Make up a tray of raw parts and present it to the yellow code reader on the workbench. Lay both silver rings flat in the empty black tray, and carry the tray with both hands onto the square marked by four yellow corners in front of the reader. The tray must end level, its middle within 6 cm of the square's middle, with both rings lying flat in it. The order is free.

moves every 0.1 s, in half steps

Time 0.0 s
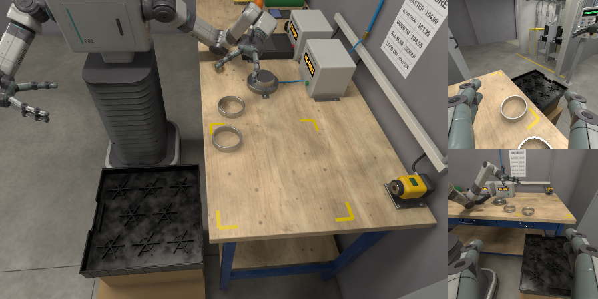C551 R373646411591537519522496402126t500425646i512574647m488574647e283679470 L517649461453531417414507551126t500575645i512426647m488426647e501689575

R498498503 L498496503
L497496500
L495498497
L490498490502502501500
L483498483505502503500e509498484
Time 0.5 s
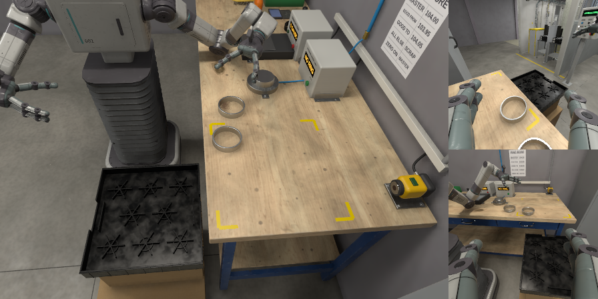C551 R373646411591537519522496402126t500425646i512574647m488574647e283679470 L517650460453531417414506551126t500575645i512426647m488426647e502688574

L475500473507502505500e512498476
L470502466509502504500e512496472
L464502460511504505500e516494467
L458502456511504505500e518490464
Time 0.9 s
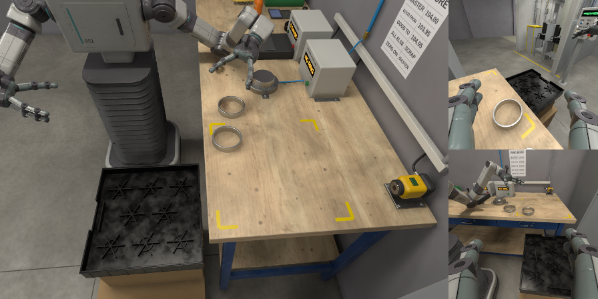C551 R373646411591537519522496402126t500425646i512574647m488574647e283679470 L511650453450534421415499553126t500575645i512426647m488426647e504688568

L453506452514502505500e521490463
L448504449517502504500e523486457
L443506445518500503500e524482453
L439506444518500503500e524476453
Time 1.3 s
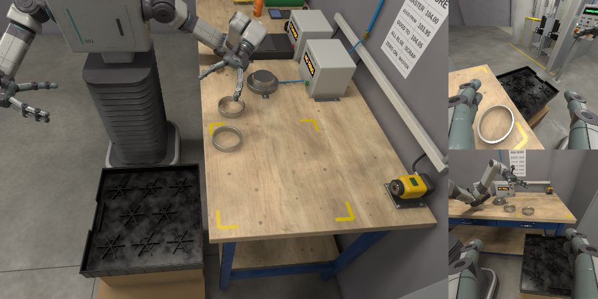C551 R373646411591537519522496402126t500425646i512574647m488574647e283679470 L500653442447542426416490554126t500575645i512426647m488426647e509685560

L437510448520498502500e524474453
L435510449522496501500e525470451
L437514451522494496500e525466451
L441516456521492495500e524462453
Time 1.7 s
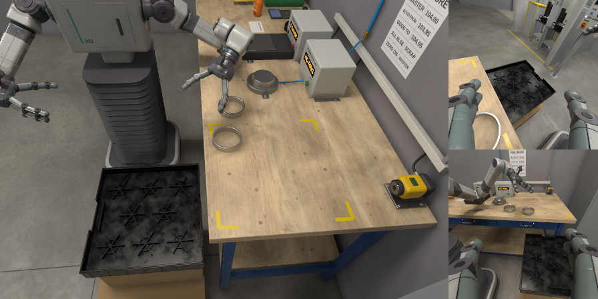C551 R373646411591537519522496402126t500425646i512574647m488574647e283679470 L488656430449553432415482550126t500575645i512426647m488426647e514679550

L444520461522490493500e523458457
L451524465522486493500e522456459
L462526471520484492500
L470530476520480489500
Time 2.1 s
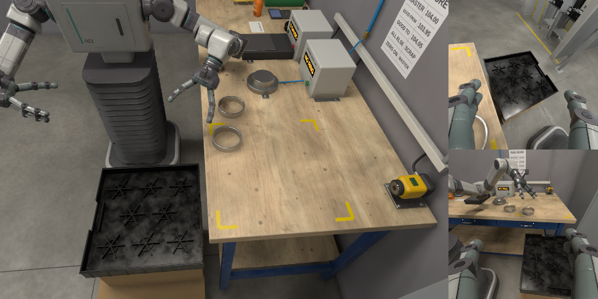C551 R373646411591537519522496402126t500425646i512574647m488574647e283679470 L478662422458566438410479539126t500575645i512426647m488426647e519670542

R499496502 L482530480518478488500e518448474
L493532485515476489500e518448481
L504534491514474488500e516448487
L512536496512472486500e514452490
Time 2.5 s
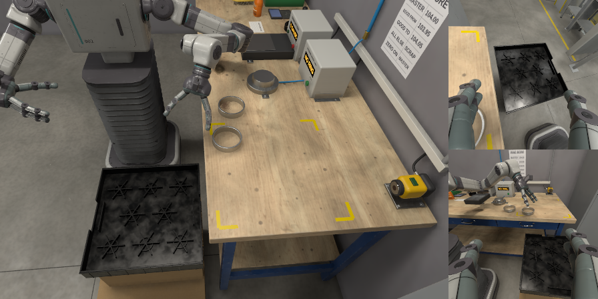C551 R373646411591537519522497402126t500425646i512574647m488574647e283679470 L477670418475577441403483520126t500575645i512426647m488426647e523659538

L523532499509470487500e512452496
L531534505508468489500e510458500
L539530508507470490500e508462506
L545532512504470491500e505466506
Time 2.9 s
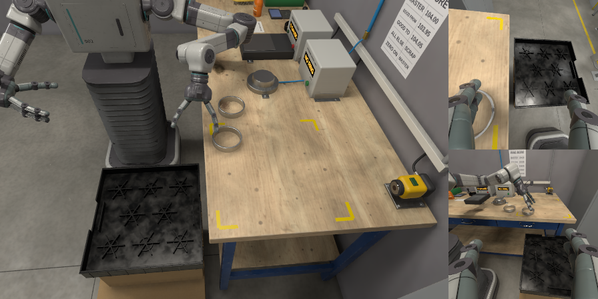C551 R373646411591537519522496402126t500425646i512574647m488574647e283679470 L484678419494582443400491497126t500575645i512426647m488426647e525648539

L548528515501470491500e507468515
L549526520501470491500e505472513
L549520520500472493500e504476515
L548520522501474496500e502480514
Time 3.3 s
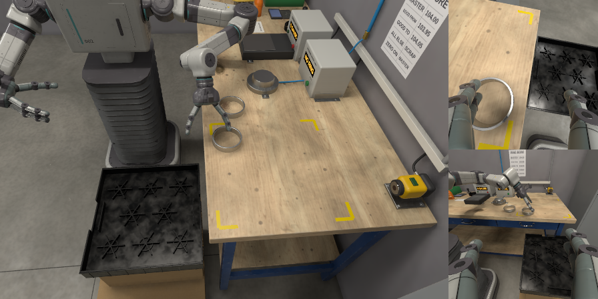C551 R373646411591537519522496402126t500425646i512574647m488574647e283679470 L495684422512582445403497475126t500575645i512426647m488426647e526641543

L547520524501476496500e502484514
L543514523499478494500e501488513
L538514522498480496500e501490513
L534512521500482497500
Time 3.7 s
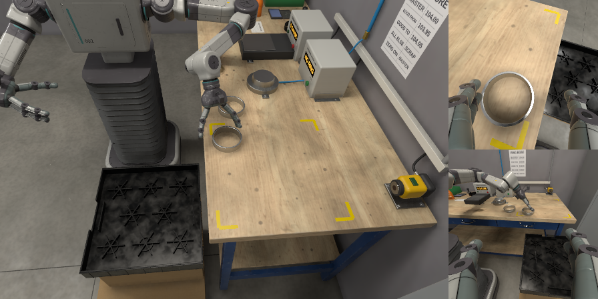C551 R373646411591537519522496402126t500425646i512574647m488574647e283679470 L505688426523582447409499459126t500575645i512426647m488426647e527637547

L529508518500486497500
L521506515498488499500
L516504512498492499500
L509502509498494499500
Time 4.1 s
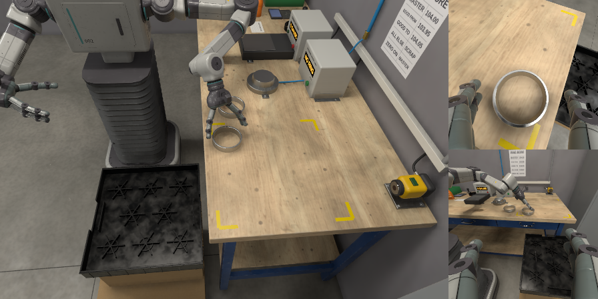C551 R373646411591537519522496402126t500425646i512574647m488574647e283679470 L510690429528581449413500452126t500575645i512426647m488426647e527635550

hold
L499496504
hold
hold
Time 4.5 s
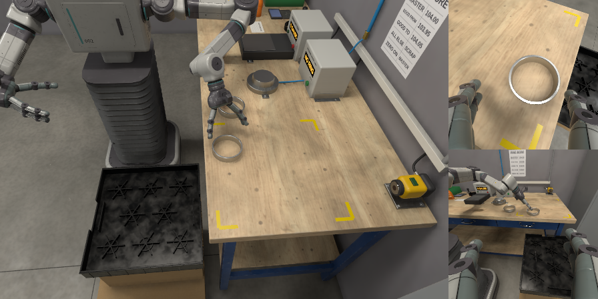C551 R373646411591537519522496402126t500425646i512574647m488574647e283679470 L511691430529581449413500450126t500575645i512426647m488426647e527634550

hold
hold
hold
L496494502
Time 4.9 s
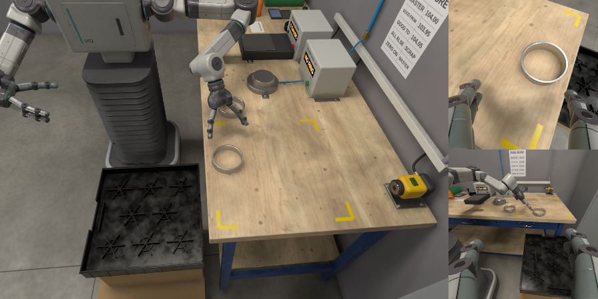C551 R373646411591537519522496402126t500425646i512574647m488574647e283679470 L511691430529581449413500450126t500575645i512426647m488426647e527634550

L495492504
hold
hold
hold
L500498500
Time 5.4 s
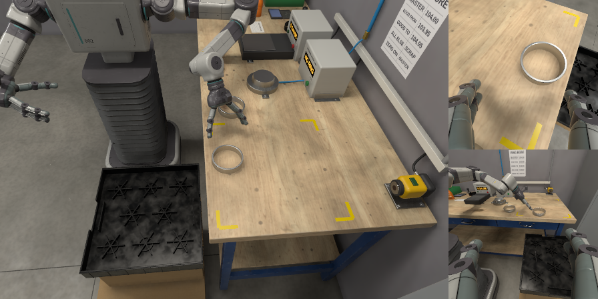C551 R373646411591537519522496402126t500425646i512574647m488574647e283679470 L511690430529581449413500450126t500575645i512426647m488426647e527634550

L501498496500502500500
L500500486499504502500
L500502473499506502500
L502504460499508502500
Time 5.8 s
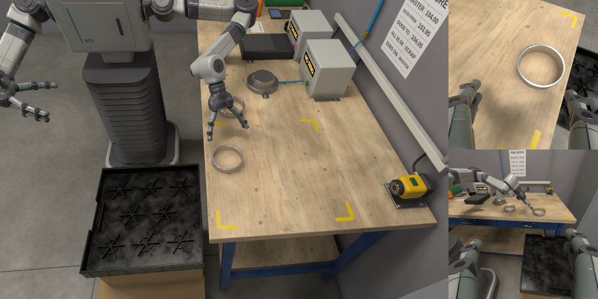C551 R373646411591537519522496402126t500425646i512574647m488574647e283679470 L511691426527581448412499453126t500575645i512426647m488426647e527636548

L501502450499510502500e499522460
L499500443497512500500e496516453
L495494438497514498500e495510448
L495494445497512498500e493512451
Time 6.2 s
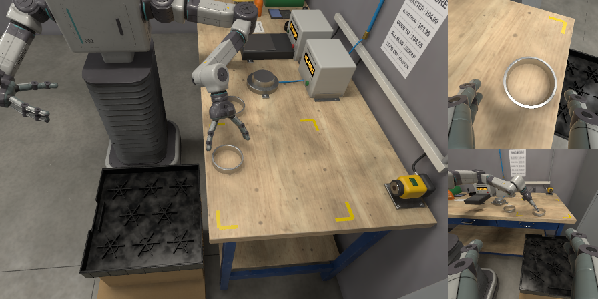C551 R373646411591537519522496402126t500425646i512574647m488574647e283679470 L511692413522580445408498461126t500575645i512426647m488426647e526640539

L496488453496510495500e494504459
L497488463498508496500
L497490476498506496500
hold
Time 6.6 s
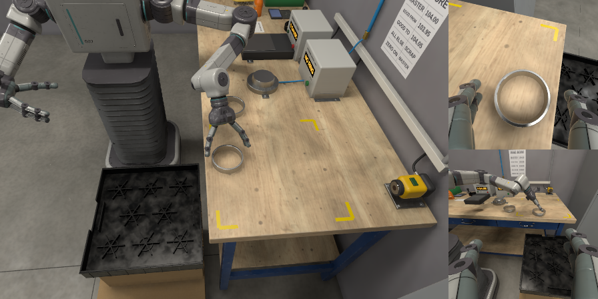C551 R373646411591537519522496402126t500425646i512574647m488574647e283679470 L511690406521579442406500466126t500575645i512426647m488426647e525640533

hold
hold
hold
L497516500
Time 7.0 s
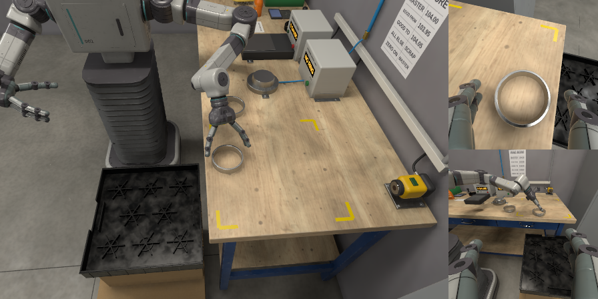C551 R373646411591537519522496402126t500425646i512574647m488574647e283679470 L511690406521579442406500466126t500575645i512426647m488426647e525641533

L497538500
L499548502
L499540502499502502500
L496532502
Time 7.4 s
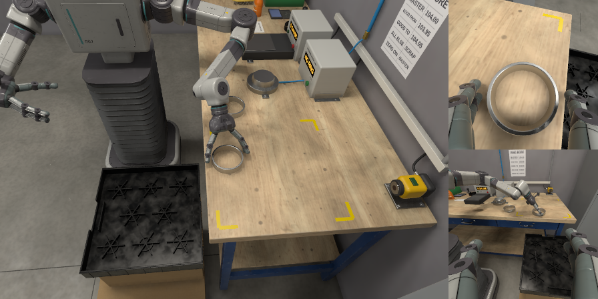C551 R373646411591537519522496402126t500425646i512574647m488574647e283679470 L511700406520579442406500467126t500575645i512426647m488426647e525643532

L496524502
L496512502
L499500502
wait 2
Lt500494500i500506500m500506500
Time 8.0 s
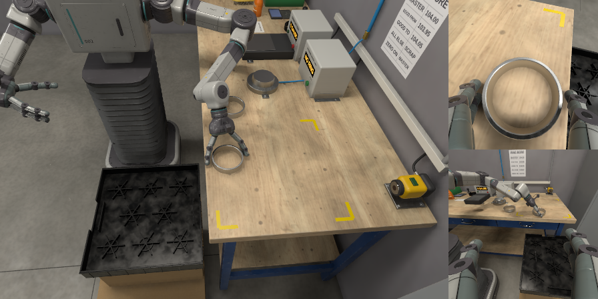C551 R373646411591537519522496402126t500425646i512574647m488574647e283679470 L511703406520579442406500467126t500575645i512426647m488426646e525643532

Lt500489500i500511500m500511500
Lt500488500i500512500m500513500
Lt500490500i500509500m500512501
Lt500497501i500502501m500505502
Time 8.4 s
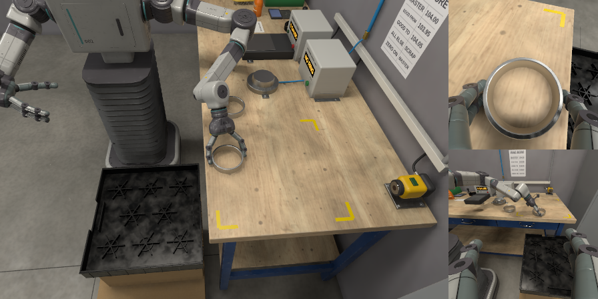C551 R373646411591537519522496402126t500425646i512574647m488574647e283679470 L511703406520579442406500467111t500564645i512437647m488435646e525643532

Lt500488503i500510502m500511503
Lt500477503i500519503m500519504
Lt500475503i500521503m500521504
L497486500t500473501i500523502m500523502
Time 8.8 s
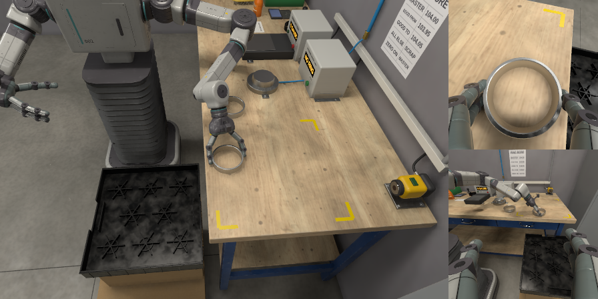C551 R373646411591537519522496402126t500425646i512574647m488574647e283679470 L511703406520579442406500467108t500562647i512438647m488436647e525643532

L497462500
L484438491497504500500
L461426482497512500500
L432440474500520500500e491496461
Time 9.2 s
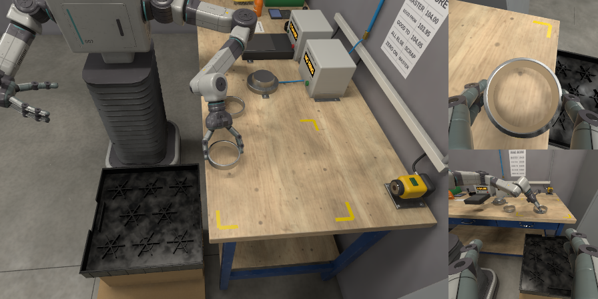C551 R373646411591537519522496402126t500425646i512574647m488574647e283679470 L506692403516579441404499472108t500563647i512438648m488437647e525642531

L415466464500526500500e487500449
L405490457500530500500e483508444
R497500500 L406502456500532500500e480514442
L406498456498532499500e475512438
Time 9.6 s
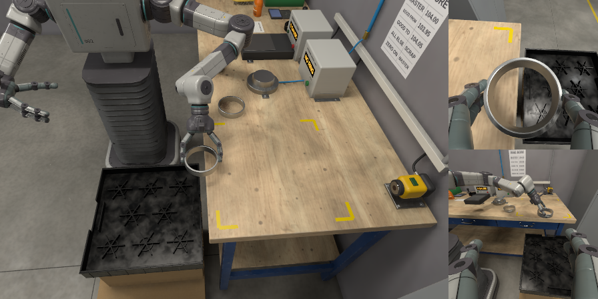C551 R373646410591537519522496402126t500425646i512574647m488574647e283679470 L486691393503579439400499494108t500563647i512438648m488437647e522643521

L405500457498530499500e472512436
L404506459498530499500e469514436
L407520459500532500500e466518437
L417536458499530502500e463522442
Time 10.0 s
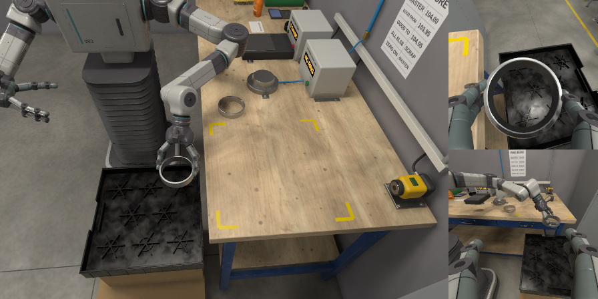C551 R372646411591537519522496402126t500425646i512574647m488574647e283679470 L467695384489579440401500517108t500563647i512438648m488437647e516646508

L429554462499528502500e462526446
L445570471498522499500e464530455
L459588478498518499500e465536463
L474592484497514500500e468538472
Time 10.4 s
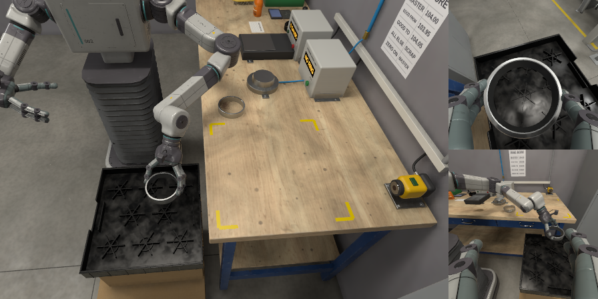C551 R372646410591537519522496402126t500425646i512574647m488574647e283679470 L456712377480579442405500532108t500563647i512438648m488437647e508652499

L483600490500512500500e469540475
L489598492500510500500e467540477
L491592491500508500500e466538479
L495580494497506500500e468534482
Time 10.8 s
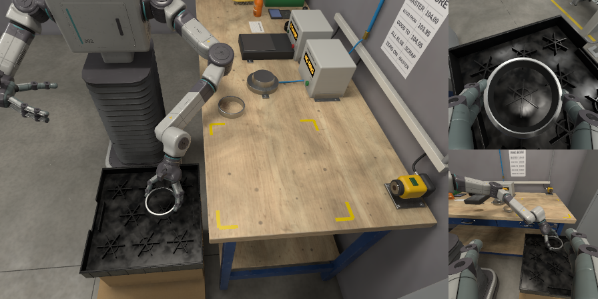C551 R372646410591537519522496402126t500425646i512574647m488574647e283679471 L453733374476579444408500539108t500563647i512438648m488437647e502660495

L496570499e472532485
L499552502500502500500e476524488
L499540504e481520489
L500522503e486514492
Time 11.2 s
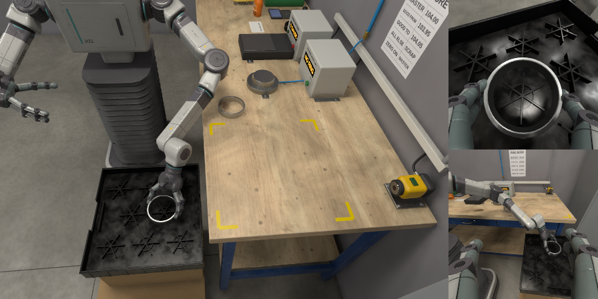C551 R372646411591537519522496402126t500425646i512574647m488574647e283679471 L453744374475579444409500541108t500563647i512438648m488437647e498665493

Le492508494
hold
hold
hold
L499494504
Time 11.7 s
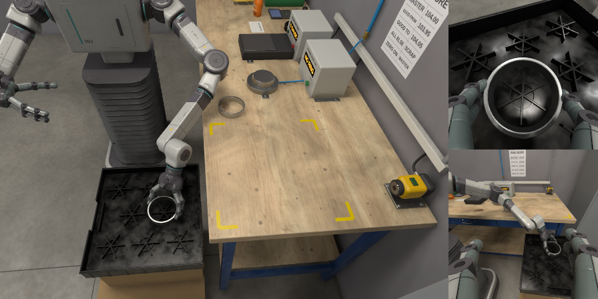C551 R372646411591537519522496402126t500425646i512574647m488574647e283679470 L453745374475579444409500540108t500563647i512438648m488437647e498666493

L500498507
L501500508
L501504506
L499504504
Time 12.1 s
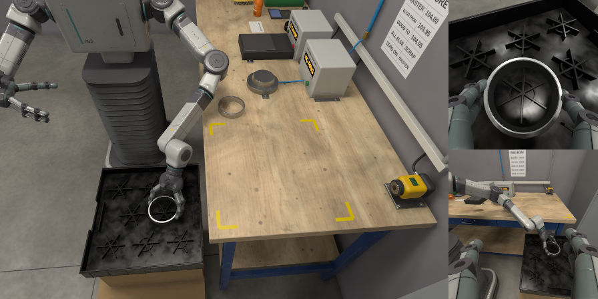C551 R372646411591537519522496402126t500425646i512574647m488574647e283679470 L453747375475579444409500540108t500563647i512438648m488437647e498666493

L498506503
L499506502
L499506502
L499506504
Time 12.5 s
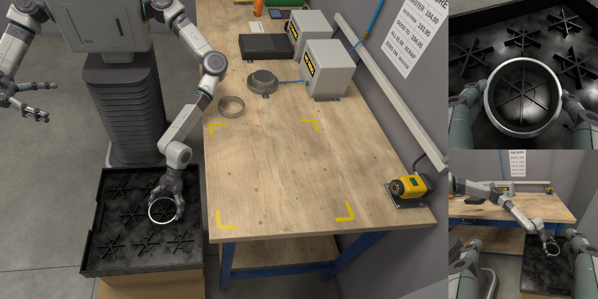C551 R372646410591537519522496402126t500425646i512574647m488574647e283679470 L453749374475579444409500540108t500563647i512439648m488437647e497668493

L499506504
L500506503
L500504503
L499506504
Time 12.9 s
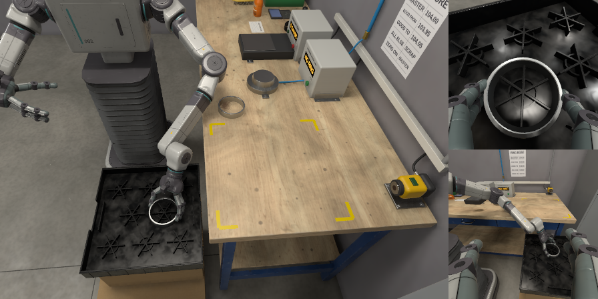C551 R372646411591537519522496402126t500425646i512574647m488574647e283679470 L453751374475579444409500540108t500563646i512439647m488437647e496669493

L500494503500500500500
hold
L499494502
L498494503
hold
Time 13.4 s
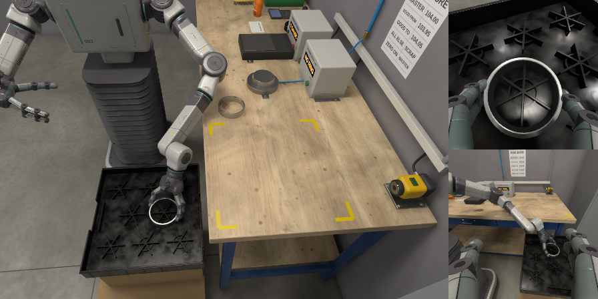C551 R372646410591537519522496402126t500425646i512574647m488574647e283679470 L453751374475579444409500540108t500563646i512439647m488437647e496669493

hold
L499496502t500479502i500517502m500515502
Lt500493501i500506501m500505501
Lt500501500i500499500m500499500
Lt500501500i500499500m500499500
Lt500501500i500498500m500498500
Lt500502500i500498500m500498500
Lt500505500i500494500m500495500
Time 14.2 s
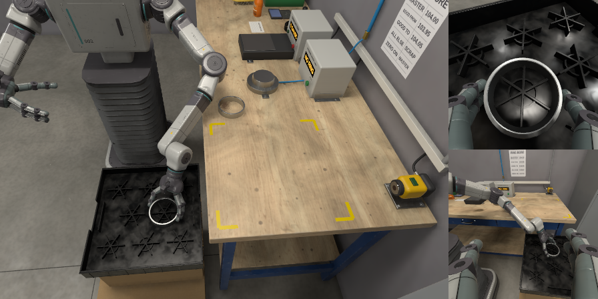C551 R372646411591537519522496402126t500425646i512574647m488574647e283679470 L453750374475579444409500540115t500566646i512435647m488434647e496669493

L499498504t500509500i500492500m500492500
Li500493500
hold
hold
Li500499499
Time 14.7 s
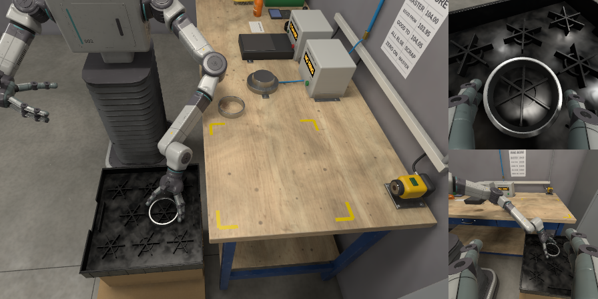C551 R372646411591537519522496402126t500425646i512574647m488574647e283679470 L453751375475579444409500540126t500575646i512427647m488426647e496669493

L499492502
L499466502
L499436504i500499500
L501410516
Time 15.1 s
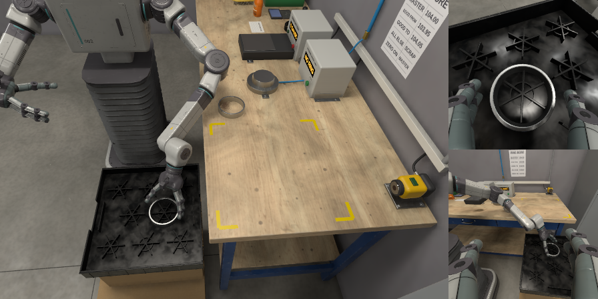C551 R372646410591537519522496402126t500425646i512574647m488574647e283679470 L453742375475579444408500540126t500575646i512426646m488426647e498666494

L502400528e539458521
L504398542e544454528
L506402551503500500500e545456534
L505404555e542460537
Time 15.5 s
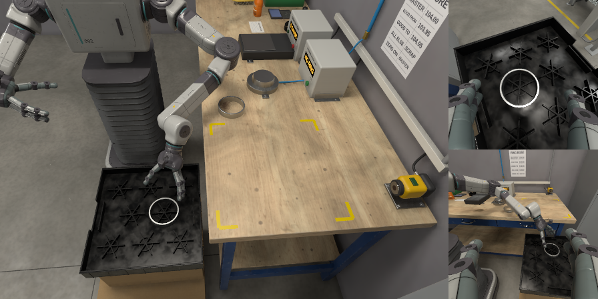C551 R372646411591537519522496402126t500425646i512574647m488574647e283679470 L454721384476579444408500540126t500575646i512426647m488426647e509657501

L505406555e537462538
L508404557e534460541
L512408560503500500500
L519414567503498500500
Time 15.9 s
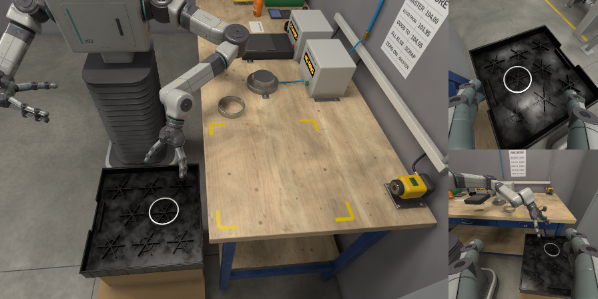C551 R372646411591537519522496402126t500425646i512574647m488574647e283679470 L456702396476580444408500540126t500575646i512426647m488426647e517649512

L528422571
L538436578
L545448581503500500500
L554462587
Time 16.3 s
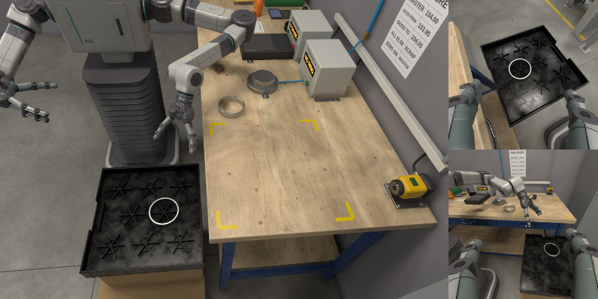C551 R373646411591537519522496402126t500425646i512574647m488574647e283679470 L465690413477580445408500539126t500575646i512426647m488426647e524642528

L559476586
L565488588
L566494583
L568498585
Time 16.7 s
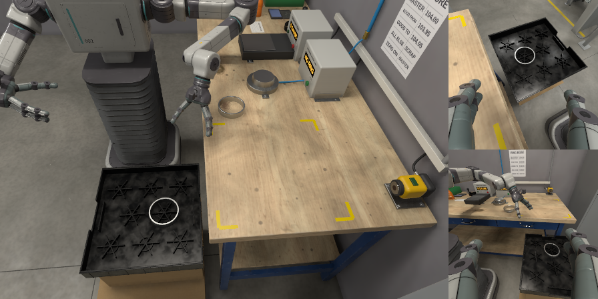C551 R373646411591537519522496402126t500425646i512574647m488574647e283679470 L479688431477580445408500539126t500575646i512426647m488426647e527634551

L566500583
L569502586503500500500e483474596
L568502585
L566500583
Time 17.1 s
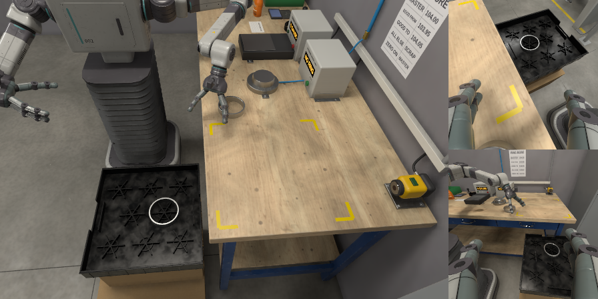C551 R373646411591537519522496402126t500425646i512574647m488574647e283679470 L494689448477581445408500539126t500575646i512426647m488426647e523628572

L566502586
L568500585
L565498581501500498500e463492569
L558498573e466498559
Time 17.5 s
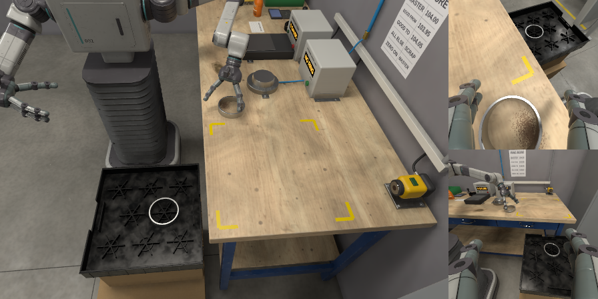C551 R373646411591537519522496402126t500425646i512574647m488574647e283679470 L508690466477581446408500539126t500575646i512426647m488426647e515623591

L550500565e470500550
L539500552
L530498541
L515498523
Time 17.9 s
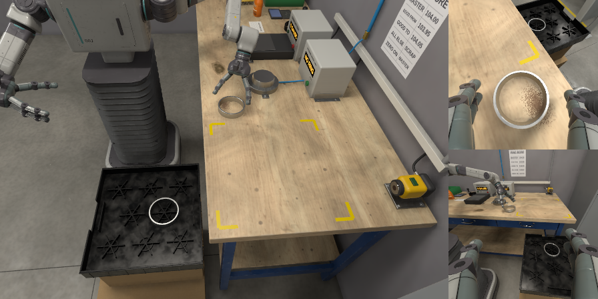C551 R373646411591537519522496402126t500425646i512574647m488574647e283679470 L516690476477581446408500539126t500575646i512426647m488426647e509623600

hold
hold
hold
L499518502503498500500
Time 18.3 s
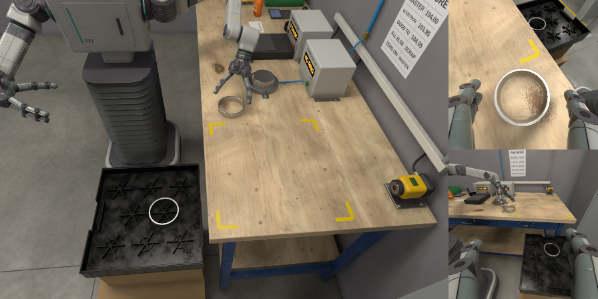C551 R373646411591537519522496402126t500425646i512574647m488574647e283679470 L516691476478581446408500539126t500575646i512426647m488426647e509623600

L500538500
L498546499
L498542499
L497534500
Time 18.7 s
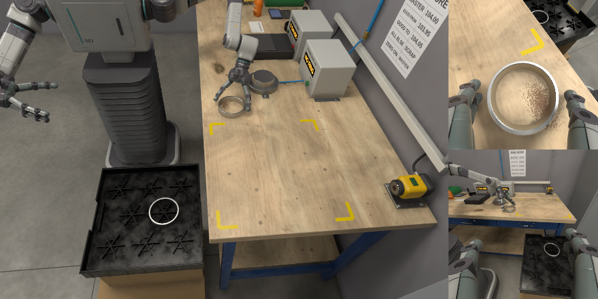C551 R373646411591537519522496402126t500425646i512574647m488574647e283679470 L516701475478582447408499538126t500575646i512426647m488426647e511622597

L499522502
L498510503
hold
hold
hold
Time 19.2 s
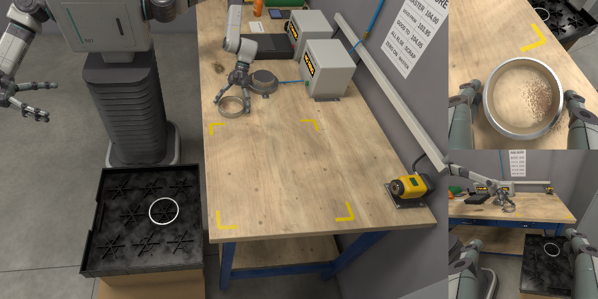C551 R373646411591537519522496402126t500425646i512574647m488574647e283679470 L516703475478582447407500538126t500575646i512426647m488426647e511622596

Lt500495499i500506500m500506500
Lt500489499i500512500m500511500
Lt500489499i500512500m500512500
Lt500490499i500510499m500511500
Lt500497502i500502501m500503502
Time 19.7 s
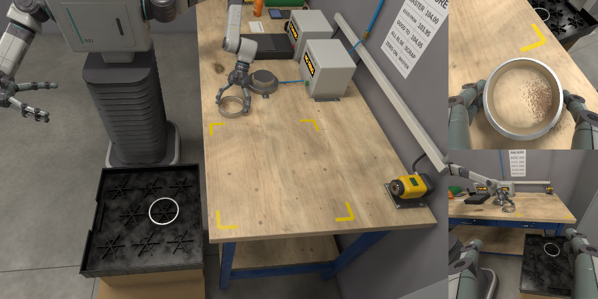C551 R373646411591537519522496402126t500425646i512574647m488574647e283679470 L516703475478582447407500538112t500565645i512436646m488435646e511622596

Lt500487505i500510504m500509504
Lt500476505i500519505m500517505
Lt500475503i500521503m500518503
L498486499t500474501i500524502m500520501e501508498
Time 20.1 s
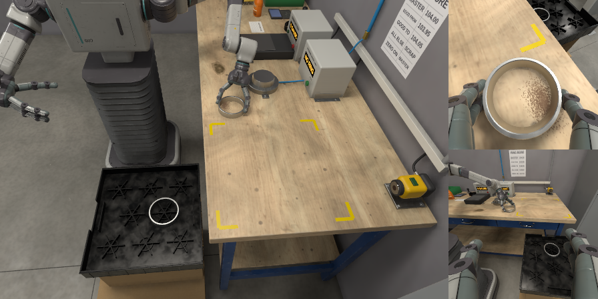C551 R372646411591537519522496402126t500425646i512574647m488574647e283679470 L516703476478582447407500538110t500563647i512436648m488437648e511622596

L500462497e498508503
L494438481e502506501
L484426460m500518502e516506477
L475440431e535510447
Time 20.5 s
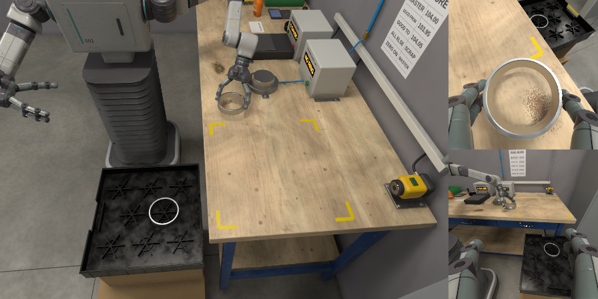C551 R373646411591537519522496402126t500425646i512574647m488574647e283679470 L515693471478582447407500538109t500564647i512437647m488438647e512623595

L473468410e547514420
L470490398e549522403
L468496396
L464494399498502499500
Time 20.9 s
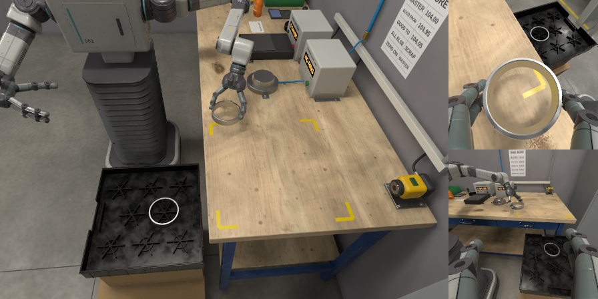C551 R373646410591537519522497402126t500425646i512574647m488574647e283679470 L509690450478582447408499538109t500564647i512437647m488438647e522627577

L461494406
L451494407
L442494412
L427496419
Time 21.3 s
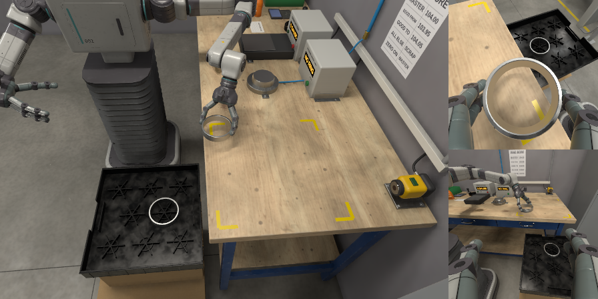C551 R373646411591537519522496402126t500425646i512574647m488574647e283679470 L500690430477582448408499539109t500564647i512437647m488438647e526632556

L419496431
L408496442497502500500
L402496455
L395498465
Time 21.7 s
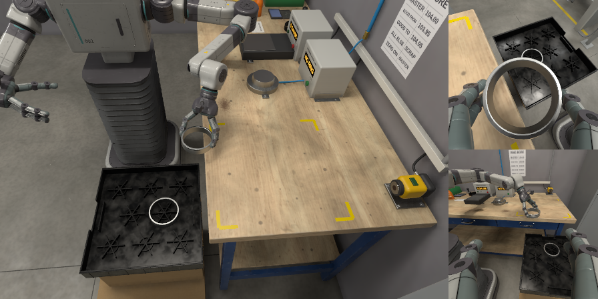C551 R373646410591537519522496402126t500425646i512574647m488574647e283679470 L481691416477582447408499540109t500564647i512437647m488438647e526638539

L396500470e486520426
L396506473e481520423
L396518473498502499500e477524422
L402536475
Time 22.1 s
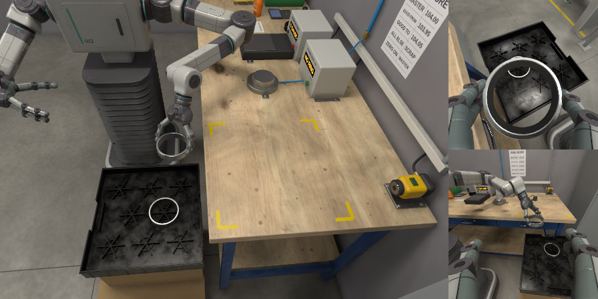C551 R373646411591537519522496402126t500425646i512574647m488574647e283679470 L460694410477582447408500540109t500564647i512437647m488438647e523643524

L410550478
L424568483
L439582486
L454590489e472542460
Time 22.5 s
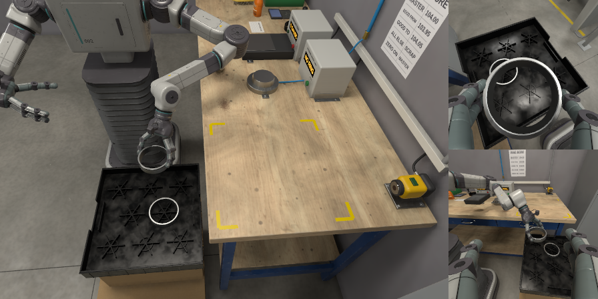C551 R372646410591537519522496402126t500425646i512574647m488574647e283679470 L444708405477582447408500540109t500564647i512437647m488438647e516651512

L461596492e471544468
L469594495e470546474
L473590496e471546479
L480582498500502500500e473542483
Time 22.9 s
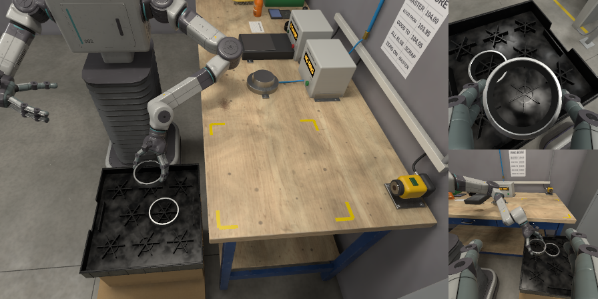C551 R372646411591537519522496402126t500425646i512574647m488574647e283679470 L436729403477582447408500540109t500564647i512437647m488438647e510661506

L487570501e476536488
L494554501e481528492
L498540503e486520495
L500524503e491514496
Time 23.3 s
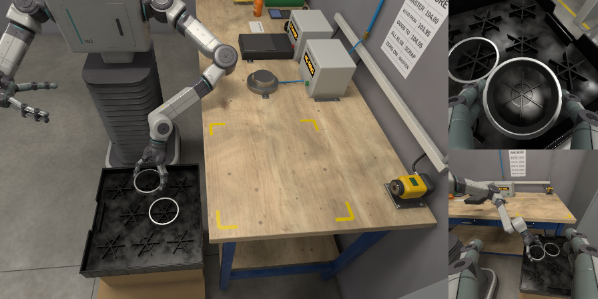C551 R372646411591537519522496402126t500425646i512574647m488574647e283679470 L434743402476582448409500541109t500564647i512437647m488438647e507667505

Le495506497
L500498503
hold
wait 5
L502496501
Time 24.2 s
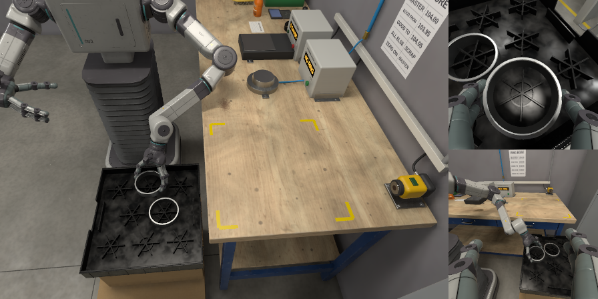C551 R372646411591537519522496402126t500425646i512574647m488574647e283679470 L434744402476582448409500541109t500564647i512437647m488438647e506668505

L500498500i500524503m500517502
L500502500
L499504502
L499506502
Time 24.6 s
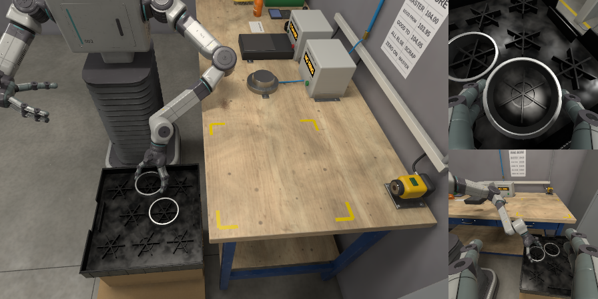C551 R372646410591537519522496402126t500425646i512574647m488574647e283679470 L435746402476582448409500541109t500564647i512437647m488438647e506668504

L498506503
L500506503
L500506503
L499506502
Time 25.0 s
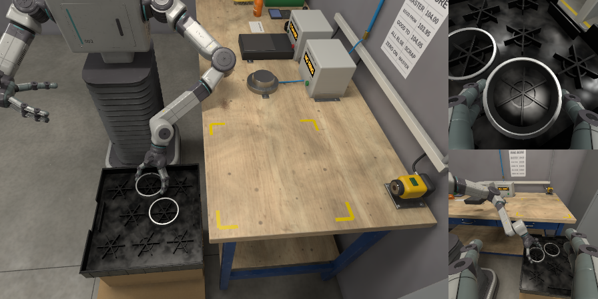C551 R372646411591537519522496402126t500425646i512574647m488574647e283679470 L435748402476582448409500541109t500564647i512437647m488438647e505670505

L499506502
L499506502
L499506504
L499506504
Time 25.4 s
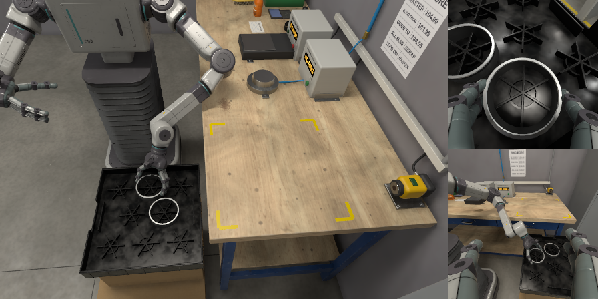C551 R372646411591537519522496402126t500425646i512574647m488574647e283679470 L434751402476582447409500541109t500563647i512437647m488438647e504671504

L500508503
L500494503
L500494503500500500500
hold
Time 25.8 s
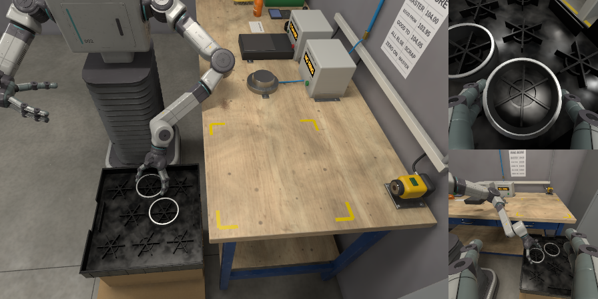C551 R372646411591537519522496402126t500425646i512574647m488574647e283679470 L434751402477582447409500541109t500563646i512437647m488438647e504671505

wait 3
L499498502t500479502i500521502m500515502
Lt500491501i500509501m500506501
Lt500501500i500499500m500499500
Lt500501500
L500496503t500501500i500498500m500498500
Lt500501501i500499501m500498501
Lt500504501i500496501m500496501
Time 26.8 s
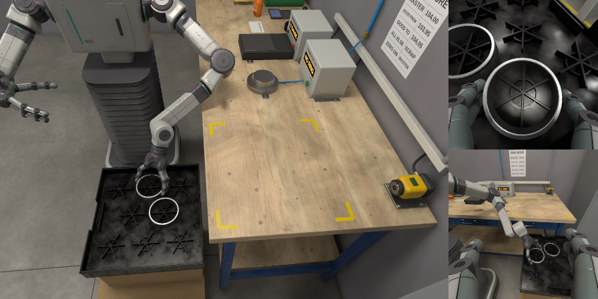C551 R372646411591537519522496402126t500425646i512574647m488574647e283679470 L434751402476582447409500541115t500567646i512433647m488435647e504671505

Lt500506501i500494500m500492500
Lt500508499i500494499
Lt500505499m500496499
R500498503t500501500i500499500m500499500 L499496502
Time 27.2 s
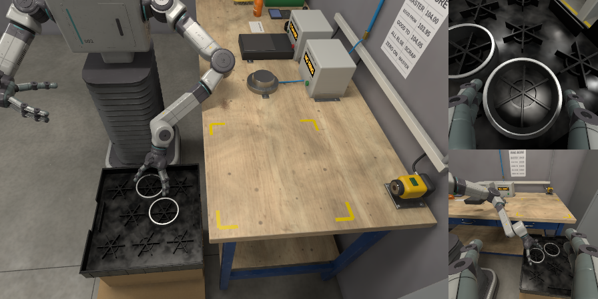C551 R372646411591537519522496402126t500425646i512574647m488574647e283679470 L435751402476582447409500541126t500574646i512427647m488427647e504671505

R507516493504508501500t500507500i500493500m500493500 L499474502
R515540482509518501500t500512500i500488500m500488500 L500446500t500499500i500501500m500501500
R522562472510526503500t500511500i500489500m500489500 L514432483497492498500t500495500i500505500m500505500
R524576466513530502500t500509499i500490499m500490499 L531436460493484495500t500494500i500506500m500506500
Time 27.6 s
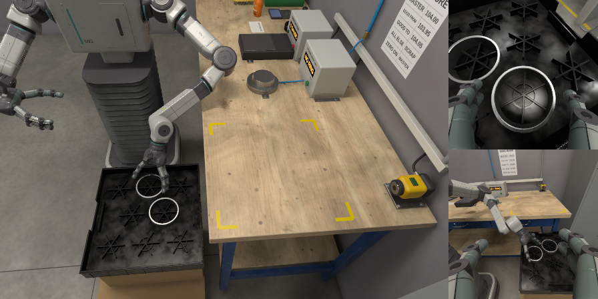C551 R375654406592537511511502401109t500436646i512563647m488563647e283683473 L436742400478581446408501539126t500573646i512429647m488429647e506668505

R525584464515534503500t500507500i500489500m500489500 L547458440492476494500t500490500i500510500m500510500e489492480
R526584467517536504500t500506500i500489500m500489500 L556482427489472492500t500490500i500511500m500511500e478504472
R524584473517536504500t500506500i500488500m500488500 L561496421487468491500t500491500i500511500m500511500e468516470
R521586478515536503500t500507500i500489500m500489500 L562498419487468491500t500493499i500511499m500510499e460522467
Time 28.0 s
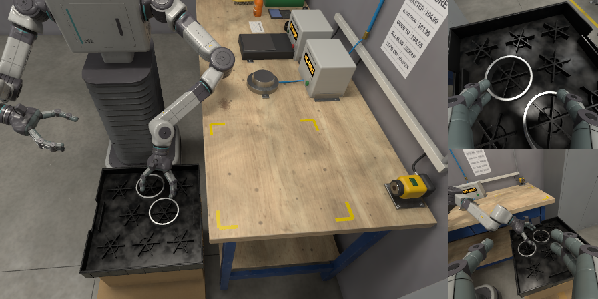C551 R381672399592539492486514402089t500444646i512550647m488550647e284690479 L447737385493578437402508520103t500561646i512441647m488441647e503669500

R513584485515536503500t500507500i500489500m500489500 L562496419486468492500t500494499i500511499m500510499e455522463
R510586493515536503500t500508500i500488500m500488500 L563496417484468491500t500494500i500511500m500511500e448520459
R506584499515534503500t500508500i500488500m500488500 L562498419485468490500t500493500i500513500m500512500e442520457
R503586507515534503500t500509500i500488500m500488500 L564496420487468491500t500492500i500513500m500513500e435518454
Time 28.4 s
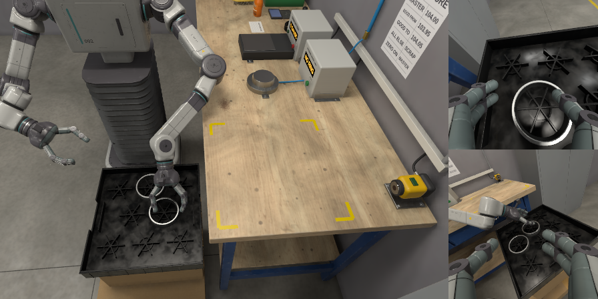C551 R383691396587543475462524411066t500453646i512536647m488536647e284698488 L461737368513571431401515497083t500554646i512454646m488454647e493672493

R500586514517536504500t500509500i500495500m500495500 L570502429487468491500t500491500i500512500m500512500e434516455
R495584521517536504500t500509500i500495500m500495500 L574504440487470491500t500491500i500512500m500512500
R494582530515534503500t500512500i500497500m500497500 L573506456489476492500t500491500i500511500m500512500
R491584537515536503500t500502499 L568506470490480493500t500492500i500505500m500505500e443520480
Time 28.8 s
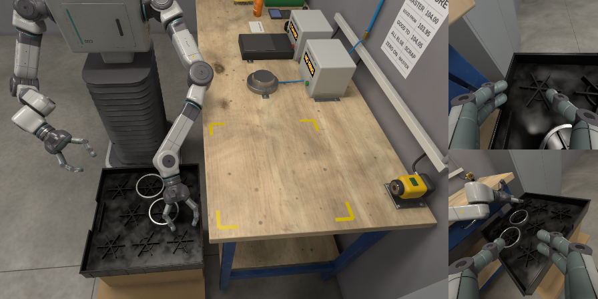C551 R382710399577550459440533427048t500464646i512529647m488529647e286707500 L477738354532564430405519475058t500543646i512469646m488468647e481675485

R487582542515534503500t500508498i500491498m500491498 L558506484492484494500t500490500i500505500m500505500
R485584546515532503500t500504500i500499500m500499500 L546508494495488497500t500488500m500503500
R487582540512528504500t500506499i500496499m500496499 L530502496t500498500i500501500m500502500
R490572527508520503500t500499501i500503501m500503501 L510498500498498499500t500492498i500508498m500508498
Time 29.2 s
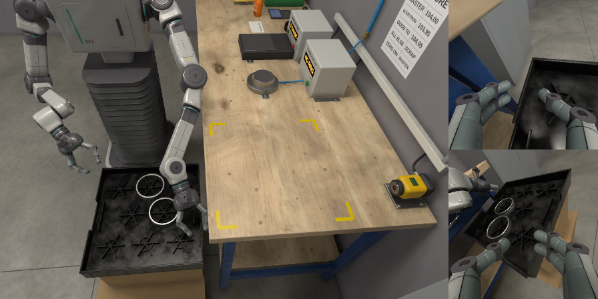C551 R379727407565556449425538446037t500470645i512525646m488525646e291714517 L487740351539561431408521466042t500532646i512473646m488473647e475677483

R494564518504512501500t500501500 Lt500496500i500501500m500501500
R496548509503506500500 Lt500493499i500503500m500503500
R497528505 Lt500500501i500497501m500497501
R498510503 L498496503t500499500
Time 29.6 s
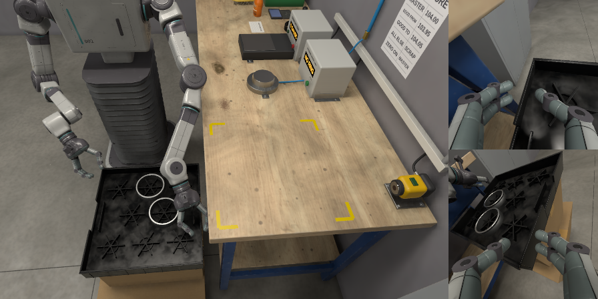C551 R379739410562557446422539451039t500471645i512527647m488527647e293716523 L487740351540561431408521466035t500527645i512476646m488476646e475677483

hold
hold
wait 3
R499494502
hold
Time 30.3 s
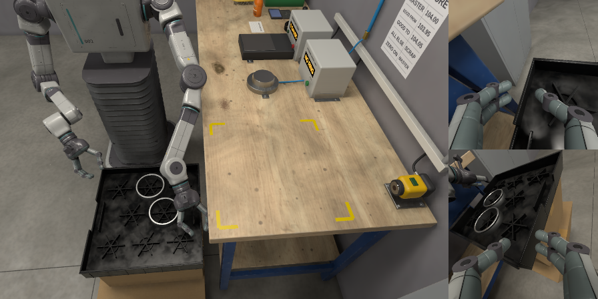C551 R379739410562557447422539451039t500471645i512527647m488527647e293716523 L487740351540561431408521466036t500528645i512474646m488474647e475677483

hold
hold
R506516495i500499499m500499499 L504514501t500499500i500501500m500501500
R516534487500502500500t500502501i500499500m500499500 L510532500t500495499i500503499m500504499
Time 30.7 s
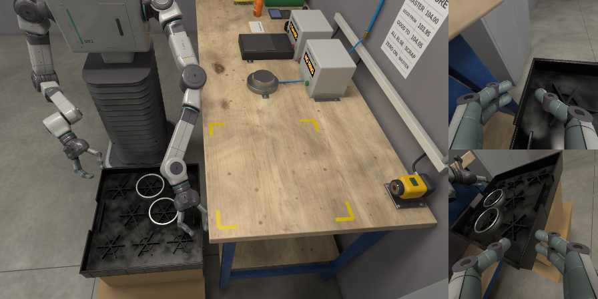C551 R379740409562557446422539451038t500471645i512527647m488527647e294716523 L488741351540561431408521466036t500527645i512474646m488474647e474678483

R520542485t500502500i500497499m500497499 L512542501t500499500i500501500m500501500
R519536487t500506499i500495499m500495499 L510536500t500494499i500505499m500505499
R514530490t500502500i500499500m500499500 L508528503t500500501i500501501m500501501
R510522493t500505499i500497500m500497500 L505516503t500497500i500502500m500503500
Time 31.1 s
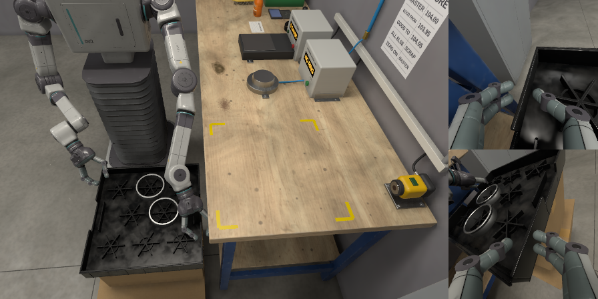C551 R383748406562558446421539452031t500475645i512523646m488523646e299717521 L490750350540561431408521466028t500523645i512477646m488477646e465680481

R504510498t500499501i500502501m500502501 L504506505t500502501i500499501m500499501
R502500501 Lm500499500
hold
hold
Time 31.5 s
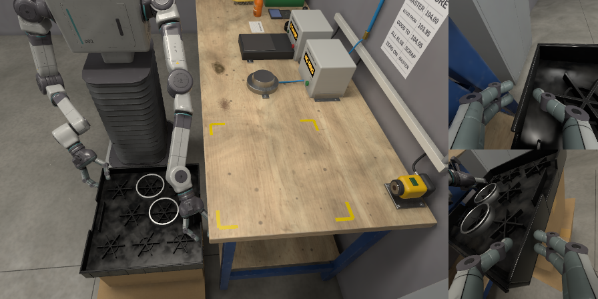C551 R384750405561558446421539452033t500475646i512525647m488525647e300717521 L491751350540561431408521466030t500524646i512476647m488477647e462680480

Rt500499500
hold
L495494507
L494492508
Lt500502500
hold
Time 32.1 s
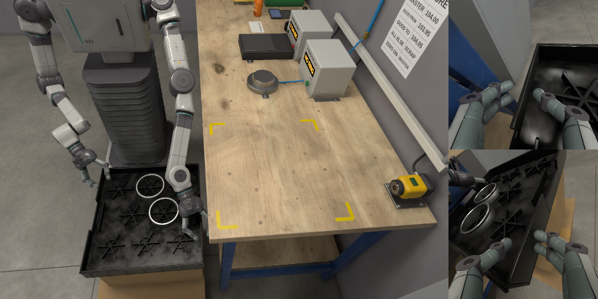C551 R384750405561558446421539452034t500474646i512525647m488525647e300717520 L490751351540561431408521466030t500524646i512476647m488476647e464680481

hold
hold
Rt500506500i500495500m500495500 Lt500496500i500506500m500505500
hold
Rt500506500i500494500m500494500 Lt500495500i500506500m500505500
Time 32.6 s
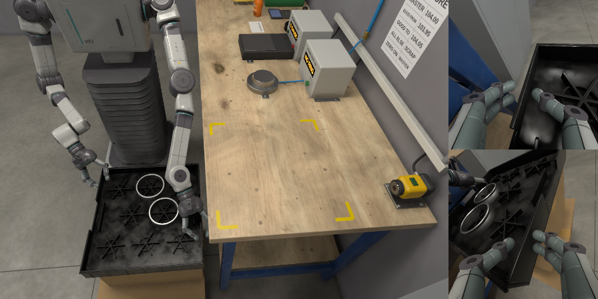C551 R384750405561558446421539452026t500479646i512522647m488522647e300717521 L490751351540561431408521466024t500521645i512481647m488480647e464680480

Rt500506500i500500499m500500499 Lt500495500i500506500m500505500
Rt500506500 Lt500495500i500506500m500505500
Rt500506500 Lt500495500i500506500m500505500
Rt500506500 Lt500495500i500506500m500505500
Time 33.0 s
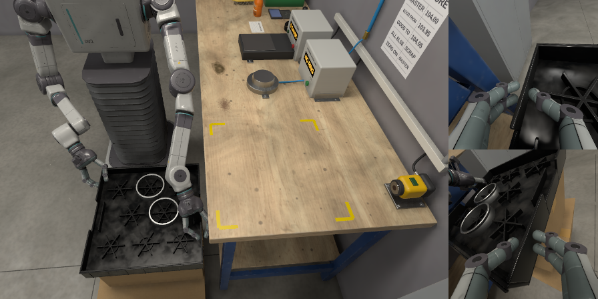C551 R384750405561558446421539452020t500486646i512523646m488523646e300717521 L490751351540561431408521466013t500516645i512487647m488486647e464680480

Rt500506499 Lt500498500i500506500m500505500
Rt500506499i500501500m500501500 Lt500501500i500506500m500505500
Rt500505500 Li500506500m500505500
Rt500504500 Lm500505500
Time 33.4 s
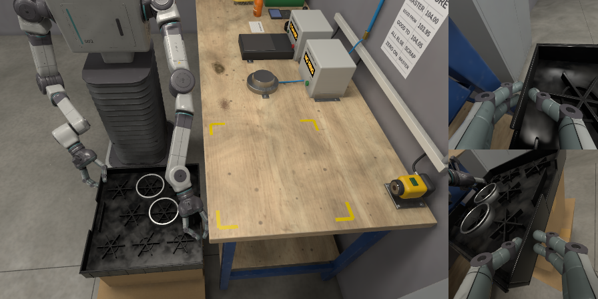C551 R384750405561558446421539452014t500492645i512524646m488524646e300717521 L490751351540561431408521466007t500517646i512494647m488491647e464680480

Rt500501500i500499500m500499500 Lm500505500
Rt500507496i500493498m500493498 Lt500491497i500506497m500505498
Rt500502500i500496500m500496500 Lt500482492i500513493m500511494
Rt500499500i500500501m500500501 Lt500475488i500518490m500515491
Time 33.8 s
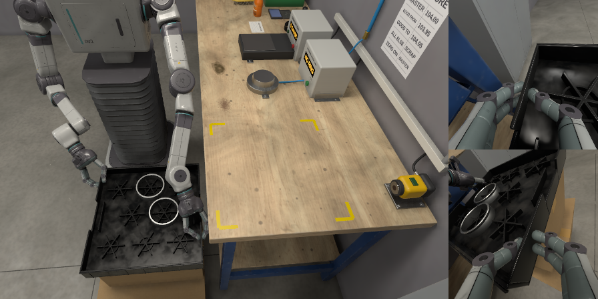C551 R384750405561558446421539452010t500494645i512522646m488522646e300717521 L490751351540561431408521466001t500514645i512496647m488495646e464680480

Rt500507497i500494499m500494499 Li500518490
Rt500517490i500487495m500487495 Li500519490m500515492
Rt500521487i500483493m500483493
Rt500519489
Rt500519489i500483494m500483494
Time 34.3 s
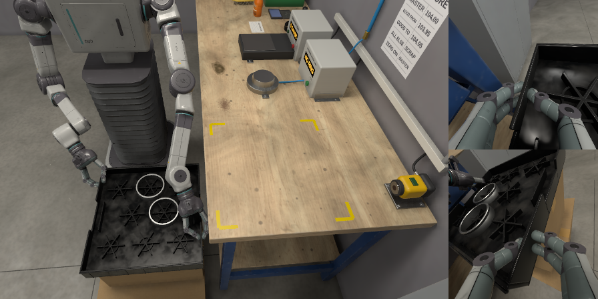C551 R384750405561558446421538453007t500497643i512521646m488521646e301717521 L490751350539561431408521466001t500513645i512496646m488495646e464680480

hold
hold
R496478502 L498476506
R492456501 L494454505
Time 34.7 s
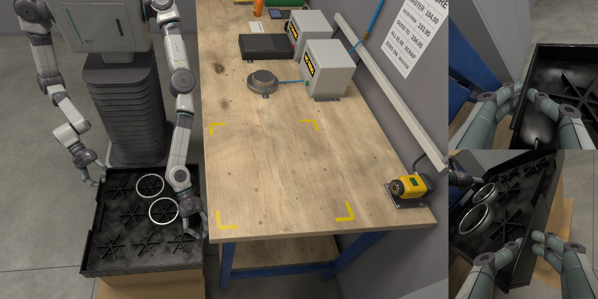C551 R384750405560559446420538453006t500497643i512520646m488521646e301717521 L490751351540561431408521466001t500513645i512496647m488495646e466680481

R478432499e470490484 L477430501
R463420501 L460410501e534474500
R450406504 L450398501e531472498
R454396506 L452392503e528472495
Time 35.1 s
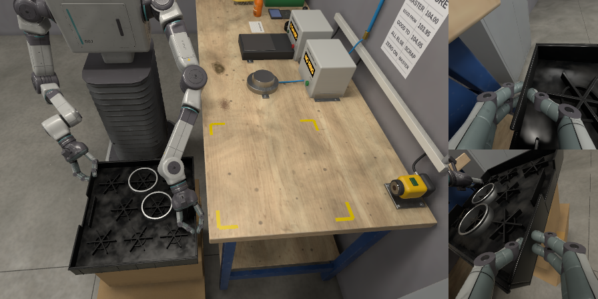C551 R377736405560558445420538453006t500497643i512520646m488521646e294715520 L484737351540561431408521466001t500513645i512496647m488495646e476677484

R469392510 L467388506e530470496
R485388511 L483382510e534466500
R494388515 L494380513e534466500
R497390518 L495382514e530466499
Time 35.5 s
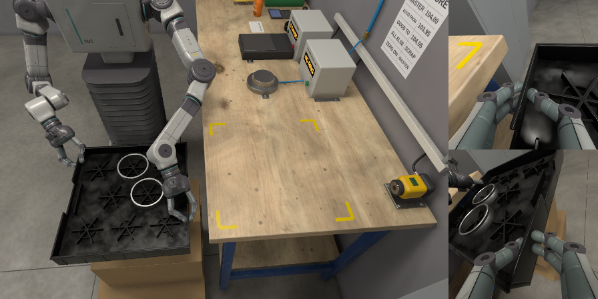C551 R373714407560558445420538453006t500497643i512520646m488521646e290713515 L480716353540561432408521466001t500513645i512496647m488495646e485671485

R499388519 L496378517e527464500
R499388519 L498378516e523462499
R506392519500496497500 L506382519e523464499
R517398517 L520388524498498499500e525466503
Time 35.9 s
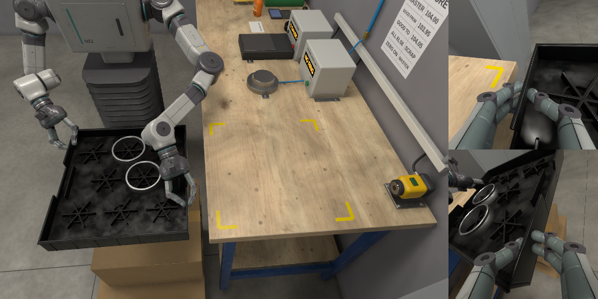C551 R373692410560558445420538453006t500497643i512520646m488521646e291711507 L480694356540561432408521466001t500513645i512496647m488495646e492663487

R541414514500492497500 L548402529498494499500e532468513
R562432512500490497500 L573422535497492500500e540472523
R579460509500488497500 L593450539497492500500e543482533
R586478507500488497500 L602470540498492499500e541488536
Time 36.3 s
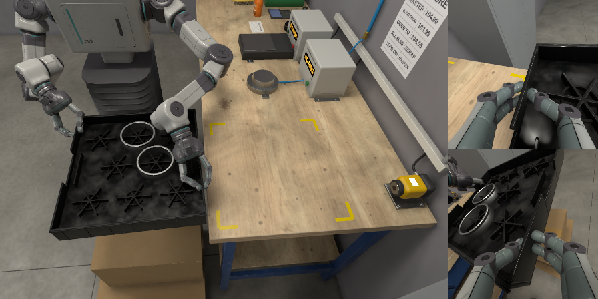C551 R386679412562559448423538449006t500497643i512520646m488521646e300707495 L495681363543561433410520461001t500513645i512496647m488495646e501658493

R590492505500488497500 L606484541500490500500e537490538
R588496504500488497500 L603490538500490500500e532490535
R588496504500488497500t500517490i500482494m500482494 L603490538498490499500e529490535
R591496503500488497500 L604492540498490499500i500520489e527490534
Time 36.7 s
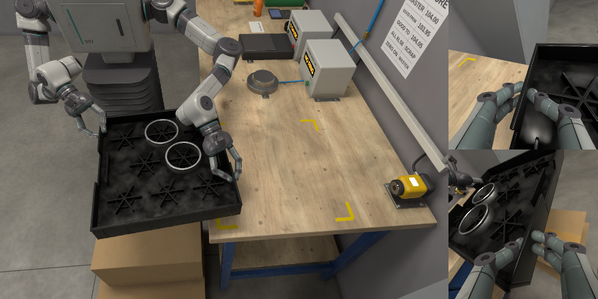C551 R406679412566559453426538444006t500497644i512520646m488521646e311705489 L518680371547561436413520455001t500513645i512496647m488495646e509656502

R588496504500488497500 L602492540498490499500e524490529
R591496503500488497500 L603494541500490500500e521492529
R586496502500488497500 L600494539500490500500e517492524
R591494503501488496500 L602492540500490497500e515490523
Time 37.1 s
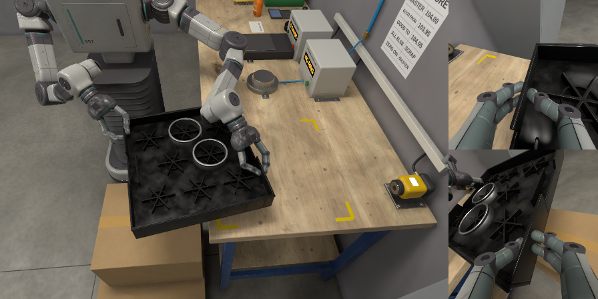C551 R426680411569559458430538439006t500497644i512520646m488520646e323701484 L541681378551561440416520449001t500513645i512496647m488495646e515654510

R591496503500488497500 L600492542500490497500e512492521
R592494501500488497500 L602492543500490500500e510492514
R592494501500488497500 L600492542500490500500e507492510
R591496503500488497500 L599494541498490499500e505494506
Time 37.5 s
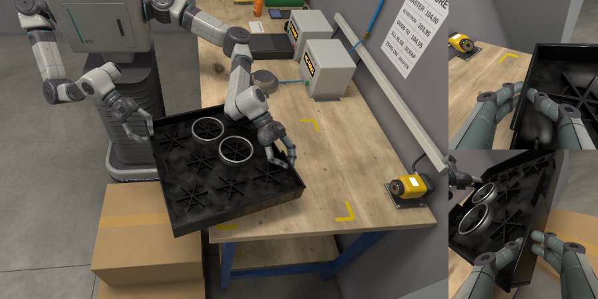C551 R446681411572559463435538434006t500497644i512520646m488520646e336695481 L563682386556561444420520443000t500513645i512496647m488495646e518652515

R591494503501488496500e553454477 L599492541498490499500e502496501
R591494503501488496500e545442468 L598492542500490500500e497496493
R592494501500488497500e537428458 L596492541501490498500e495498487
R592494501500488497500e537416455 L596492541500490497500e492498480
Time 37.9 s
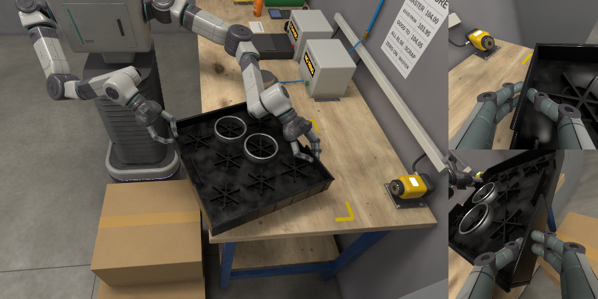C551 R467682411574559468440538429006t500497644i512520646m488520646e345683474 L585682394559561448424521438000t500513645i512496647m488495646e519650517

R585494501500490497500e541412463 L590494539498490499500e490500473
R578492501501490496500e549414476 L581492535498492499500e484500467
R568494501501490496500e552418488 L570494532498492499500e482500460
R555500502500492497500e551428497 L556500528501494498500e478500455
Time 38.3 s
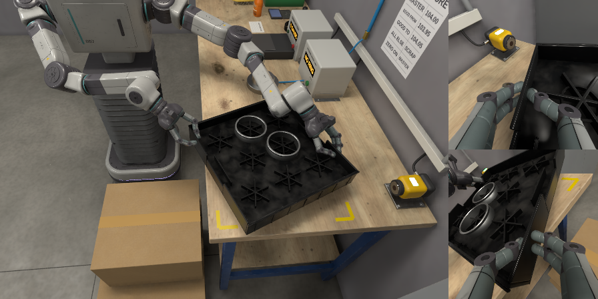C551 R485683410576559473445538426006t500497644i512520646m488520646e355666469 L605683401563561451428520433000t500513645i512496647m488495646e517650513

R536512501500494497500e542444503 L538512522501496498500e477504457
R519522501e529464504 L520520514e478510462
R503520502e518478503 L503522510498498499500e482514470
R495514504e509490501 L494516508e484512474
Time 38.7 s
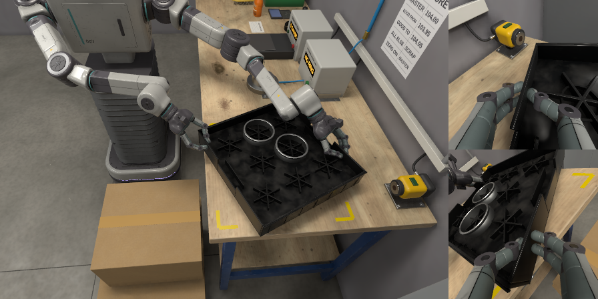C551 R492688410577559474446537425006t500497644i512520646m488520646e360659469 L612689403564561453430520432000t500513645i512496647m488495646e515651508

R490504503e508492503 L491502506e488506479
Re509494504 Le489502480
hold
hold
Lt500479489i500521488
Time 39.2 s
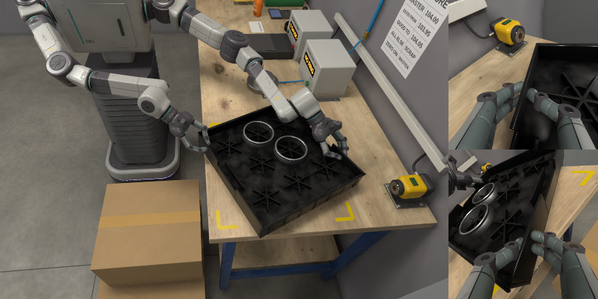C551 R492690410577558474446538425006t500497644i512520646m488520646e359658469 L612691403564561453430520432000t500513645i512496647m488495646e514652508

R491496506 L493494507
R491500506 L493498507
R491502506 L493502507
R493502507 L493502507
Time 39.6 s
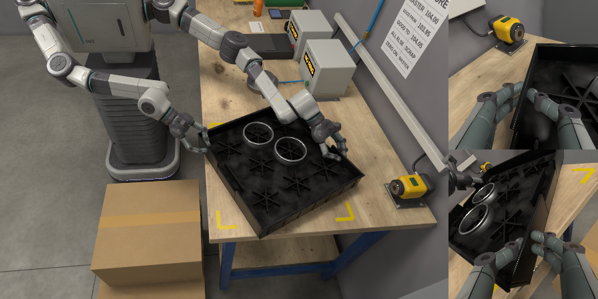C551 R492692410577558474446538425006t500497644i512520646m488520646e359659469 L612693403564561453430520432000t500513645i512496647m488495646e514653508

R493502507 L493502507
R493504507e509494501 L493500507
R494508505e510494503 L493504507
R494492505500500500500e510498507 L494490505
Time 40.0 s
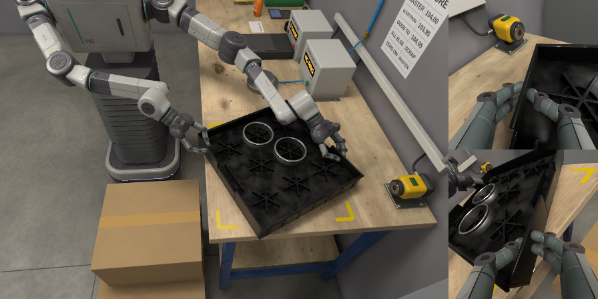C551 R492692410577558473446537425005t500497644i512519646m488519646e360658469 L611693403564560452430520432000t500513644i512496647m488495646e514653507

R494490505501498498500e508500506
R495492504e507500505
Re508496503
hold
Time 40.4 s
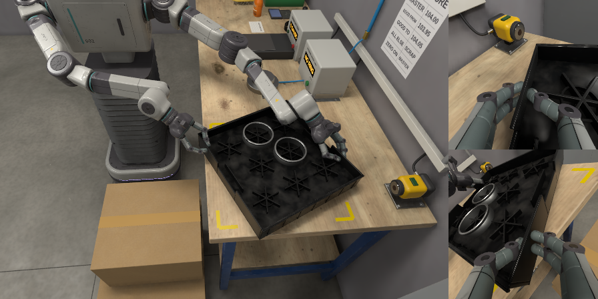C551 R492692410577558474446538425005t500497644i512519646m488520646e360659469 L612693403564561453430520432000t500513644i512496647m488495646e514653507

hold
R494490505500500500500 L493488507
hold
hold
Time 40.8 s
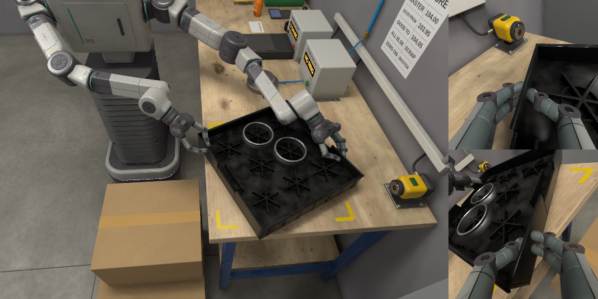C551 R492692409576559473445537425005t500497644i512519646m488519646e360658469 L612693403564561453430520432000t500513644i512496647m488495646e514653508

hold
R494490505500500500500 L491488506
hold
R493490507 L493488507
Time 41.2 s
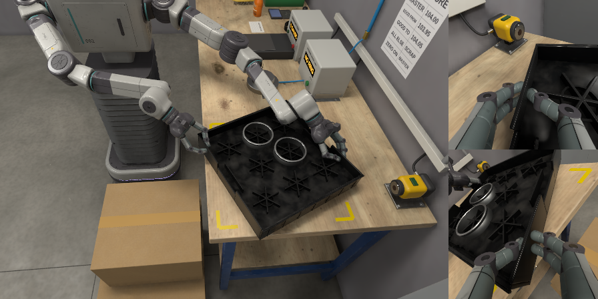C551 R492692409575560472444536426005t500497644i512519646m488519646e360658470 L612693403564561453430520432000t500513644i512496647m488495646e514653508

hold
hold
hold
R493490507500500500500 L491488509
hold
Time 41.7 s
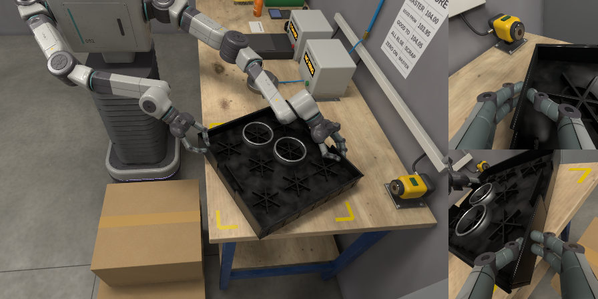C551 R492692409575560472443536426005t500497644i512519646m488519646e360658469 L611693403564561453430520432000t500513644i512496647m488495646e514653509

hold
hold
R495494504t500516491i500486495m500485495 L492492504t500482492i500520489m500514493
Rt500507496i500493498m500493498 Lt500492497i500509496m500506497
Rt500499500i500501500m500501500 L492492504t500501500i500499500m500499500
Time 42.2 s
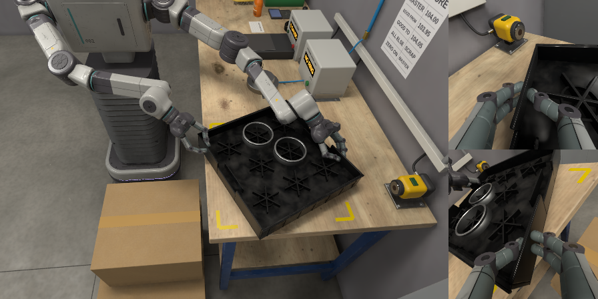C551 R492692409575560472443536426005t500497644i512519646m488519646e361658470 L611693403564561453430520432001t500513645i512495647m488495646e514653508

Rt500499500
Rt500498500i500502500m500502500 Lt500501500i500499500m500499500
Rt500498500i500502500m500502500 Lt500502499i500499499m500498499
Rt500496500i500503500m500503500 Lt500504499i500497499m500497499
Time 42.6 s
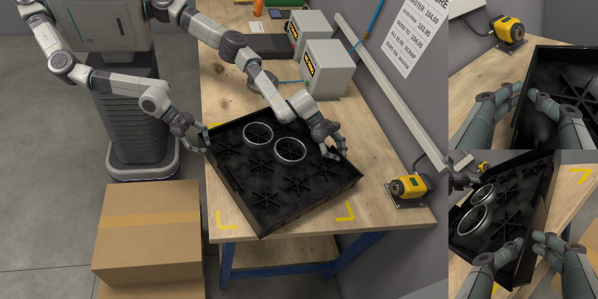C551 R492691410575560472444537426010t500494644i512522646m488522646e361658470 L611693403564560452430520432006t500515645i512493648m488492646e514653508

Rt500484500i500509500m500509500 Lt500510500i500486498m500486499
Rt500482501 Lt500511501i500483499m500485501
Ri500505501m500505501 Lt500507501i500487500m500488501
Ri500500501m500500501 Lt500502501
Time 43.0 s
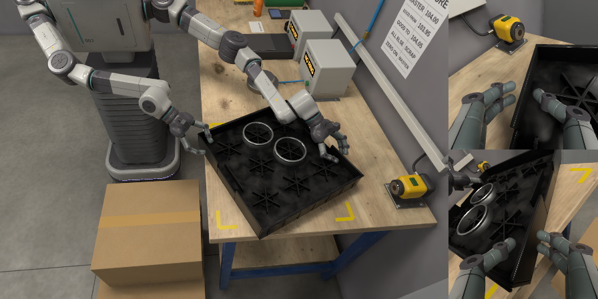C551 R492692410575560473444537426034t500478645i512529646m488530646e361658470 L611693404564561453430520432028t500524645i512479646m488479646e514653508

R495496504t500497500i500498500m500497500
Rt500496500i500499500m500499500 L495494504t500503501i500498500m500497500
R489480505501494496500i500498500m500498500 L490474507t500506500i500496500m500496500
R481458509502494494500t500497500i500499500m500499500 L481444513t500504500i500498500m500498500
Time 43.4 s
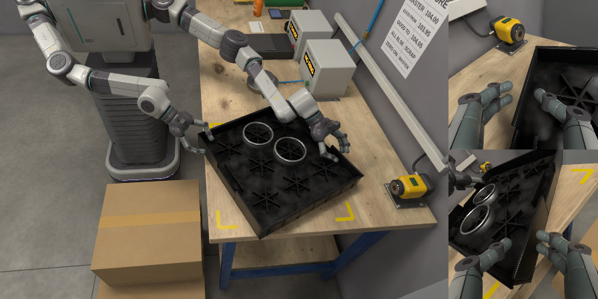C551 R491689410577559475446538425038t500473645i512528647m488528647e360658469 L610690404564561453430520432035t500527645i512475646m488475646e514653509

R463438511501496496500t500493500i500505500m500505500 L469420527t500510500i500494500m500494500
R448432515t500496500i500502500m500502500 L456412542t500502500i500498500m500498500
R432436513t500494500i500505500m500506500e432496464 L451412549t500506500i500493500m500493500
R426446511t500499500i500501500m500501500e430496468 L452422547t500501500i500497500m500497500
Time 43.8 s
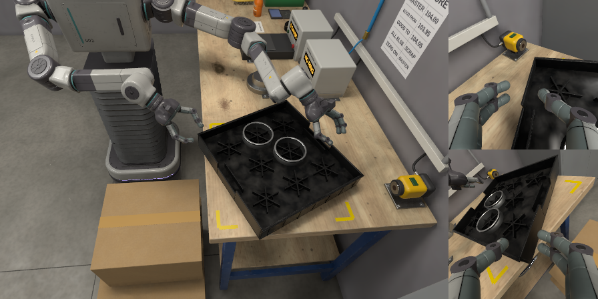C551 R480677412578558475447539424047t500467645i512531647m488531647e347659462 L602673412564560452430521432046t500533645i512470646m488470646e522647525

R428456508t500494500i500506500m500506500e435498474 L459436540t500506500i500492500m500492500
R437462507t500499500i500501500m500501500 L465450532502500501500t500510500i500489500m500489500
R447466506t500494500i500506500m500506500 L478466521t500516500i500484500m500484500
R457470506t500490500i500510500m500510500 Lt500518500i500482500m500482500
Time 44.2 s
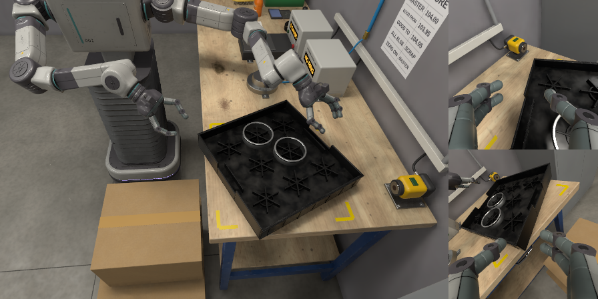C551 R467670413578558475447539424055t500463645i512535647m488535647e333659457 L596664417564561453430521432071t500545646i512457647m488457647e525642535

R471482506t500485500i500516500m500516500 Lt500518500i500481500m500481500
R486490502t500482500i500518500m500518500 Lt500518500i500481500m500481500
Rt500482500i500519500m500519500 Lt500518500i500482500m500482500
Rt500481500i500518500m500518500 Lt500513501i500485500m500485500
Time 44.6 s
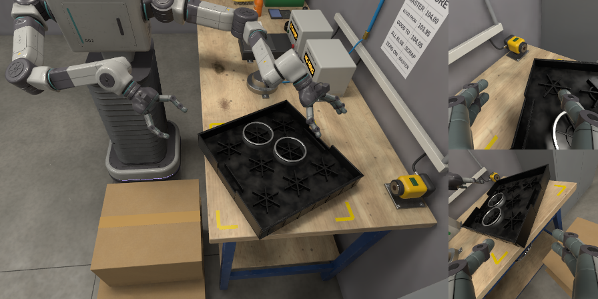C551 R465668414578558475447539424097t500442646i512557647m488557647e330659457 L596665417564561453430521432117t500568646i512434647m488434647e525642535

Rt500482500i500519500m500518500 Li500490500m500490500
Ri500511500m500511500 Lt500505500i500495500m500495500
R496496502i500508499m500508499 Lt500504499i500498500m500498500
R493496503t500495499 L497494500t500502499
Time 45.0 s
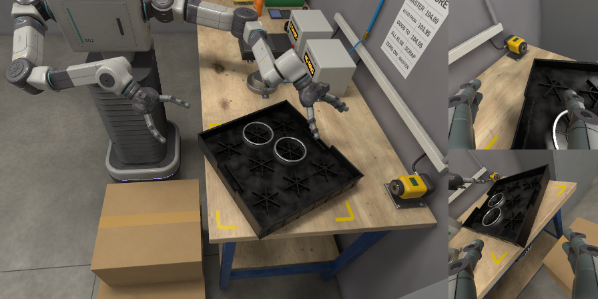C551 R465668414578558475447539424126t500427646i512572647m488572647e330659457 L596664417564561453430521432126t500575646i512426647m488426647e525642535

Rt500497500
hold
Ri500501500m500501500
Rt500501500
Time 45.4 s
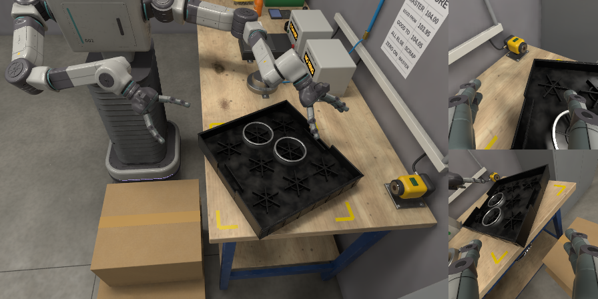C551 R464668414578558475447539424126t500424646i512574646m488574646e330659457 L596664417564561453430521432126t500575646i512426647m488426647e525642534

hold
hold
hold
hold
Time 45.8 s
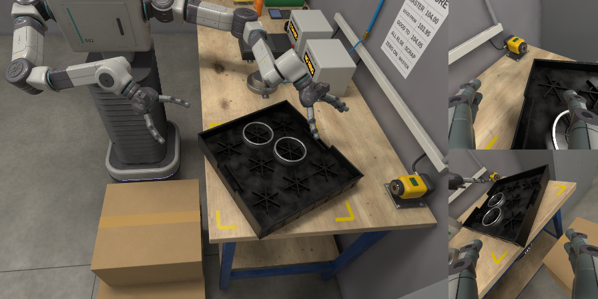C551 R464668414578558475447539424126t500425645i512574646m488574646e330659457 L596664417564561453430521432126t500575646i512426647m488426647e525642534

hold
hold
hold
hold
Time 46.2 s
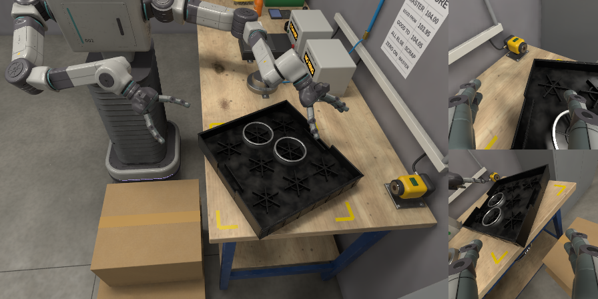C551 R464668414578558475447539424126t500425645i512574646m488574646e330659457 L596664417564561453430521432126t500575646i512426647m488426647e525642534

done
